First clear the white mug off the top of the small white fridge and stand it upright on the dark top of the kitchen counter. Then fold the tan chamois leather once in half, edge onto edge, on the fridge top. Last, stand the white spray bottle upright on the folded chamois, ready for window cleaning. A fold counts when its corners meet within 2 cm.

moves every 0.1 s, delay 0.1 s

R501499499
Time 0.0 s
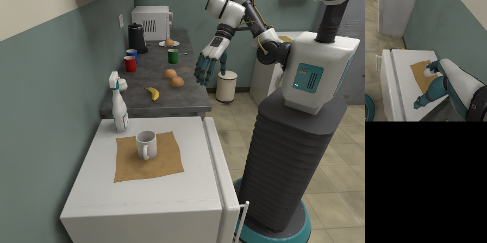C535 R528582436500600500434500425096t515488623i521606624m504606625r487607622l472604602e555517532

R497498498499502500500
R490497496497505500500
R484496494495508501500
R481497493494508501500
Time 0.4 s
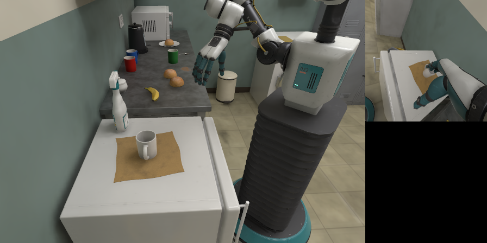C535 R525581436500600497431498427096t515488623i521606624m504606625r487607622l472604602e554518531

R481497493494508501500
R481496494494508500500
R482496494494509500500
R482496494493509501500
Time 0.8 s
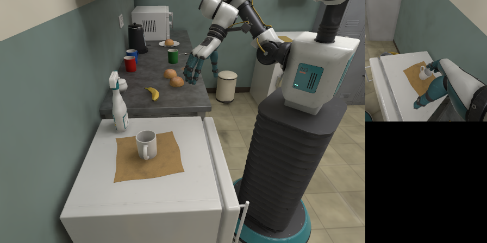C535 R517580433499599488423492437096t515488623i521606624m504606625r487607622l472604602e551519530

R482497495494508501500
R482496495493508501500
R482496496494508500500
R482496496494508501500
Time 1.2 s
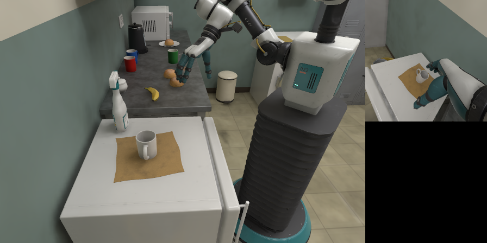C535 R510580431497598481417487445096t515488623i521606624m504606625r487607622l472604602e550519529

R481496496494507501500
R482496496493507501500
R482496497493507500500
R483497498494507500500
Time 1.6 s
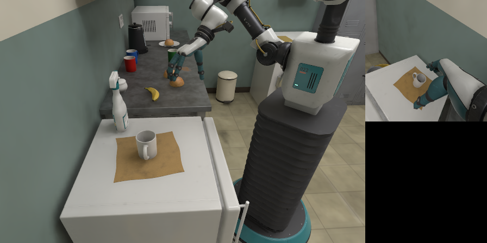C535 R502579429495596473413482455096t515488623i521606624m504606625r487607622l472604602e548520528

R483497498494507500500
R483496498494507501500
R482496497493507501500
R481496498493507500500
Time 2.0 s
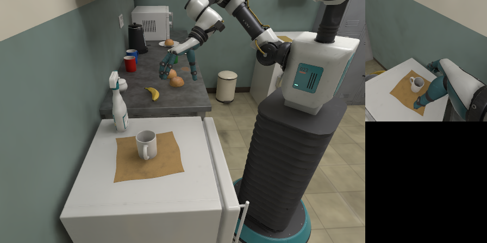C535 R495578428492594466409479465096t515488623i521606624m504606625r487607622l472604602e546521527

R481497499493507500500
R482497499493507500500
R482497499493507501500
R483496499493506501500
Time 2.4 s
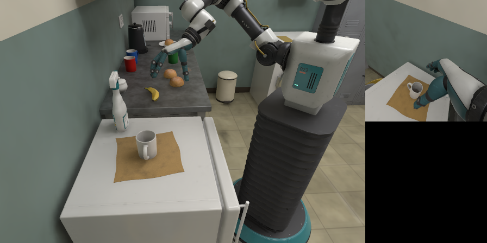C535 R487577428489590458406477475096t515488623i521606624m504606625r487607622l472604602e544522526

R483496500494506501500
R483497501494506500500
R483497501494506500500
R483497501493506500500
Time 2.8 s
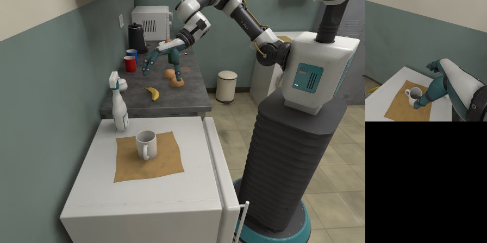C535 R480576428485586451404475485096t515488623i521606624m504606625r487607622l472604602e543523525

R483497501493506501500
R483497502493506501500
R484497502493505500500
R484497503494505500500
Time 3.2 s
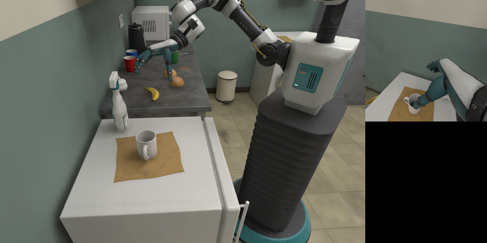C535 R473576428481581445404474495096t515488623i521606624m504606625r487607622l472604602e541524524

R483497503493506500500
R483498503493506501500
R483498503493505501500
R484498504493505500500
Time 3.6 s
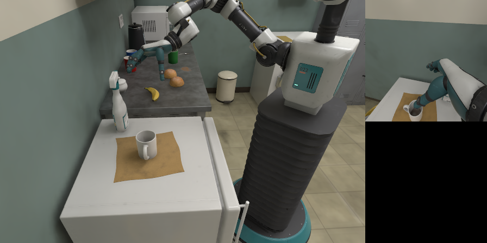C535 R466575429477576439404474504096t515488623i521606624m504606625r487607622l472604602e539525524

R484498504493505500500
R485497504494505500500
R485498505494505501500
R484498505494505501500
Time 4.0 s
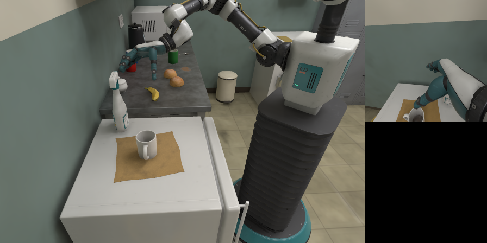C535 R459575430473571434404475512096t515488623i521606624m504606625r487607622l472604602e537527523

R484499506493504500500
R485498506493504500500
R486498506493504500500
R486498506494504500500
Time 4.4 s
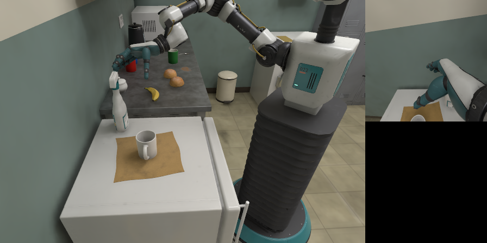C535 R452575432469564430405476520096t515488623i521606624m504606625r487607622l472604602e536529523

R490498504496503500500
hold
hold
R502498500
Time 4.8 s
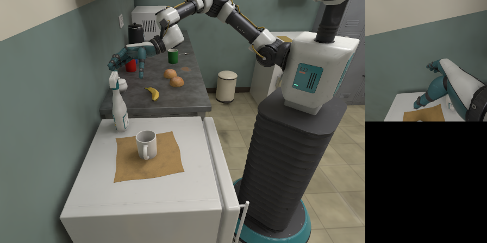C535 R448574434467561428406477524096t515488623i521606624m504606625r487607622l472604602e535530522

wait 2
R502500498498500499500
R505502495495500497500
R510506490491499494500
R515509485487498490500
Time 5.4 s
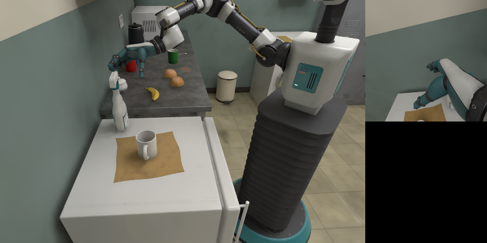C535 R449575433468560426405479524096t515488623i521606624m504606625r487607622l472604602e535530522

R519512481483497486500
R522513478479497482500
R525514476474497478500
R528513474470498473500
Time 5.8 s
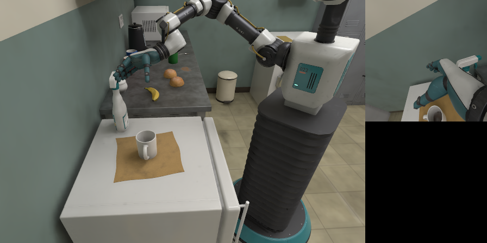C535 R456580425482545412403506523096t515488623i521606624m504606625r487607622l472604602e532533522

R531512473467499469500
R532508474464500465500
R531506477462502462500e492519503
R529503480459503459500e491519503
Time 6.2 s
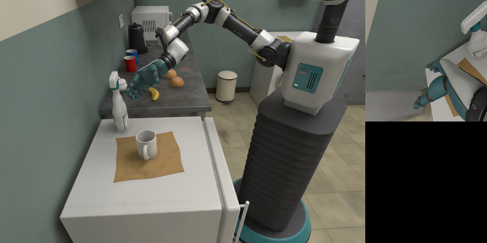C535 R467582415494508400416553509096t515488623i521606624m504606625r487607622l472604602e529539523

R526501484457504456500e492519503
R520499489457506454500e492521504
R515498495456507451500
R509498501456508451500
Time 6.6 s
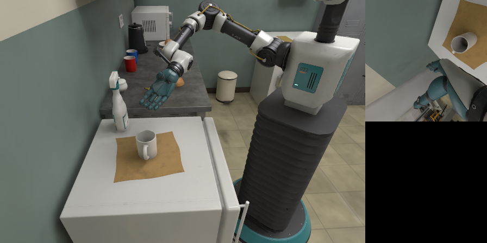C535 R474581411481466408453585478096t515488623i521606624m504606625r487607622l472604602e527544523

R502500508456509451500
R496503514456511451500
R492507519456512452500
R489511523457513455500
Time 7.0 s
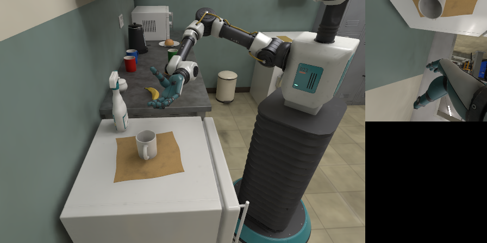C535 R473581414440447440503573432096t515488623i521606624m504606625r487607622l472604602e525552525

R487515527458514458500
R486519529459515461500
R488522531461515465500
R489524532464516469500
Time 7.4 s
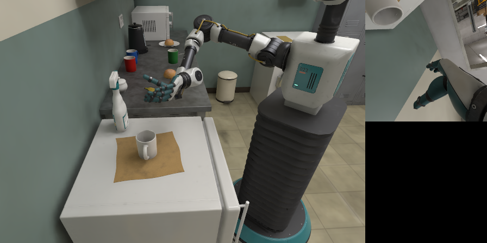C535 R466588425407471479516519403096t515488623i521606624m504606625r487607622l472604602e524559527

R491524532466516472500
R493524530470516476500
R496523528474515480500
R498521525478514484500
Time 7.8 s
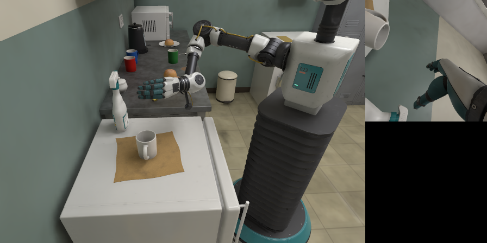C535 R461599439400506505494472404096t515488623i521606624m504606625r487607622l472604602e524565530

R499518522481512487500
R500514518485511490500
R500510514489508492500
R501506509493505495500
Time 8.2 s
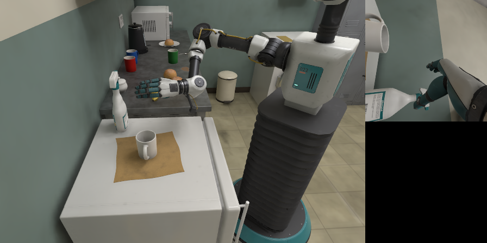C535 R460608449406530518469450419096t515488623i521606624m504606625r487607622l472604602e525569531

R501502505497503498500
hold
hold
R502498499500500500500
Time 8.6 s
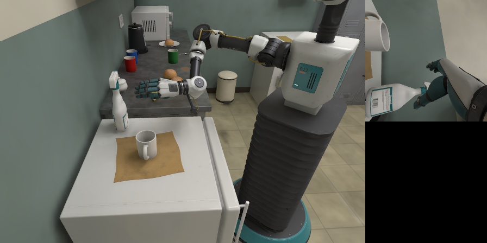C535 R460610451408534519465448422096t515488623i521606624m504606625r487607622l472604602e525570531

hold
hold
R500497499
R499495500499501501500
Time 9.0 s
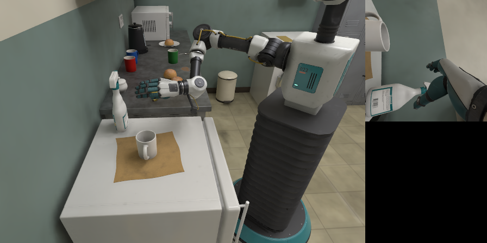C535 R461610451408534519464448422096t515488623i521606624m504606625r487607622l472604602e525570532

R498491502499502502500
R497488505498503503500
R495483507497504504500
R493480509496504505500
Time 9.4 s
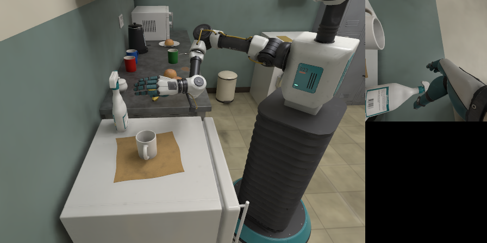C535 R459606453408531522463445425096t515488623i521606624m504606625r487607622l472604602e525570533

R492476511495505506500
R492473514494506507500
R491470516494508508500
R491469518493509508500
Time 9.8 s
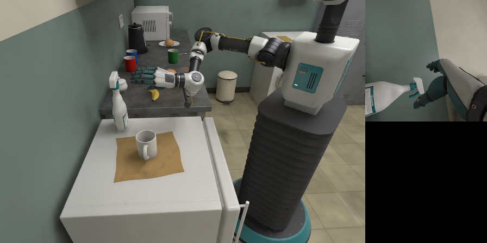C535 R455598457407527526463437431096t515488623i521606624m504606625r487607622l472604602e527574535

R491468520492510508500
R492467523491510508500
R493467525491511508500
R494468527490512507500
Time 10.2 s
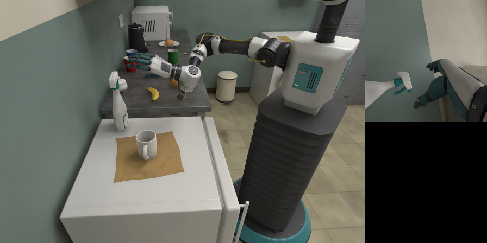C535 R452586465409521535461427444096t515488623i521606624m504606625r487607622l472604602e529580538

R496469527490513507500
R497471527488513507500e504531496
R498473527488513506500e502533491
R499476527487513505500
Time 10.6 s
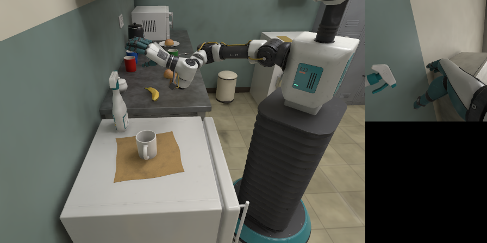C535 R449574478415520548460416465096t515488623i521606624m504606625r487607622l472604602e531595537

R500478525486513504500
R501482523486513502500
R502485519485512501500
R503486515485512500500
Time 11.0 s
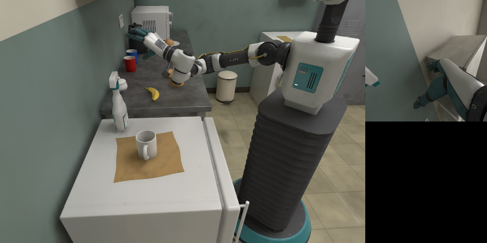C535 R449568487422527557458411485096t515488623i521606624m504606625r487607622l472604602e531604531

R503489511484510499500
R504490506484509498500
R504490502485508497500
R505490497485506497500
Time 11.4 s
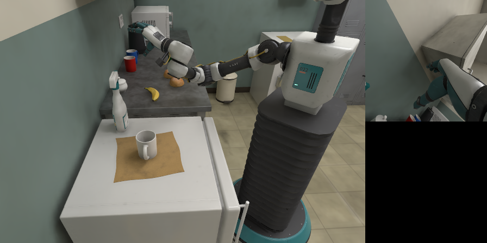C535 R450565491430541559455411510096t515488623i521606624m504606625r487607622l472604602e528614516

R505490493485504496500
R507488488485503496500
R507486484486501495500
R509484481486500495500
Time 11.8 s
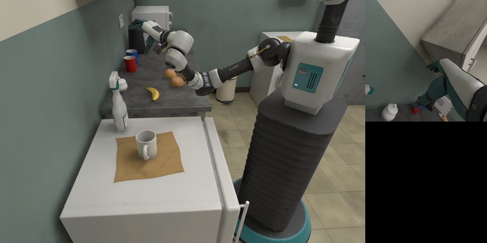C535 R452561487437559551450419532096t515488623i521606624m504606625r487607622l472604602e524617492

R509482479487498495500
R511479477488497495500
R512477476489496495500
R513475475489495496500
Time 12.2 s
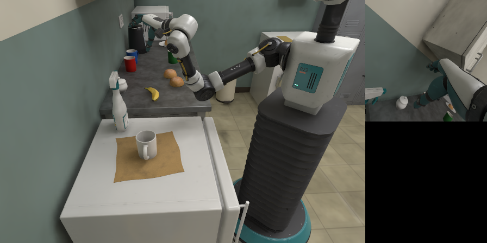C535 R455556479440569540444428541096t515488623i521606624m504606625r487607622l472604602e522612477

R514473475490495496500
R515472476491494497500
R516472477492494497500
R517471478493493498500
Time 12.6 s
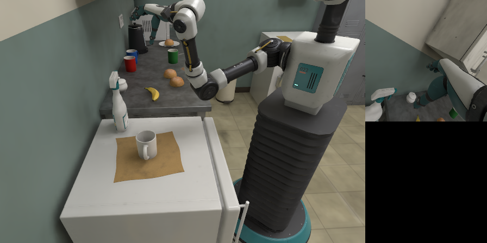C535 R460547469442577527437437546096t515488623i521606624m504606625r487607622l472604602e522602460

R517472480494493498500
R517473482495494499500
R517475484496495499500
R516477486497495500500
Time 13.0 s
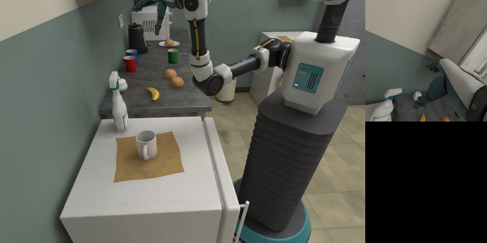C535 R466537461442580516432442545096t515488623i521606624m504606625r487607622l472604602e524591448

R515479488497495500500
R513482491497496500500
R511485493498496500500
R509488495499497500500
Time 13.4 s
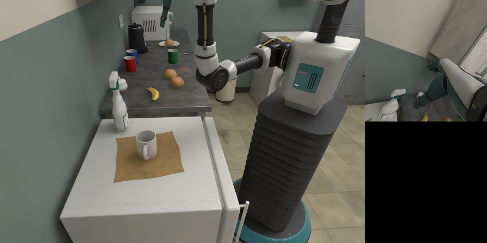C535 R471530457442581509429444543096t515488623i521606624m504606625r487607622l472604602e527583442

R507491496499498500500
hold
hold
hold
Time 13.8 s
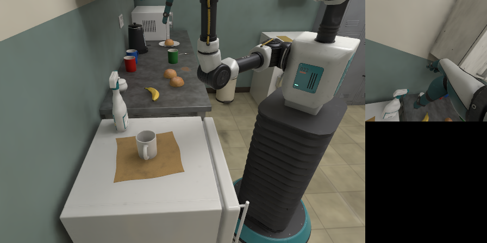C535 R473528455442581507428445542096t515488623i521606624m504606625r487607622l472604602e528579440

hold
hold
R503497500
R504496500
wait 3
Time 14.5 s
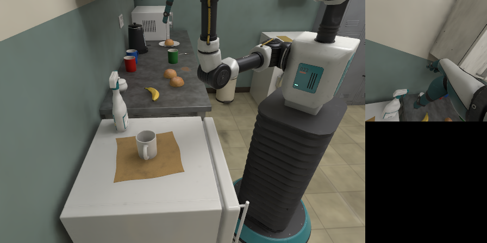C535 R473527455442581507428444542096t515488623i521606624m504606625r487607622l472604602e528579439

R500510495501499499500
R498523489501499498500
R495537482502498496500
R493545478502497495500
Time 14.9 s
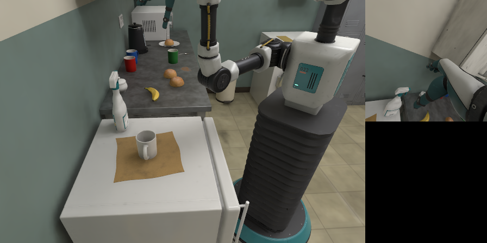C535 R472533453443582507427445541096t515488623i521606624m504606625r487607622l472604602e529583439

R492551476502496494500
R492554475502496493500
R493554476502497492500
R493553476501497491500
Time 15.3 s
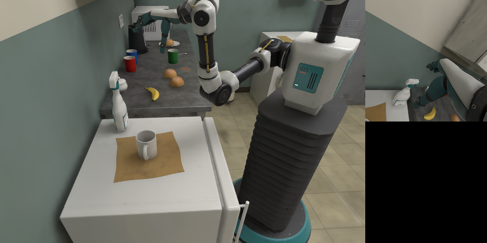C535 R469553443450586507421450535096t515488623i521606624m504606625r487607622l472604602e531597440

R493554476501496490500
R493554477500495490500
R494555477500495489500
R494554478499496488500
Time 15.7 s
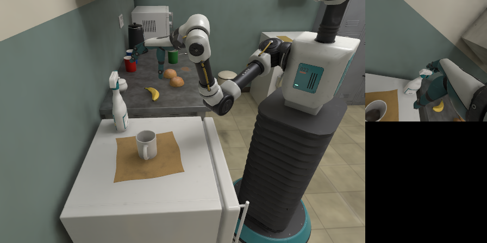C535 R466578433462592506412462530096t515488623i521606624m504606625r487607622l472604602e536612443

R495554478499496487500
R495555478499496487500
R495555478499495487500
R495555479498495486500
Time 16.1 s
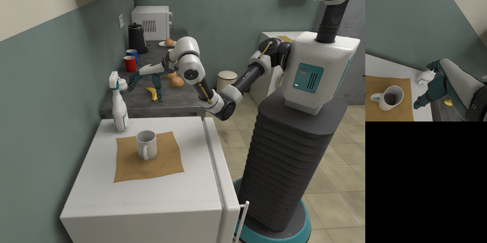C535 R464600425479598503406479525096t515488623i521606624m504606625r487607622l472604602e540619445

R496553480498496486500
R496548482498496487500
R498540484498497490500
R499530489499498493500
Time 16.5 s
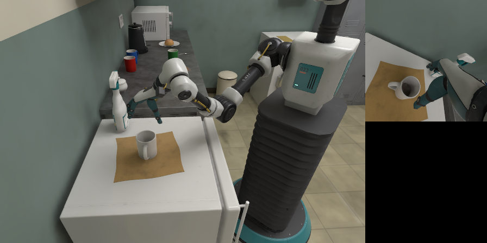C535 R463618418495600501402495521096t515488623i521606624m504606625r487607622l472604602e541621447

R500516494499499496500
hold
hold
R502497500
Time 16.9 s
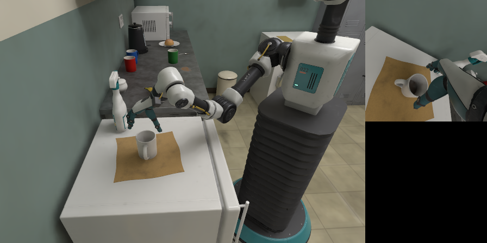C535 R463624416500600500402500519096t515488623i521606624m504606625r487607622l472604602e541622447

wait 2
R501509500
R501520500501499500500
R501531500
R501531500
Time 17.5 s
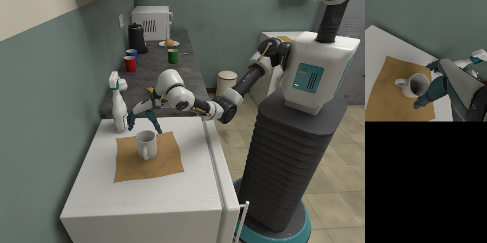C535 R463629416500600500402500519096t515488623i521606624m504606625r487607622l472604602e543626449

R501529500
R502524500
R502514500
hold
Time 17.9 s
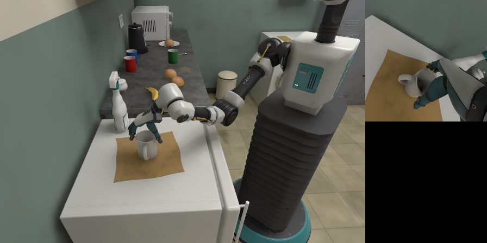C535 R463640415500600501402500519096t515488623i521606624m504606625r487607622l472604602e545629451

hold
Rt500505501i500495501m500495500r500495500l500497502
hold
Ri500493501m500495500r500495500l500497502
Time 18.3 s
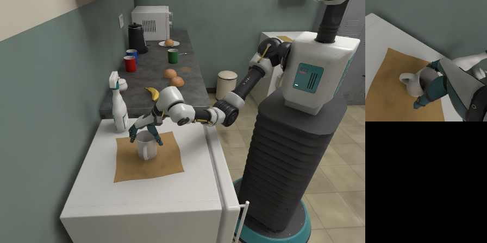C535 R463641415500600501402500519096t515489623i521604625m504605625r487606622l472604602e545630452

Rt500506500i500494500m500495500r500495500l500496502
Rt500506500i500495500m500495500r500495500
Rt500506500i500496500m500495500r500495500l500497502
Rt500506500i500495500m500495500r500495500
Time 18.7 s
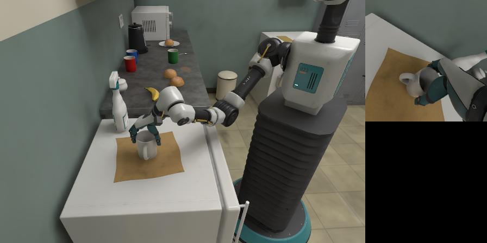C535 R463641415500600501402500519085t515497624i521596625m504598625r488598622l472599605e545630452

R501498500t500506500i500495500m500495500r500495500l500498501
Rt500506500i500496500m500495500r500495500l501495502
Rt500506500i500501500m500495500r500495500l500495502
Rt500501500i500501500m500495500r500495500
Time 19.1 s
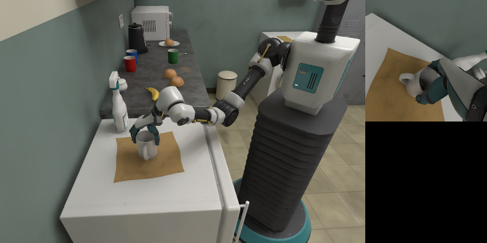C535 R463641415500600501402500519074t515503624i521591625m504593625r488592622l472595607e545630452

Rt500505500i500497500m500499500r500495500l500496501
Rt500512500i500493500m500498500
Rt500519500i500490501m500496500
Rt500520500m500495500
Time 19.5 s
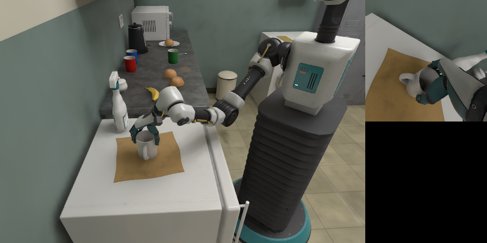C535 R463641415500600501402500519072t515504624i521591625m504592625r488587622l473586610e545630452

Rt501520499i500490500m500493499r500497500l499502499
Rt501519499i499489500
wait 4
R501498500
hold
hold
R501485500
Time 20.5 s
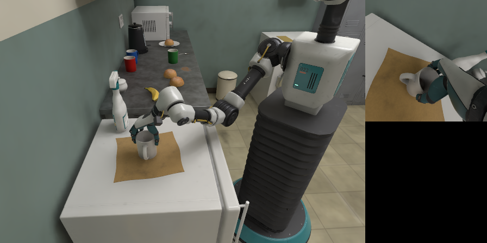C535 R463641415500600501402500519071t516505624i521590625m504591625r487586622l473584611e545630452

R501471501
R500458507
R500457516500499501500
R498469533500497501500
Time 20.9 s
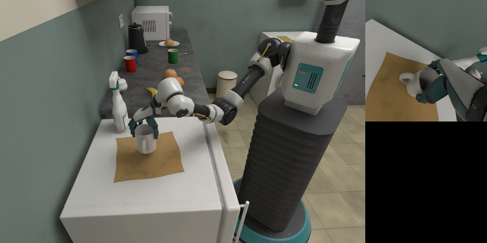C535 R462632417500600501402500519071t516505624i521591625m504591625r487586622l473584611e543627450

R496485546500496500500t499519499m501494500
R495497556500497500500
R495497557500497500500
R496495556
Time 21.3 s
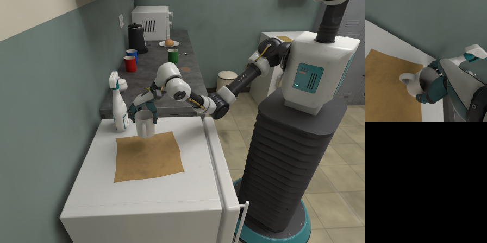C535 R460627434499600500401499514071t515505624i521591625m504592625r487586622l473584611e537628463

R496493556500500500500
R497490555500503500500
R496487555500507500500
R493483553500511500500
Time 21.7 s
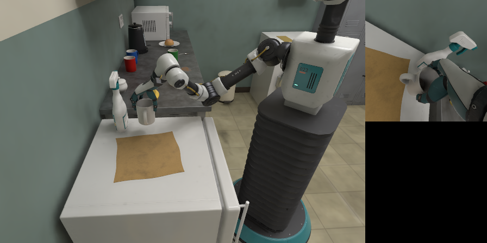C535 R458625456499600500401499515071t515505624i521591625m504592625r487586622l473584611e531627490

R489480552500515500500
R484478549500516500500
R480478547500517500500
R475479546501517500500
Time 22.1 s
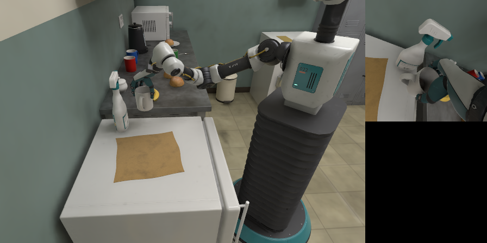C535 R451618477500600500407500536071t515505624i521591625m504592625r487586622l473584611e526613513

R473482546501516500500
R471487546500516500500
R472491546500517501500
R476495541500518501500
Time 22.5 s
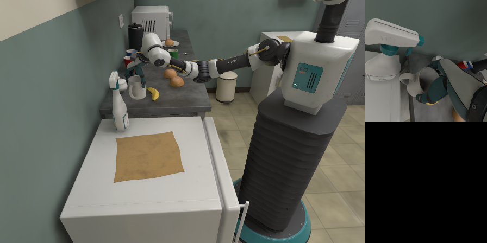C535 R441613492501600500415501553071t515505624i521591625m504592625r487586622l473584611e523608513

R483499535501519501500
R490503529501519501500
R495506525501519501500
R499507522501519501500
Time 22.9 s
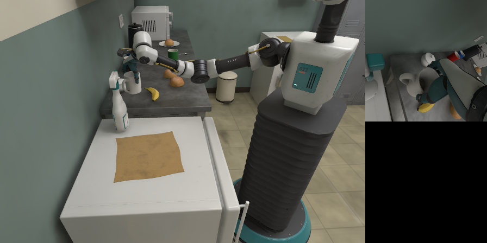C535 R433615507500600500433500575071t515505624i521591625m504592625r487586622l473585610e520604506

R502509520500519500500
R505510517500520500500
R506512516501519500500
R506518514501517501500
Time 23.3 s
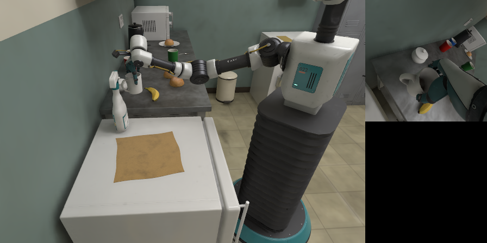C535 R433619513500600500452500588071t515505624i521591625m504592625r487586622l473585610e519604503

R505525511501514501500
R504528507500509500500
R503525503500505500500
R503515501
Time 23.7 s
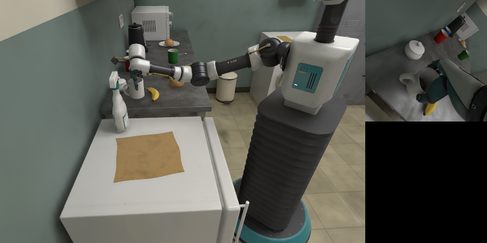C535 R434629517500600500467500594071t515505624i521591625m504592625r487586622l473585610e520606502

hold
hold
hold
Rt501519499m500493500
hold
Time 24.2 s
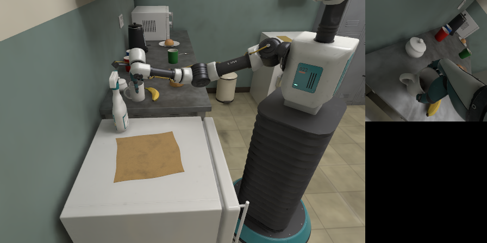C535 R434632517500600501468499595071t515505624i521591625m504592625r487586622l473585610e521608503

R503497500
hold
hold
hold
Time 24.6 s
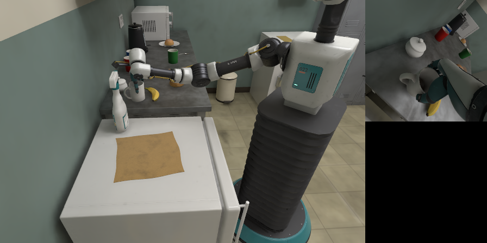C535 R435632517500600501468499595071t515505624i521590625m504592625r487586622l473586610e521608503

hold
R503498500
R503500500
R503502501
R502502501
R502502500
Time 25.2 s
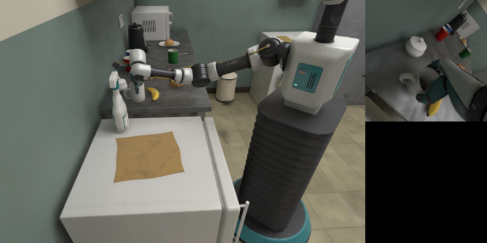C535 R435634517500600501468499595071t515505624i521590625m504592625r487586622l473586610e521608503

R502502500
R502497500
hold
R502497500
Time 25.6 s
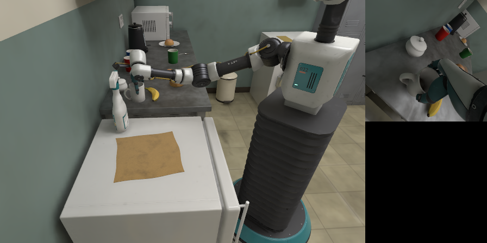C535 R435634517500600500468500595071t515505624i521590625m504592625r487586622l473586610e521608503

hold
hold
hold
R503498500t500516499i499491500m500494499r501498500
Rt500507500i500496500m500498500r500499500l500501500
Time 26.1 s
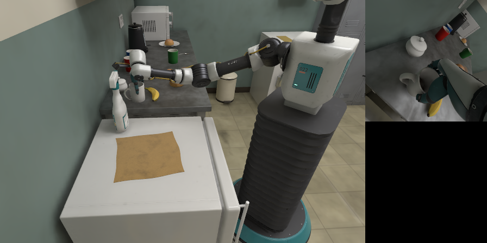C535 R435634517500600500468500595071t515505624i521591625m504592625r487586622l473586610e521608503

Rt500499500i500501500m500501500r500501500
Rt500497500i500503500m500503500r500503500l500503499
Rt500495500i500505500m500505500r500505500l500504499
Rt500487500i500510500m500513500r500514500l500510496
Rt500488499i500507500m500509500l500511496
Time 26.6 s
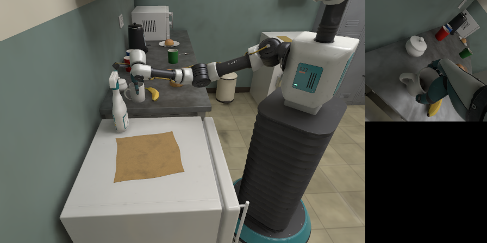C535 R435634517500600501468499595080t515501624i521595625m504596625r487590622l473590609e521609503

R502498500t500492499i500504500r500510500
Ri500502500r500505500l499507497
Rl499505498
hold
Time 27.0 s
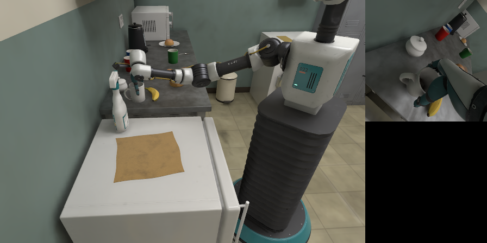C535 R435634517500600501468499595096t515491624i521602625m504604625r487602622l473599605e521609503

hold
hold
R502497500
R502491500e500492499
R502483500e500483498
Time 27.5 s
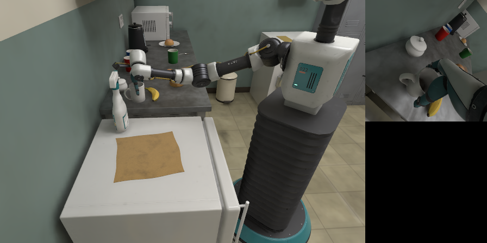C535 R435634517500600501468499595096t515490624i521602625m504604625r487604622l472601604e521608503

R502473500e500474497
R503468500e500471495
R503469500e500471495
R502474500500500500500e500473496
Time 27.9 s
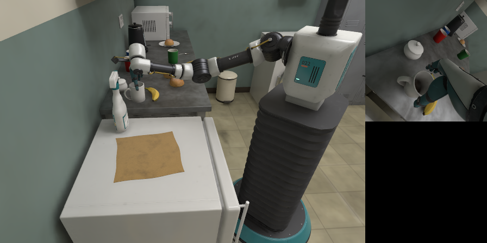C535 R435625517500600500468499595096t515490624i521602626m504604625r487604622l472601604e521601502

R501478499e501474496
R501477500e501474496
R502476500e500474497
R503477500e500475497
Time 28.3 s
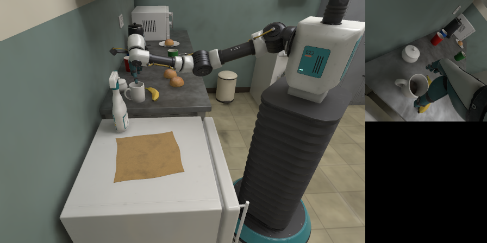C535 R435615517500600500468500595096t515490624i521602626m504604625r487604622l472601604e521588501

R503480500e501476497
R502485500e501479498
hold
hold
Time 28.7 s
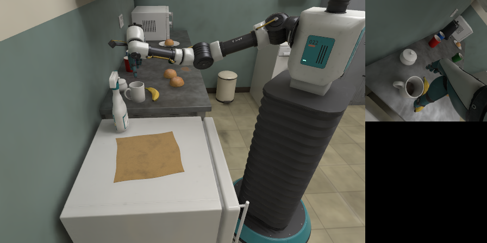C535 R435609517500600500468500595096t515490624i521602626m504604625r487604622l472601604e522582500

hold
hold
R502496500
hold
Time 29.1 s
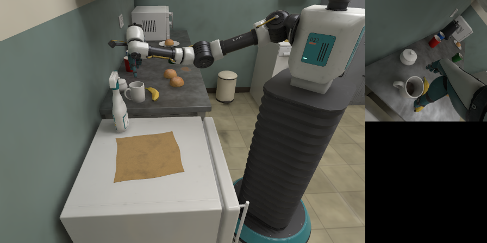C535 R435609517500600500468500595096t515490624i521602626m504604625r487604622l472601604e522582500

hold
Rt500499500i501502499m501500500r500485500l500498501
Ri502503499m502502500r501456490l502472505
Rt500498500i502504499r502439461l506444489
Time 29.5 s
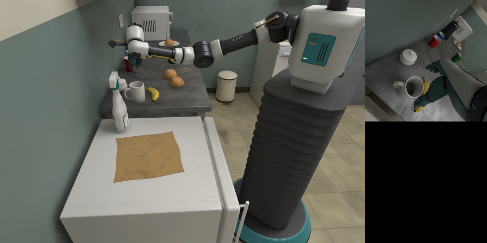C535 R435609517500600500468500595096t515489624i521601626m504604625r487595622l472599605e522581500

Rm502503500r502455450l507443461
Ri501504499r502480456l505467453
Rr501497479l501493469
Rl500501487
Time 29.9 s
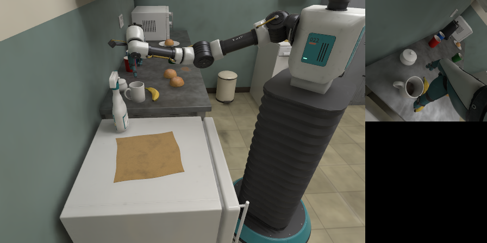C535 R435609517500600500468500595096t515488623i523605624m506606625r490540571l479537568e522581500

Rt500506501i500496501m500496500r500500497l500501495
R504499496500496499500t500516501i500488501m500488500
R506501490500492498500
R508503483501487497500t500512500m500488500
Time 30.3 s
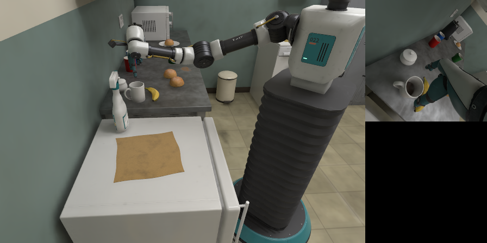C535 R435609517500600500467500594091t515495624i523599626m506602625r490540566l478539560e522582500

R510505479501483497500t499512500i501493499m500488500
R511506476500481496500t499513500i500490500m500488500
R512506475500480495500t500507500i500490500m500488500
R512506474499480495500t500504500i500489500m500493500
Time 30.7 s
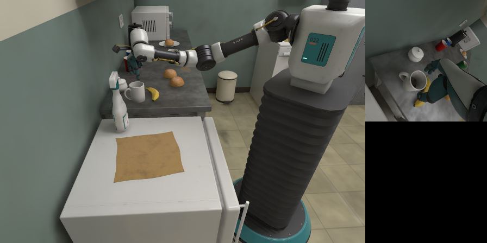C535 R438612510504600502448500586060t515511624i524587626m506586625r490540566l478539560e525587504

R513507474500479496500t500502500i500496500m500495500
R514507475499479497500i500495500m500496500
R515508476499479497500t501500500i500499500m500498500
R515508476499479497500t501505499i500495499m500496499r500500499l501500499
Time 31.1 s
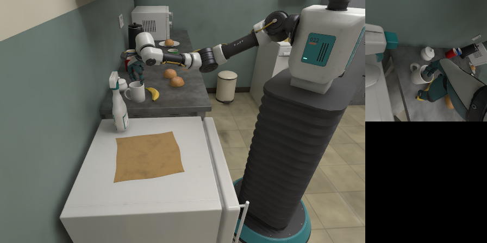C535 R442615500509600504427504568048t515516624i524579626m506578626r490540566l478539560e529591509

R515509477499480497500t500501500i500498500m500499500r500500501
R516510477498479498500t500507499i500496499m500496499r500500499l500500499
R517511477498479498500t499499500i500501500m500501500r500500501l500500501
R517512477498479498500t500499500l500500501
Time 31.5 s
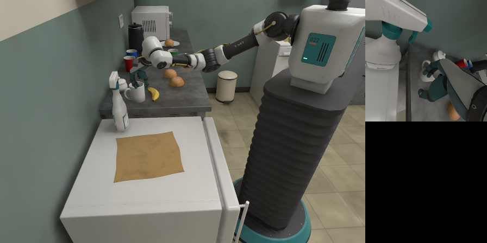C535 R449620490511599506410508543039t515520624i524574625m506574625r490540565l479539559e533594518

R517512477498479498500
R518513478498480499500
R519513478498480499500
R520514478497479499500
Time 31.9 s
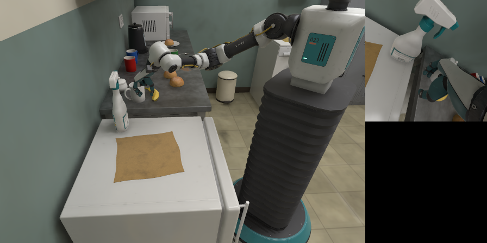C535 R454624483511599507402510520043t515518624i524576625m506576625r490540566l479539560e536594523

R520514478497479499500
R520514478497479499500
R520514479498480500500
R521514478497479500500
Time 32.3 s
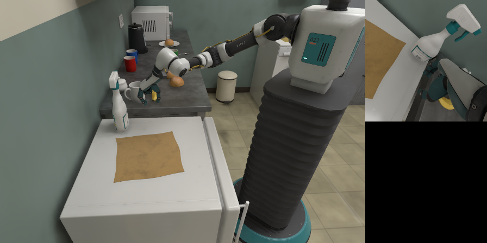C535 R462631475511599507401511492043t515518624i524576625m506576625r490540566l479539560e539594529

R522515478497480500500
R522514478497479501500
R523515478497479501500
R523515479497479501500
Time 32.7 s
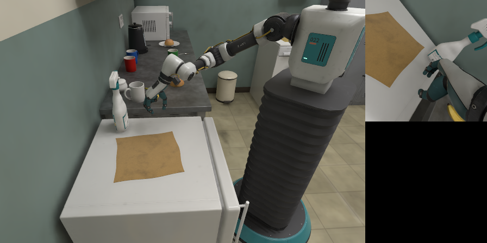C535 R470637466508599507407510465043t515518624i524576625m506576625r490540566l479539560e542595533

R523515479497480501500
R522514480497481502500
R522513481497481502500
R518511484497484502500
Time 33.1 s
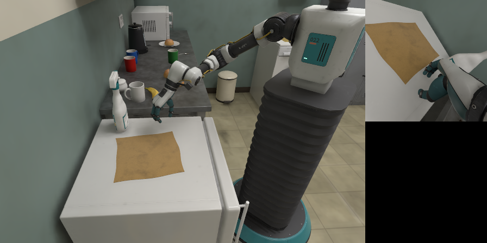C535 R479644458504600505422506438043t515518624i524576625m506576625r490540566l479539560e548599534

R514508487498488501500
R509504492499493501500
R504501496499497500500
R501499499
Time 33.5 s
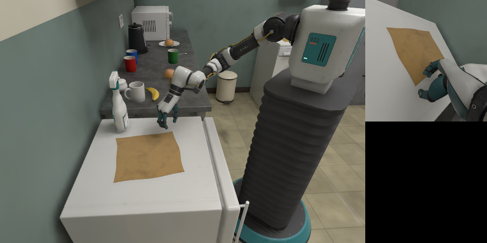C535 R484647454502600503431504428043t515518624i524576625m506576625r490540566l479539560e550602533

hold
hold
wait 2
R500499499
hold
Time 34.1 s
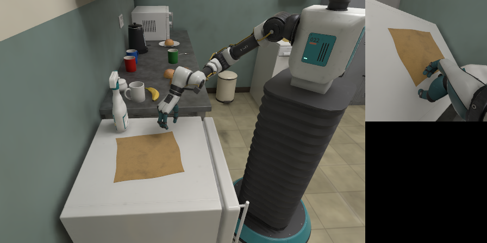C535 R484647454503600502431503427043t515518624i524576625m506576625r490540566l479539560e550602534

R500499498
hold
R500499499
hold
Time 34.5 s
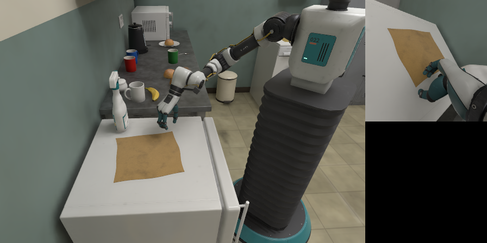C535 R484647454503600502431503427043t515518624i524576625m506576625r490540566l479539560e550602533

R501502500
R501508499
R501513499
R501514498501500500500
R501513499
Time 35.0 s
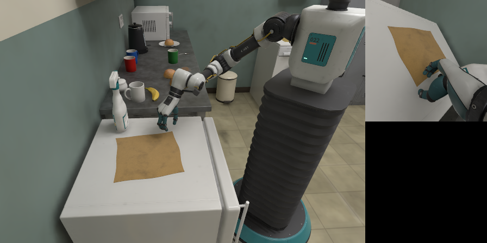C535 R484651454503600502431503427043t515518624i524576625m506576625r490540566l479539560e552606531

R500511499
R500508499
hold
hold
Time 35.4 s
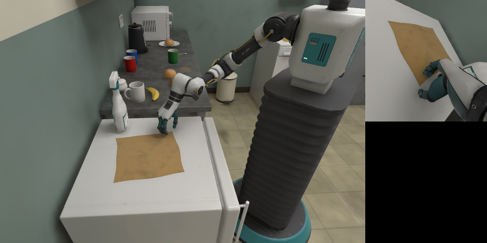C535 R483655454503600503431504427043t515518624i524576625m506576625r490540566l479539560e553608529

hold
R501499500
hold
R501500500
R501501500
hold
R501501499
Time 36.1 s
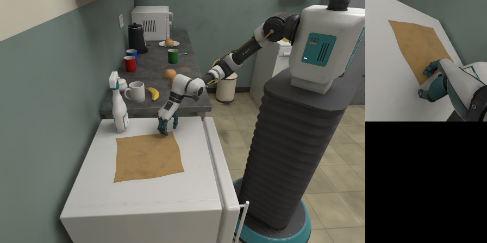C535 R484656454503600503431504427043t515518624i524576625m506576625r490540566l479539560e554609528

hold
R501501499500500500500
R501501500
hold
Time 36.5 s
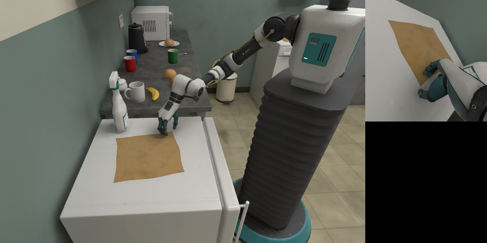C535 R484656453502600503431503427043t515518624i523575625m506576625r490540566l479539560e554609528

Ri501501501m500500501
hold
R505501499501501500500i501502501
R510501498501503499500m500501500
R517501497501505499500
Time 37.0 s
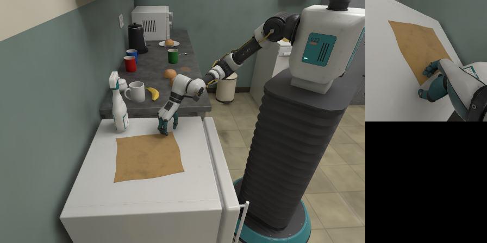C535 R484656453502600502431503427043t515518624i524576626m506576626r490540566l479539560e554609529

R521501496501507499500i500501500
R524501496501508499500
R524501496501508499500
R524501497500508499500
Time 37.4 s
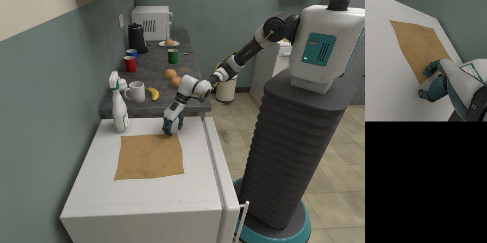C535 R491656452502600502425503434044t515518624i524578626m506577625r490540566l479539560e561614528

R523500498500508499500i500499500
R523500499501508499500i500498499
R523500500501508499500
R524500500501508499500
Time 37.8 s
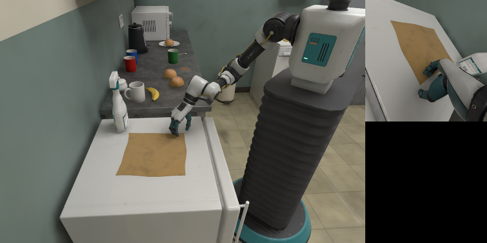C535 R499656452503600502419503441044t515518624i524577626m506577625r490540566l479539560e567617528

R523500502500507500500i500499500
R523500502500507500500m500499500
R522500503500508500500
R522500504501508499500
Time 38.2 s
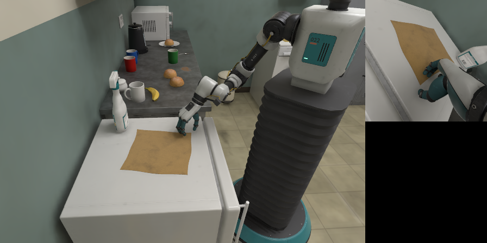C535 R507656453503600502414503450043t515518624i524576625m506577625r490540566l479539560e576621527

R522500505501508499500i500501500
R519500504501506499500
R516500503500505500500
R510501502500503500500
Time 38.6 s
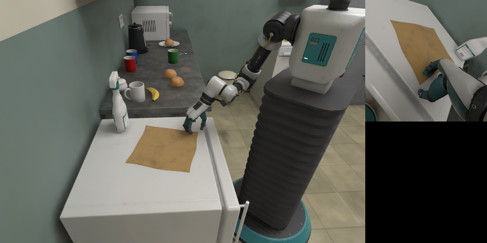C535 R515656455503600502409504459043t515518624i524576625m506576625r490540566l479539560e585624525

hold
hold
Ri500500501
hold
R501500499
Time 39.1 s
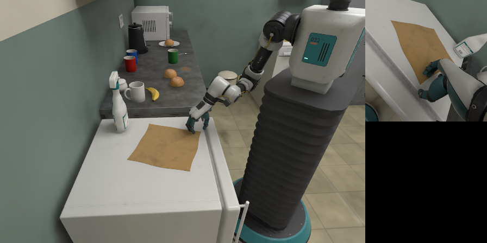C535 R517656455503600501408503461043t515518624i524576626m506576625r490540566l479539560e589625525

R504501499
R506501499i500501500
R507501499
R506500499
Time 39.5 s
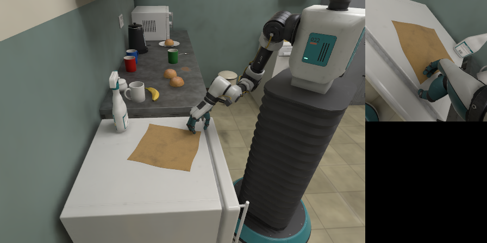C535 R519656456503600501408503461044t515518624i523578626m506576625r490540566l479539560e591625524

R504500499i501498500
R502498499500500500500
R501495499499500504500
R500494498497500508500
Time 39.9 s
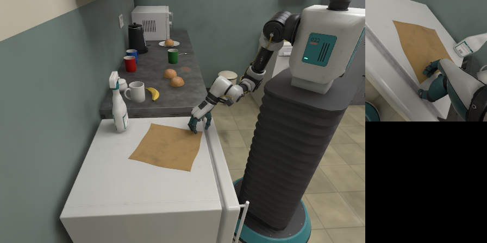C535 R520655456503600501408503461043t515518624i524576626m506576625r490540566l479539560e592625524

R500497495495500512500
R500502494495500513500i499500499
R501505496495500512500
R502504498496500509500
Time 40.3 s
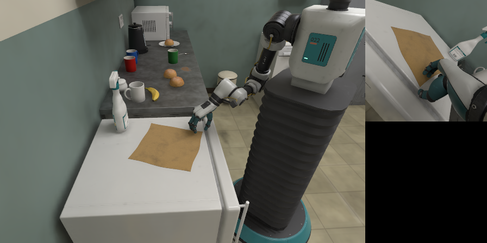C535 R519655454486599494409485462043t515518624i524576625m506576625r490540566l479539560e602626524

R502502499498500505500
hold
hold
hold
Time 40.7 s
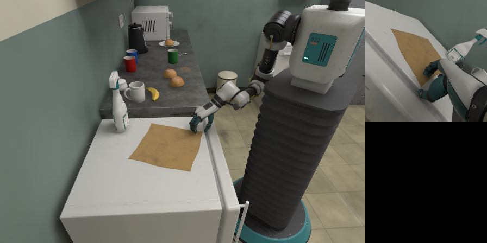C535 R520656454482598493410480462043t515517624i524576625m506576625r490540566l479539560e605625524

hold
hold
R499499498t499500501
hold
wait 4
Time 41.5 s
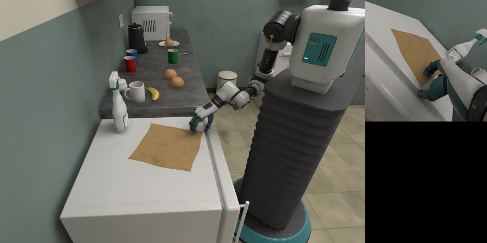C535 R519656454482598493410481462044t515517624i524576625m506576625r490540566l479539560e605625524

Rt500502499
R500500499
hold
hold
R500500498
hold
hold
Rt500502500
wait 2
R500500499
R501500499
R501501499
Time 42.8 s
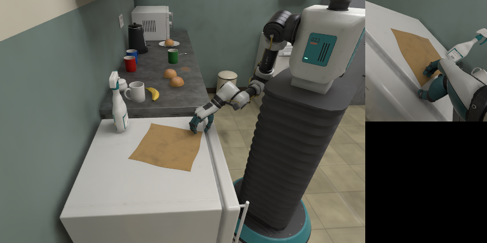C535 R519656454482598493410481462044t515517624i524576625m506576625r490540566l479539560e605625524

Rt500502500
R500501498
hold
hold
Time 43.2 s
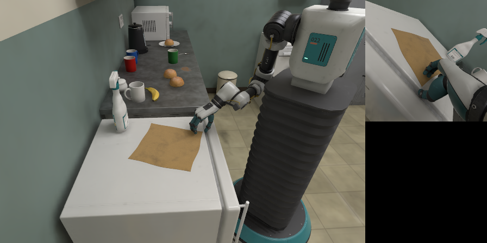C535 R520657454482598492410481462043t515518624i524576625m506576625r490540566l479539560e606625524

R500500499
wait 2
R499501498501500497500
R499501498502500494500t500501500i500501500
R499501498t500505499i500498500m500497499r500500499l500500499
R501500499t501507499i500497500r500501498l500500498
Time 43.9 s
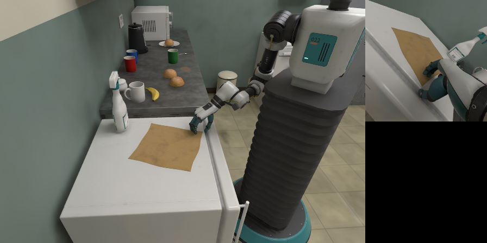C535 R520657454486599494409484462042t515519624i524576625m506576625r490540566l479539560e603626523

R502500499r500500497l501500497
R503500500500500501500m500498500
R502500500500500502500t500506499i500498500m500498500r500500498l500501498
R502500499m500498500l500501499
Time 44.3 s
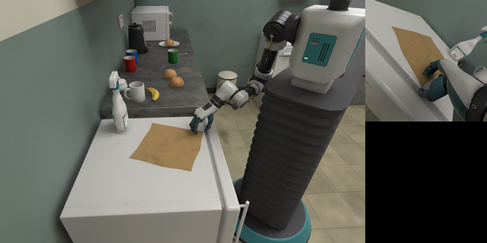C535 R520657454487599494409486462037t515521624i524574625m506573624r490540564l479539558e603626523

R501500499500500501500t500505500i500498500m500498500
Rm500498500
Rt500505500i500498500m500498500
Ri500498500m500497500
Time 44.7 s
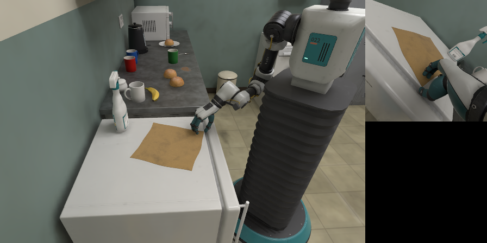C535 R521657455485599494409484462032t515524624i523572625m506571624r490540563l479540557e605625524

Rt500505499i500498500
R499499498501500498500t500506499i500498500m500497500
R499498498502500495500i500498500
R498498498504500491500
R497497498505500489500t500506499i500498500m500498500
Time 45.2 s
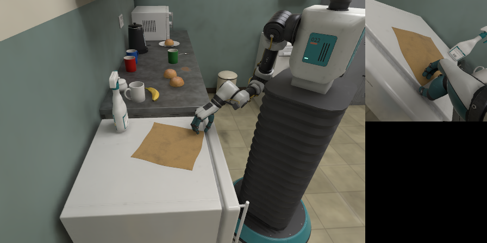C535 R521657454488599495409487462029t515525624i523569625m506569625r490540563l479540557e604626523

R496496497504500491500i500498500m500498500
R495494496t500505499i500497499m500497499
R495492496500500501500t500504500i500497500r500501499l500500499
R496490497498500505500t500504499m500497499
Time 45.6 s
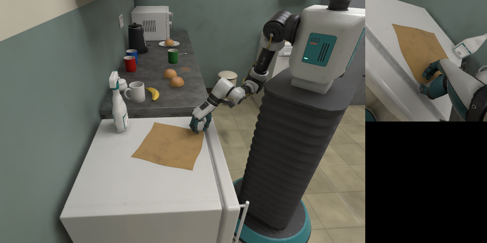C535 R520656454499600500408499461021t515531623i523567625m506566624r490540563l479540557e595626522

R498492498498499506500t500505499i500497500m500497500r500501498
Rt500494502i500501501m500502502r500500502l500500502
Rl500500502
Rm500503501r500500503
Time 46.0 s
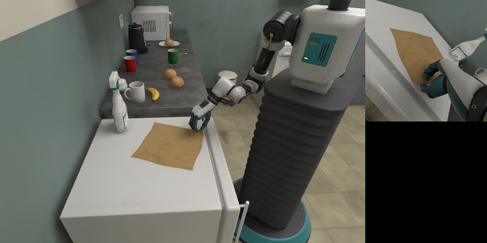C535 R518653454493600497408493461014t515535622i523564625m506564624r490541561l478540556e596626522

Rr500500502l500500502
hold
R500499498501499498500t500503500i500498500m500499500r500499502l501499502
R499501497503495493500t500508498i500496499m500497499r500499500l501500500
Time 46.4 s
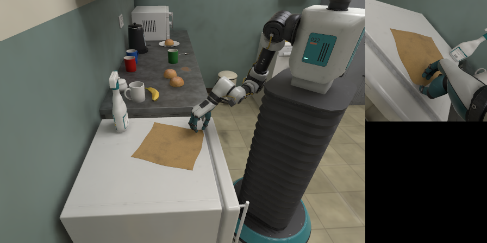C535 R518653453493600497408493461024t515528625i523566626m506567625r490541565l478540559e596626522

R499503496504491491500t500503499i500498499m500499500r500499501l501500500
R503504498502490495500t501512496i499494498m500495498r500500499l500500499
R507504499499490502500t500500501i500497501m500496501r500500501l500500501
R510504501497489506500t500497501i500502501m500500501
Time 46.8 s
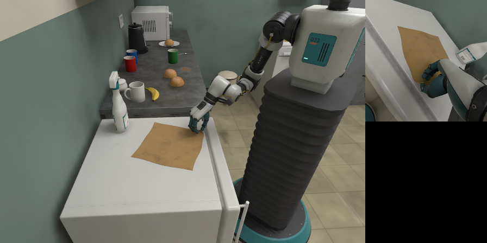C535 R519655453501600501413501451011t516536622i523561624m506563624r490540565l479539559e589625524

R509503501496489507500t500504499i500498499m500497499r500500499l500500499
R505502501495491507500t499502501i500495500m500495500r499500500l500499500
R502501500495493506500i500496500m500495500
Rt499500501i501498501m500497501r500500501l500500501
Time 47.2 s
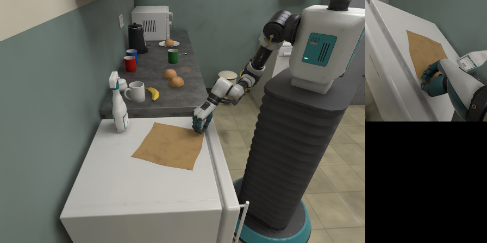C535 R521656453491599494421489440005t516538624i523558625m506558625r490540566l478539559e593620534

R500501499499498501500t499503500i500495500m500496500
Rt499503500m500495500
Ri500495500m500495500
Rt500504500i500494500m500495500
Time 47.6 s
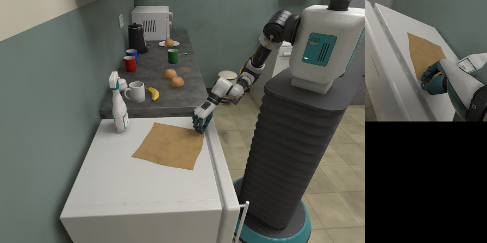C535 R521656453490599492422488438001t515539624i524555626m506555626r490540566l478539560e592619536

Rt500505500i500494499m500494499
Rt500500499i499492498m500493499
Rt500509497m499494497
Rt502523491i496487495m498488493r500500497l501500498
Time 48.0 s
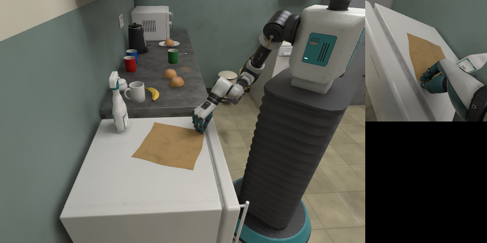C535 R521656453490599492422487438000t515538625i525552626m507552627r490540566l478539560e592619536

R500500500t504536483i494482492m498484490
R500497500t505539480i493480491m498482489r500500497l501500497
R499492499502501499500r500500497l501500497
R499488498503500497500r500500497
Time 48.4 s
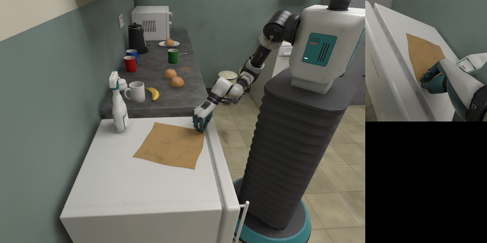C535 R521655454491599492422488438000t515540625i524550626m506551626r490540563l479539557e592619536

R499482497503500496500r500500497l501500498
R500480498504500495500t505538480r500500497l500500498
R500479498504500495500l500500498
R500481498504500495500r500501497l500500498
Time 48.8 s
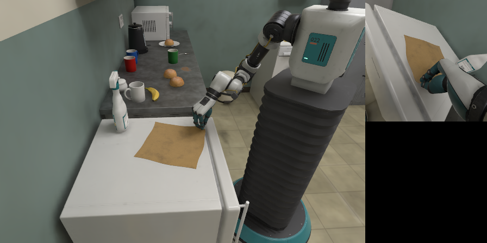C535 R521649454496600497421495438000t515540625i524550626m507551626r490540560l479539554e585618536

R500487498503500497500i494481491l500501498
R500493498
Rr499501499l500501499
Rl500501499
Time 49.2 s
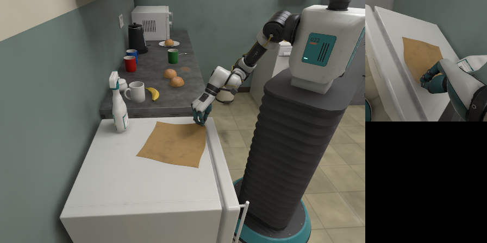C535 R521645454499600500421500438000t515540625i524550626m507551626r491541557l479540552e579616536

Rr499501499
R499498497501499500500r500501499l500501499
R496497492501496500500r500502499
R493495487502493501500
R491494483503491502500
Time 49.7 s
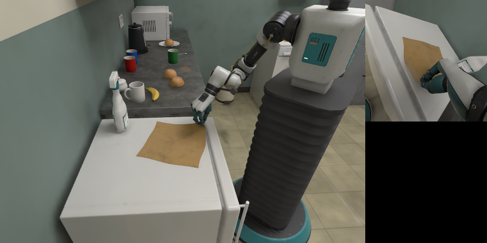C535 R520645453499600501423500437000t515540625i524550626m507551626r490542556l478541551e578617535

R491493482503490502500
R492494481503489501500
R493495483503488500500
R494497484503489498500
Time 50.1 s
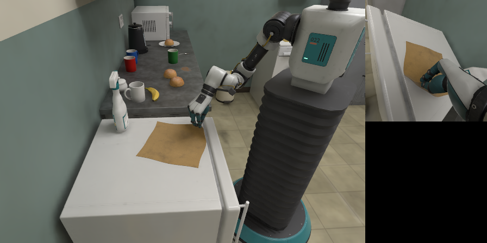C535 R516643447497600504431501427000t514540625i524550626m507551626r490543556l478542551e575621526

R494498485503489497500
R495499485502489497500
R496499485502489497500
R497500485502490497500
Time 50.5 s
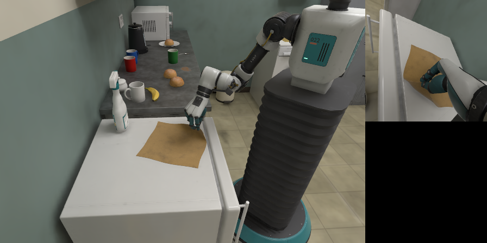C535 R514642441499600508443506418000t514540625i524550625m507551626r490543556l478542551e570623518

R497499486503490497500
R497499488502491497500
R497499490502493497500
hold
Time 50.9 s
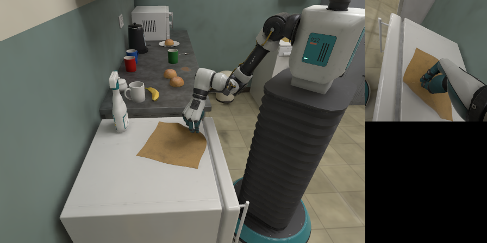C535 R513643436502599511455511411000t514541625i524549625m507551626r490543556l478542551e567624510

hold
hold
hold
hold
R502498500
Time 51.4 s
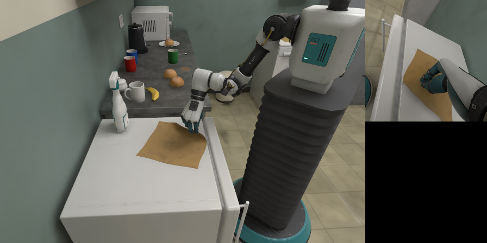C535 R512643435504599512458513410000t514541625i524549625m507551626r490543556l478542551e566624507

hold
R502498500
hold
hold
R497498493502497502500
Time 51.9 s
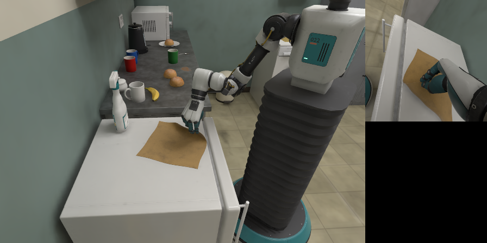C535 R513643436504599512458513410000t514541625i524549625m507551626r490543556l478542551e566624508

R494496486505494503500
R491495480507491504500
R491495478508490505500
R490495478508490505500
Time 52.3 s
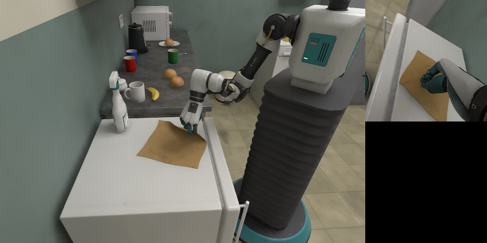C535 R510642431499598518465517408000t514541625i524549625m507551626r490543556l478542551e566626497

R490494478507490505500
R490494479507490505500
R489496480508490505500
R488499480508490504500
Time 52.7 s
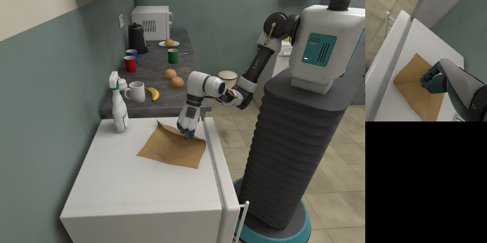C535 R505640423489596527476524406000t513541625i524549625m507551626r490543556l478542551e567625479

R487501480508489503500
R485504481508489503500
R484505482507489503500
R484505484507490502500
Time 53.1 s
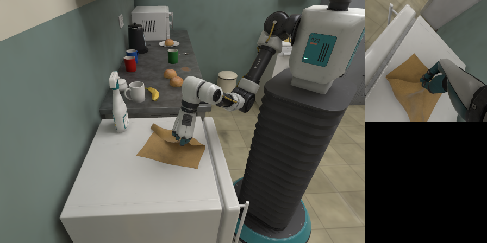C535 R499641416481592535488533407000t513541624i524549625m507552626r490543556l478542551e565621466

R487504487505492502500
R493502492503495501500
R498500497501498501500
hold
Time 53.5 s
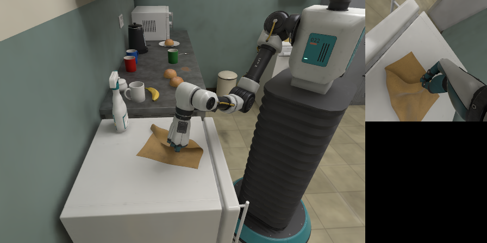C535 R495643411476589539496539408000t513541624i524549625m507552626r490543556l478542551e563617459

hold
hold
hold
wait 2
R503497497501497498500
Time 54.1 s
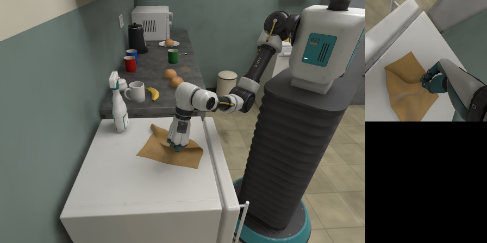C535 R494643411476589539496539408000t513541624i524549625m507552626r490543556l478542551e563617459

R504496493501494496500
R505495489501492494500
R506495488501491494500
R509496486501490494500
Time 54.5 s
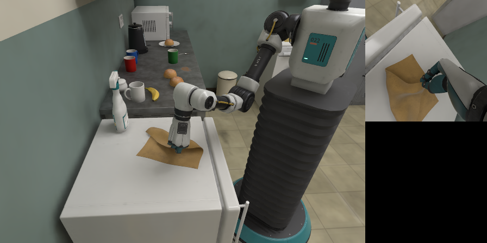C535 R496643409478590538505540409000t513541624i523549625m507552626r490543556l478542551e561615457

R512498484502490495500
R516502480502490495500
R519504478502490496500
R520506478501490497500
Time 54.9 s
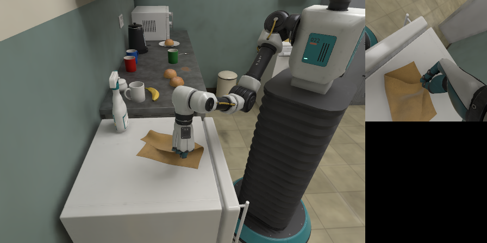C535 R501643401479590538522542412000t512541624i523548625m507552626r490543556l478542551e562611449

R517505482501492498500
R510502489501495499500
R505500496
hold
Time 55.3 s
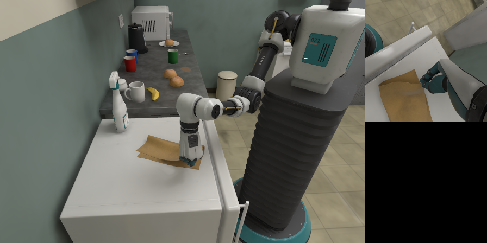C535 R505645396478590537529543414000t512541624i523548625m507552626r490543556l478542551e564610446

hold
hold
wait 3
R502499499501500498500
R504500499503500495500
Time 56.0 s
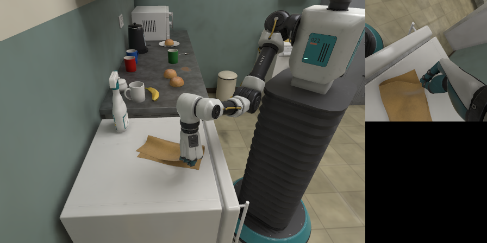C535 R505645396478590537529543414000t512541624i523548625m507552626r490543556l478542551e564610446

R505501500503501494500
R507503500503501493500
R510507501502501493500
R513509501502501493500
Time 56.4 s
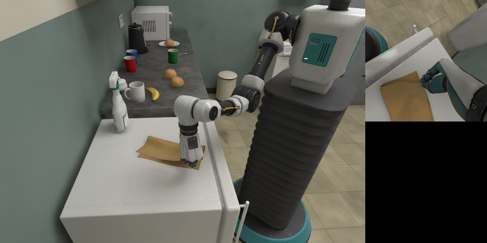C535 R507646396485590541532543416000t512541624i523548625m507552626r490543556l478542551e563608444

R515511502501501493500
R515511502501501494500m498480488
R510507502501500496500
R505502501500500498500
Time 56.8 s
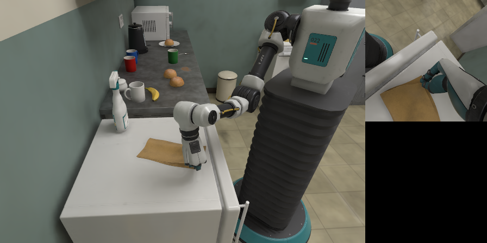C535 R512651397493590543535542416000t512541624i523547625m506552626r490543556l478542551e563609445

Rt508537480
hold
hold
hold
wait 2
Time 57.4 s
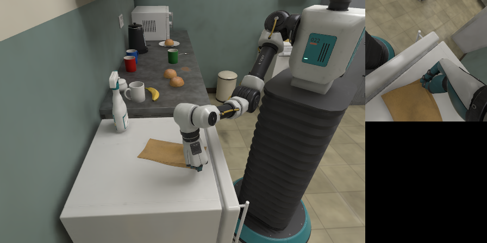C535 R513652397495590543536542416000t512541624i523547625m506552626r490543556l478542551e563609445

hold
Rt507533483i496486493m499483489r500500501l500500501
Rt505518492i499500499m500493494r500498503l501498502
Rt504498499i501509501m500505498r500497506l501498504
Rt503491500i501511501m500508499r500498508l501498507
Rt504489500i501512500m500507499
Rt501491501i500508499r500500504
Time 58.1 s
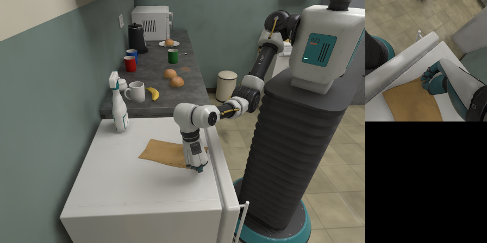C535 R513652397495590543536542416002t514540623i524555626m506557625r490540562l479539555e563609445

Rt500497500i500503499m500502500r500500502l500500502
Ri500499500
R503496496t500501500m500499500
R506492489
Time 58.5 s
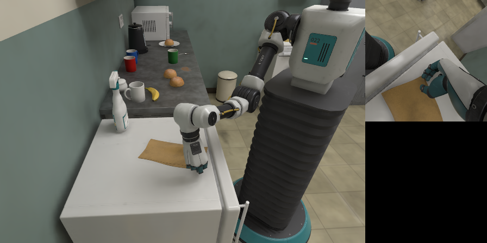C535 R513652397495590543536542416015t515532624i524562625m506562625r490540566l479539559e563609445

R509487482t500492501i500508500m500508501
R510482480499501501500t500492500m500508500
R509476484497503502500m500507500
R505468491494506503500
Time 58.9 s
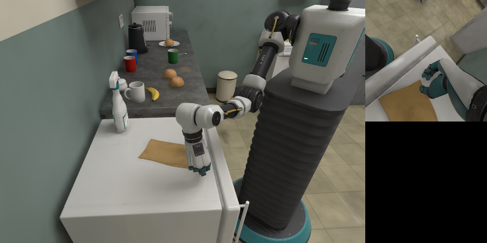C535 R515648392495590543535542416026t515527625i524567626m506567626r490540566l479539560e564606441

R503465497493507504500
R502469500494507503500
R502479501496505502500
R501489500
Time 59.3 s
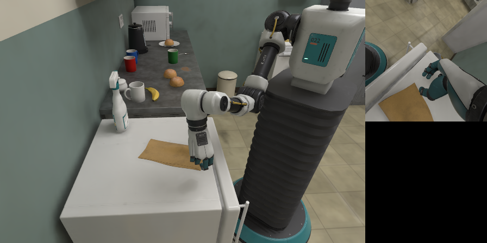C535 R517637389494593536526536410031t515524624i524570626m506570625r490540566l479539560e566607441

R501495500
hold
hold
R494495504498504501500t500494500i500506500m500506500
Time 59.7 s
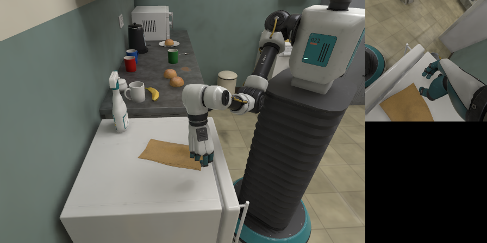C535 R517634389495594534524534409031t515524624i524570626m506570625r490540566l479539560e566607441

R485491508496508503500t500487500i500513500m500513500
R475486513493513504500
R470482516492516504500
R466478520492518504500
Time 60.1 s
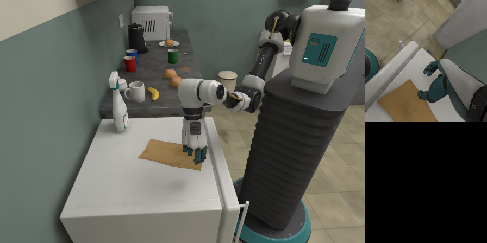C535 R508630393495596528509528404055t515512624i524582626m506582625r490540566l479539560e561609446

R464475523492519504500
R463472525492520503500t500499500
R462470527493520502500
R462468529493520502500
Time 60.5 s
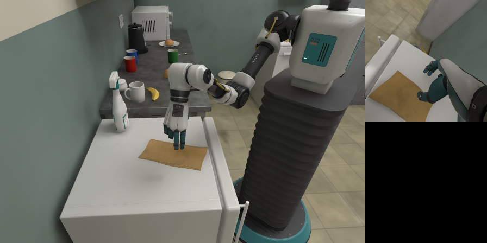C535 R495622400497598520486519403057t515511624i524583626m506583625r490540566l479539560e554609454

R463467530494520501500
R462466531494521501500
R462465531494520501500
R463466531494520501500
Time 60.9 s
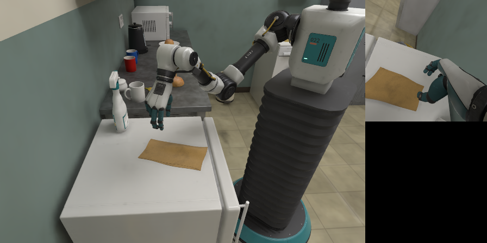C535 R478608413501599511457510410057t515511624i524583626m506583625r490540566l479539560e539603467

R464467532493520500500
R464467533493521500500
R464467533493520500500
R464468533494520500500
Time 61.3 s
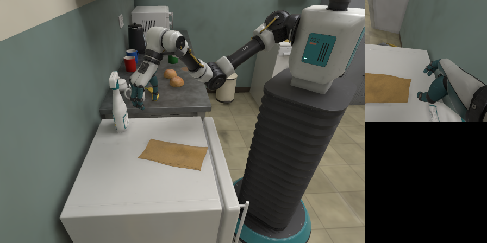C535 R465598423503600502437503422057t515511624i524583626m506583625r490540566l479539560e532597475

R464468534493520500500
R465471535493520500500
R466473535493520500500
R467477536494520499500
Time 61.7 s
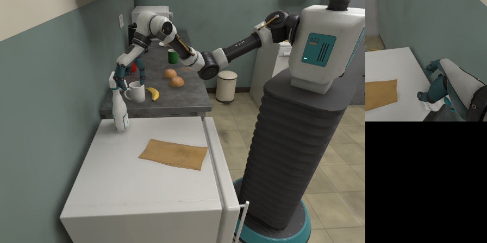C535 R449586437503600491417497444057t515511624i524583626m506583625r490540566l479539560e524586485

R467481537493520499500
R468487538493520498500
R469492538494520497500
R471498538494520497500
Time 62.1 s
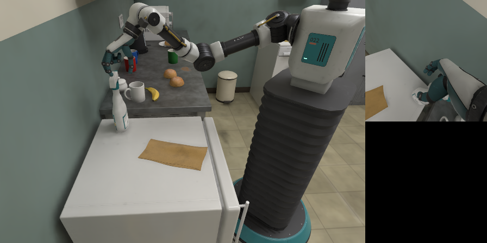C535 R437581449503598483406496465057t515511624i524583626m506583625r490540566l479539560e521581489

R474503536495518497500
R480505530496515497500
R485503523497511498500
R493501512498506499500
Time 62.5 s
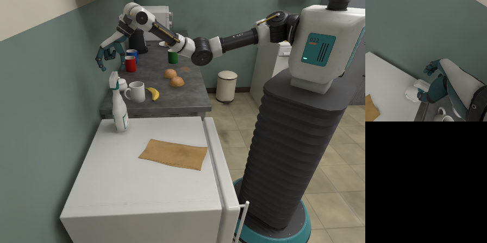C535 R427582462503597475401500487057t515511624i524583626m506583625r490540566l479539560e519575492

R499499504
hold
hold
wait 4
R503507500
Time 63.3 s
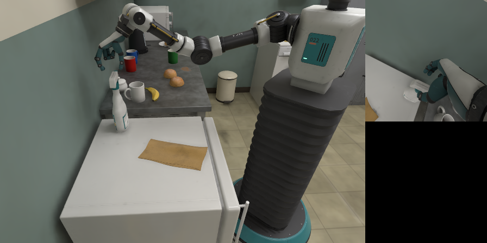C535 R425583463503597474401500490057t515511624i524583626m506583625r490540566l479539560e519574492

R503516500501501500500
R503523501
R502523501
R502523500
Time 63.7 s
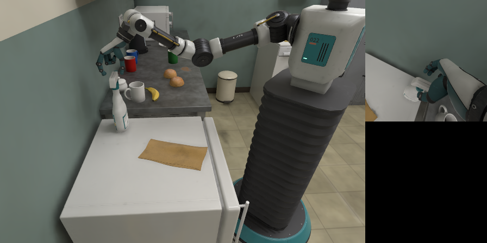C535 R426590463503597475400500491057t515511624i524583626m506583625r490540566l479539560e520577494

R502519500
R502511500
hold
hold
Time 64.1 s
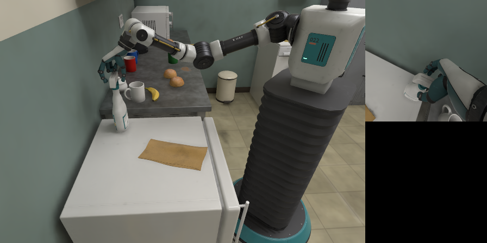C535 R426597463503597475400500491057t515511624i524583626m506583625r490540566l479539560e521581496

Rt500506500i500495500m500495500
hold
Ri500495500m500495500
Rt500504500i500495500m500495500
Rt500504500i500495500m500495500
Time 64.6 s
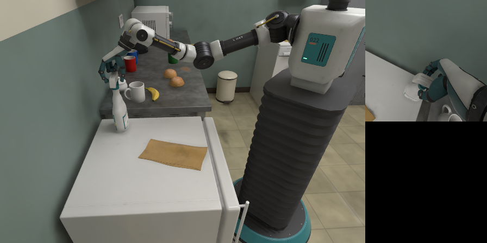C535 R426597463503597475400500491047t515516624i524578626m506578625r490540566l479539560e521581496

Ri500494500m500495500
Rt500504500i500494500m500495500
Rt500503500i500494500m500495500
Rt500504500i500494500m500495500
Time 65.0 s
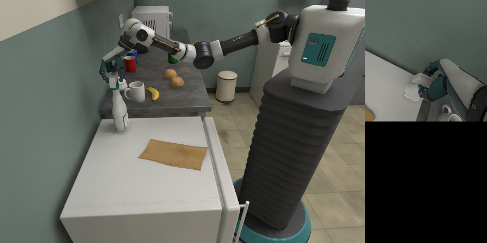C535 R426597463503597475400500491037t515520624i524571626m506572625r490540566l479539560e521581496

Rt500504500i500494500m500495500
Rt500504500i500499500m500495500
Rt500504500m500495500
Rt500504500m500495500
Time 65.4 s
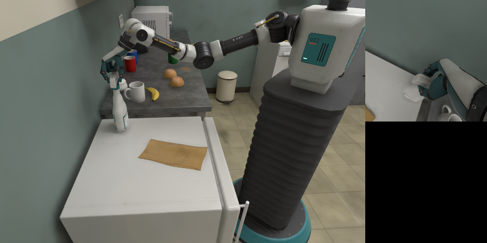C535 R426597463503597475400500491027t515524624i524566626m506566625r490540566l479539560e521581496

Rt500504500m500500499
Rt500504500m500501500
Rt500506499i499495499m500495499
Rt502519494i498488497m499487496r500500497l500500498
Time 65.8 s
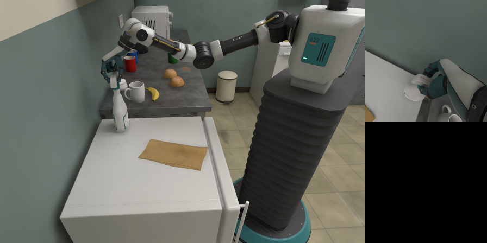C535 R426597463503597475400500491023t515528624i524567626m506565625r490540566l479539560e521581496

Rt503530487i498482494m499481492l501500497
Rt504533485m499482491r500500497
Rt504534485i498483494m499480491r500500497l501501497
Rr500500497
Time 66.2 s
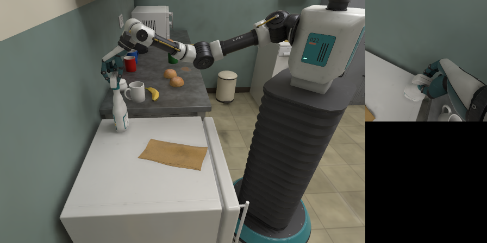C535 R426597463503597475400500491018t515530624i524564625m506563625r490540563l479539557e522581496

Rl500500498
Rr500500497l500500498
hold
R503492500r500501497l500501498
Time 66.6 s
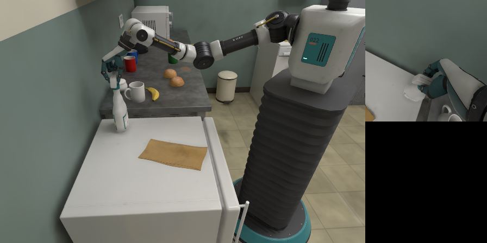C535 R426597463503597475400500491018t515530624i524563625m506563626r490540560l479540554e522581496

R503482500
R507472496499498501500
R515467489499495501500r500501499l500501498
R525470482500492501500
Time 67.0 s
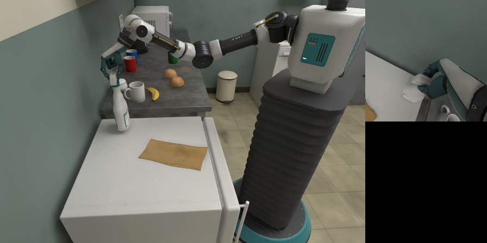C535 R426592462503597475401500489018t515530624i524563625m506563626r490541557l479541552e521580496

R532479477500489500500
R535487474500488500500r499501499
R536492473500487499500
R536493472500487500500
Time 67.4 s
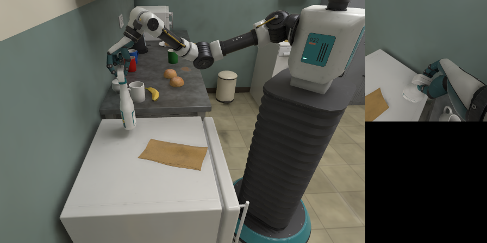C535 R438586454506597476403500476018t515530624i524563625m506563626r490542556l478541551e522582498

R536494472499487500500
R537495472499488500500
R538494473500488499500
R538494473500487499500
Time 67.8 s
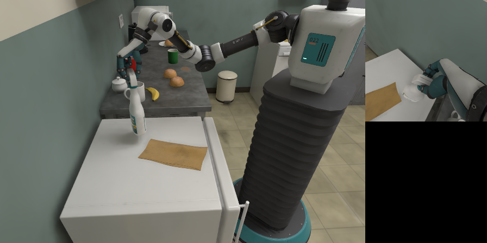C535 R451585443509597477408499460018t515530624i524563625m506563626r490542556l478541551e524586500

R537495473500487499500
R537496473499487500500
R537496473499488500500
R538496475500488500500
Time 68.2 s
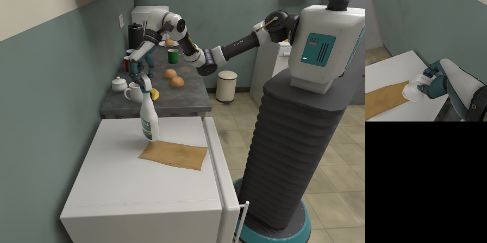C535 R466585433514597479416500445018t515530624i524563625m506563626r490542556l478541551e526590497

R538497474500488500500
R538498474500487500500
R538499474500487499500
R534503477499488499500
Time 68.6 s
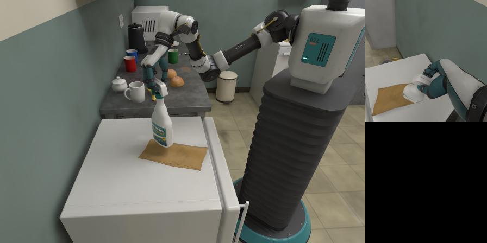C535 R481586422517597482428500431018t515530624i524563625m506563626r490542556l478541551e529596489

R529509481499491500500
R520515488499494500500
R511517494
R505513498t503534484m499480489
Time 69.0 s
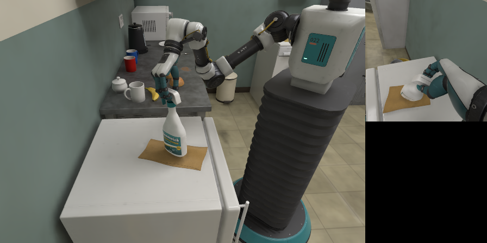C535 R489591417519597482434499425018t515530624i524563625m506563626r490542556l478541551e533601487

hold
hold
hold
hold
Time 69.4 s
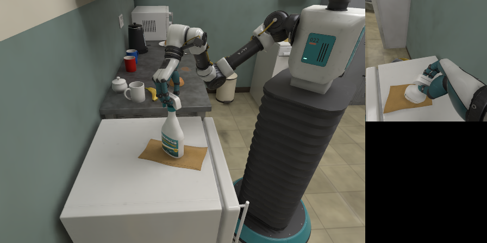C535 R490594417520596482434499425018t514530624i523563625m502562626r490542556l478541551e535603488

hold
hold
hold
R501497501
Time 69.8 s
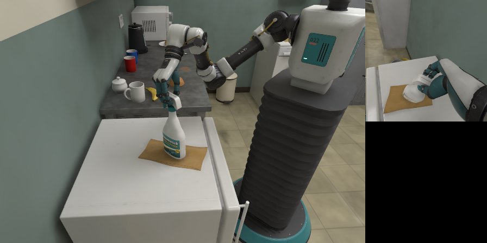C535 R490594417520596482434499425018t514530624i523563625m502562626r490542556l478541551e535603488

R501499501
R502501500
R502501500
R502501500
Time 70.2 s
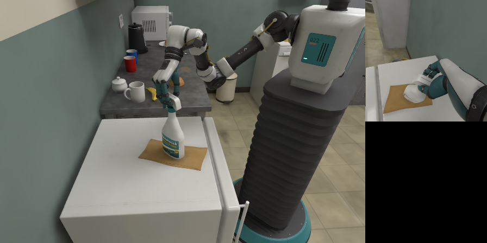C535 R490596417520596482434499425018t514530624i523563625m502562626r490542556l478541551e535603488

R501501500
R502502500
R501496500
Rt502533485m503480489
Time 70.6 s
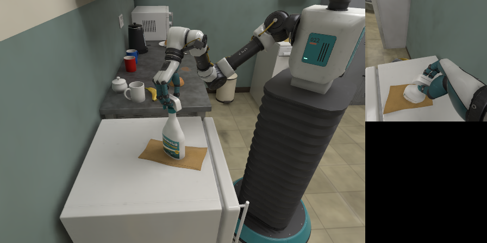C535 R490596417519596482434499425018t514530624i523563625m502562625r490542556l478541551e536604489

hold
R502496500
Rt503534485i497486495m495483492
hold
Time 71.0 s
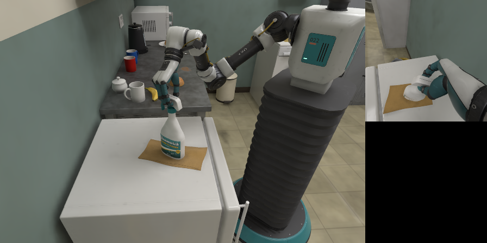C535 R490596417520596482434500425017t512529624i524561625m510562625r490542556l478541551e535604488

Rt507535484m495482491
hold
R501498500t508535485m498480490
R502500500t505522493i499492497m498488494
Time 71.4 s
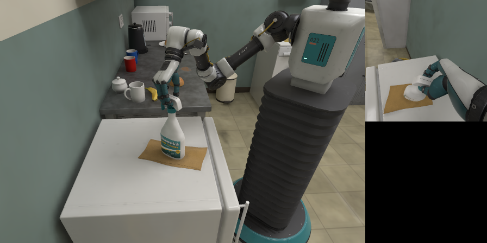C535 R490596417520596482434499425018t512529624i523561625m508563626r490542556l478541551e535604489

R502500500t500504499i500498499m499498499
Rt499498500i500502500m498502500
Rt499496500i500504500m500504500
Rt500493500i500508500m500508500r500499501l500499501
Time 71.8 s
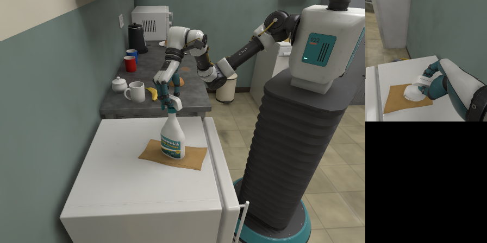C535 R490596417519596482434499425022t511527624i523563625m508564626r490542556l478541551e536604489

Rt502484500i500517500m499517499r501497503l501497503
Rt503488500i501513500m499513499r500498506l500499504
Rt503493500l501499503
Rm500501500r500500503l500501504
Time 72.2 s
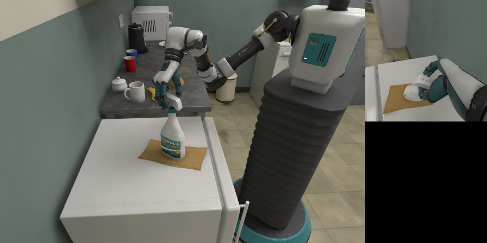C535 R490596417520596482434499425050t513514624i523578625m507580625r490540560l478539554e536604489

Rr500500502l501500504
R501494500r500500502
R501484500r500500502l501499503
R501473500m499500500r500500502
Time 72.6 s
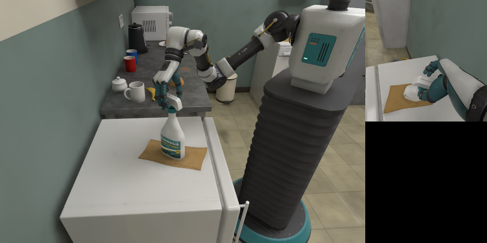C535 R490595417520596482434499425050t514514624i524579625m507580625r490540564l479539558e535603488

R502464500r500500502l500500501
R503459502
R504457508
R505458514
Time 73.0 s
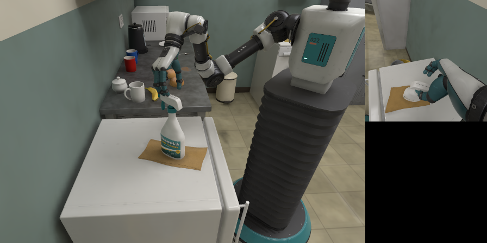C535 R490583417519596482434499425050t514514624i524579625m506580625r490540566l479539559e531598484

R507461520
R508464523
R508471521
R506479514
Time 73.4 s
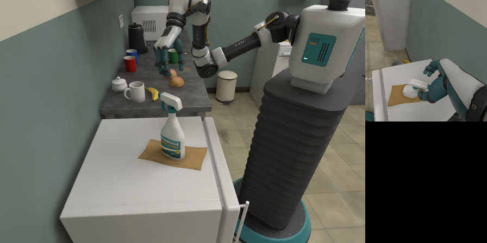C535 R492569425519597482434499425050t514514624i524579625m506580625r490540566l479539559e525589489

R504489506
hold
hold
hold
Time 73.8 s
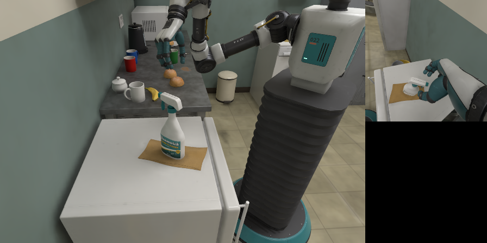C535 R493565428519596482434499425050t514514624i524579625m506580625r490540566l479539559e523585494

hold
R501498500
hold
hold
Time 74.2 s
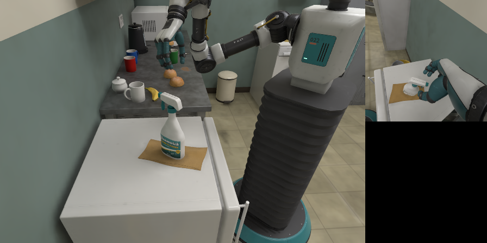C535 R492565428520596482434499425050t514514624i524579625m506580625r490540566l479539559e523585494

hold
hold
hold
hold
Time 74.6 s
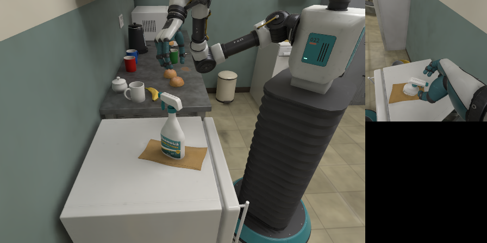C535 R492565428520596482434499425050t514514624i524579625m506580625r490540566l479539559e523585494

done
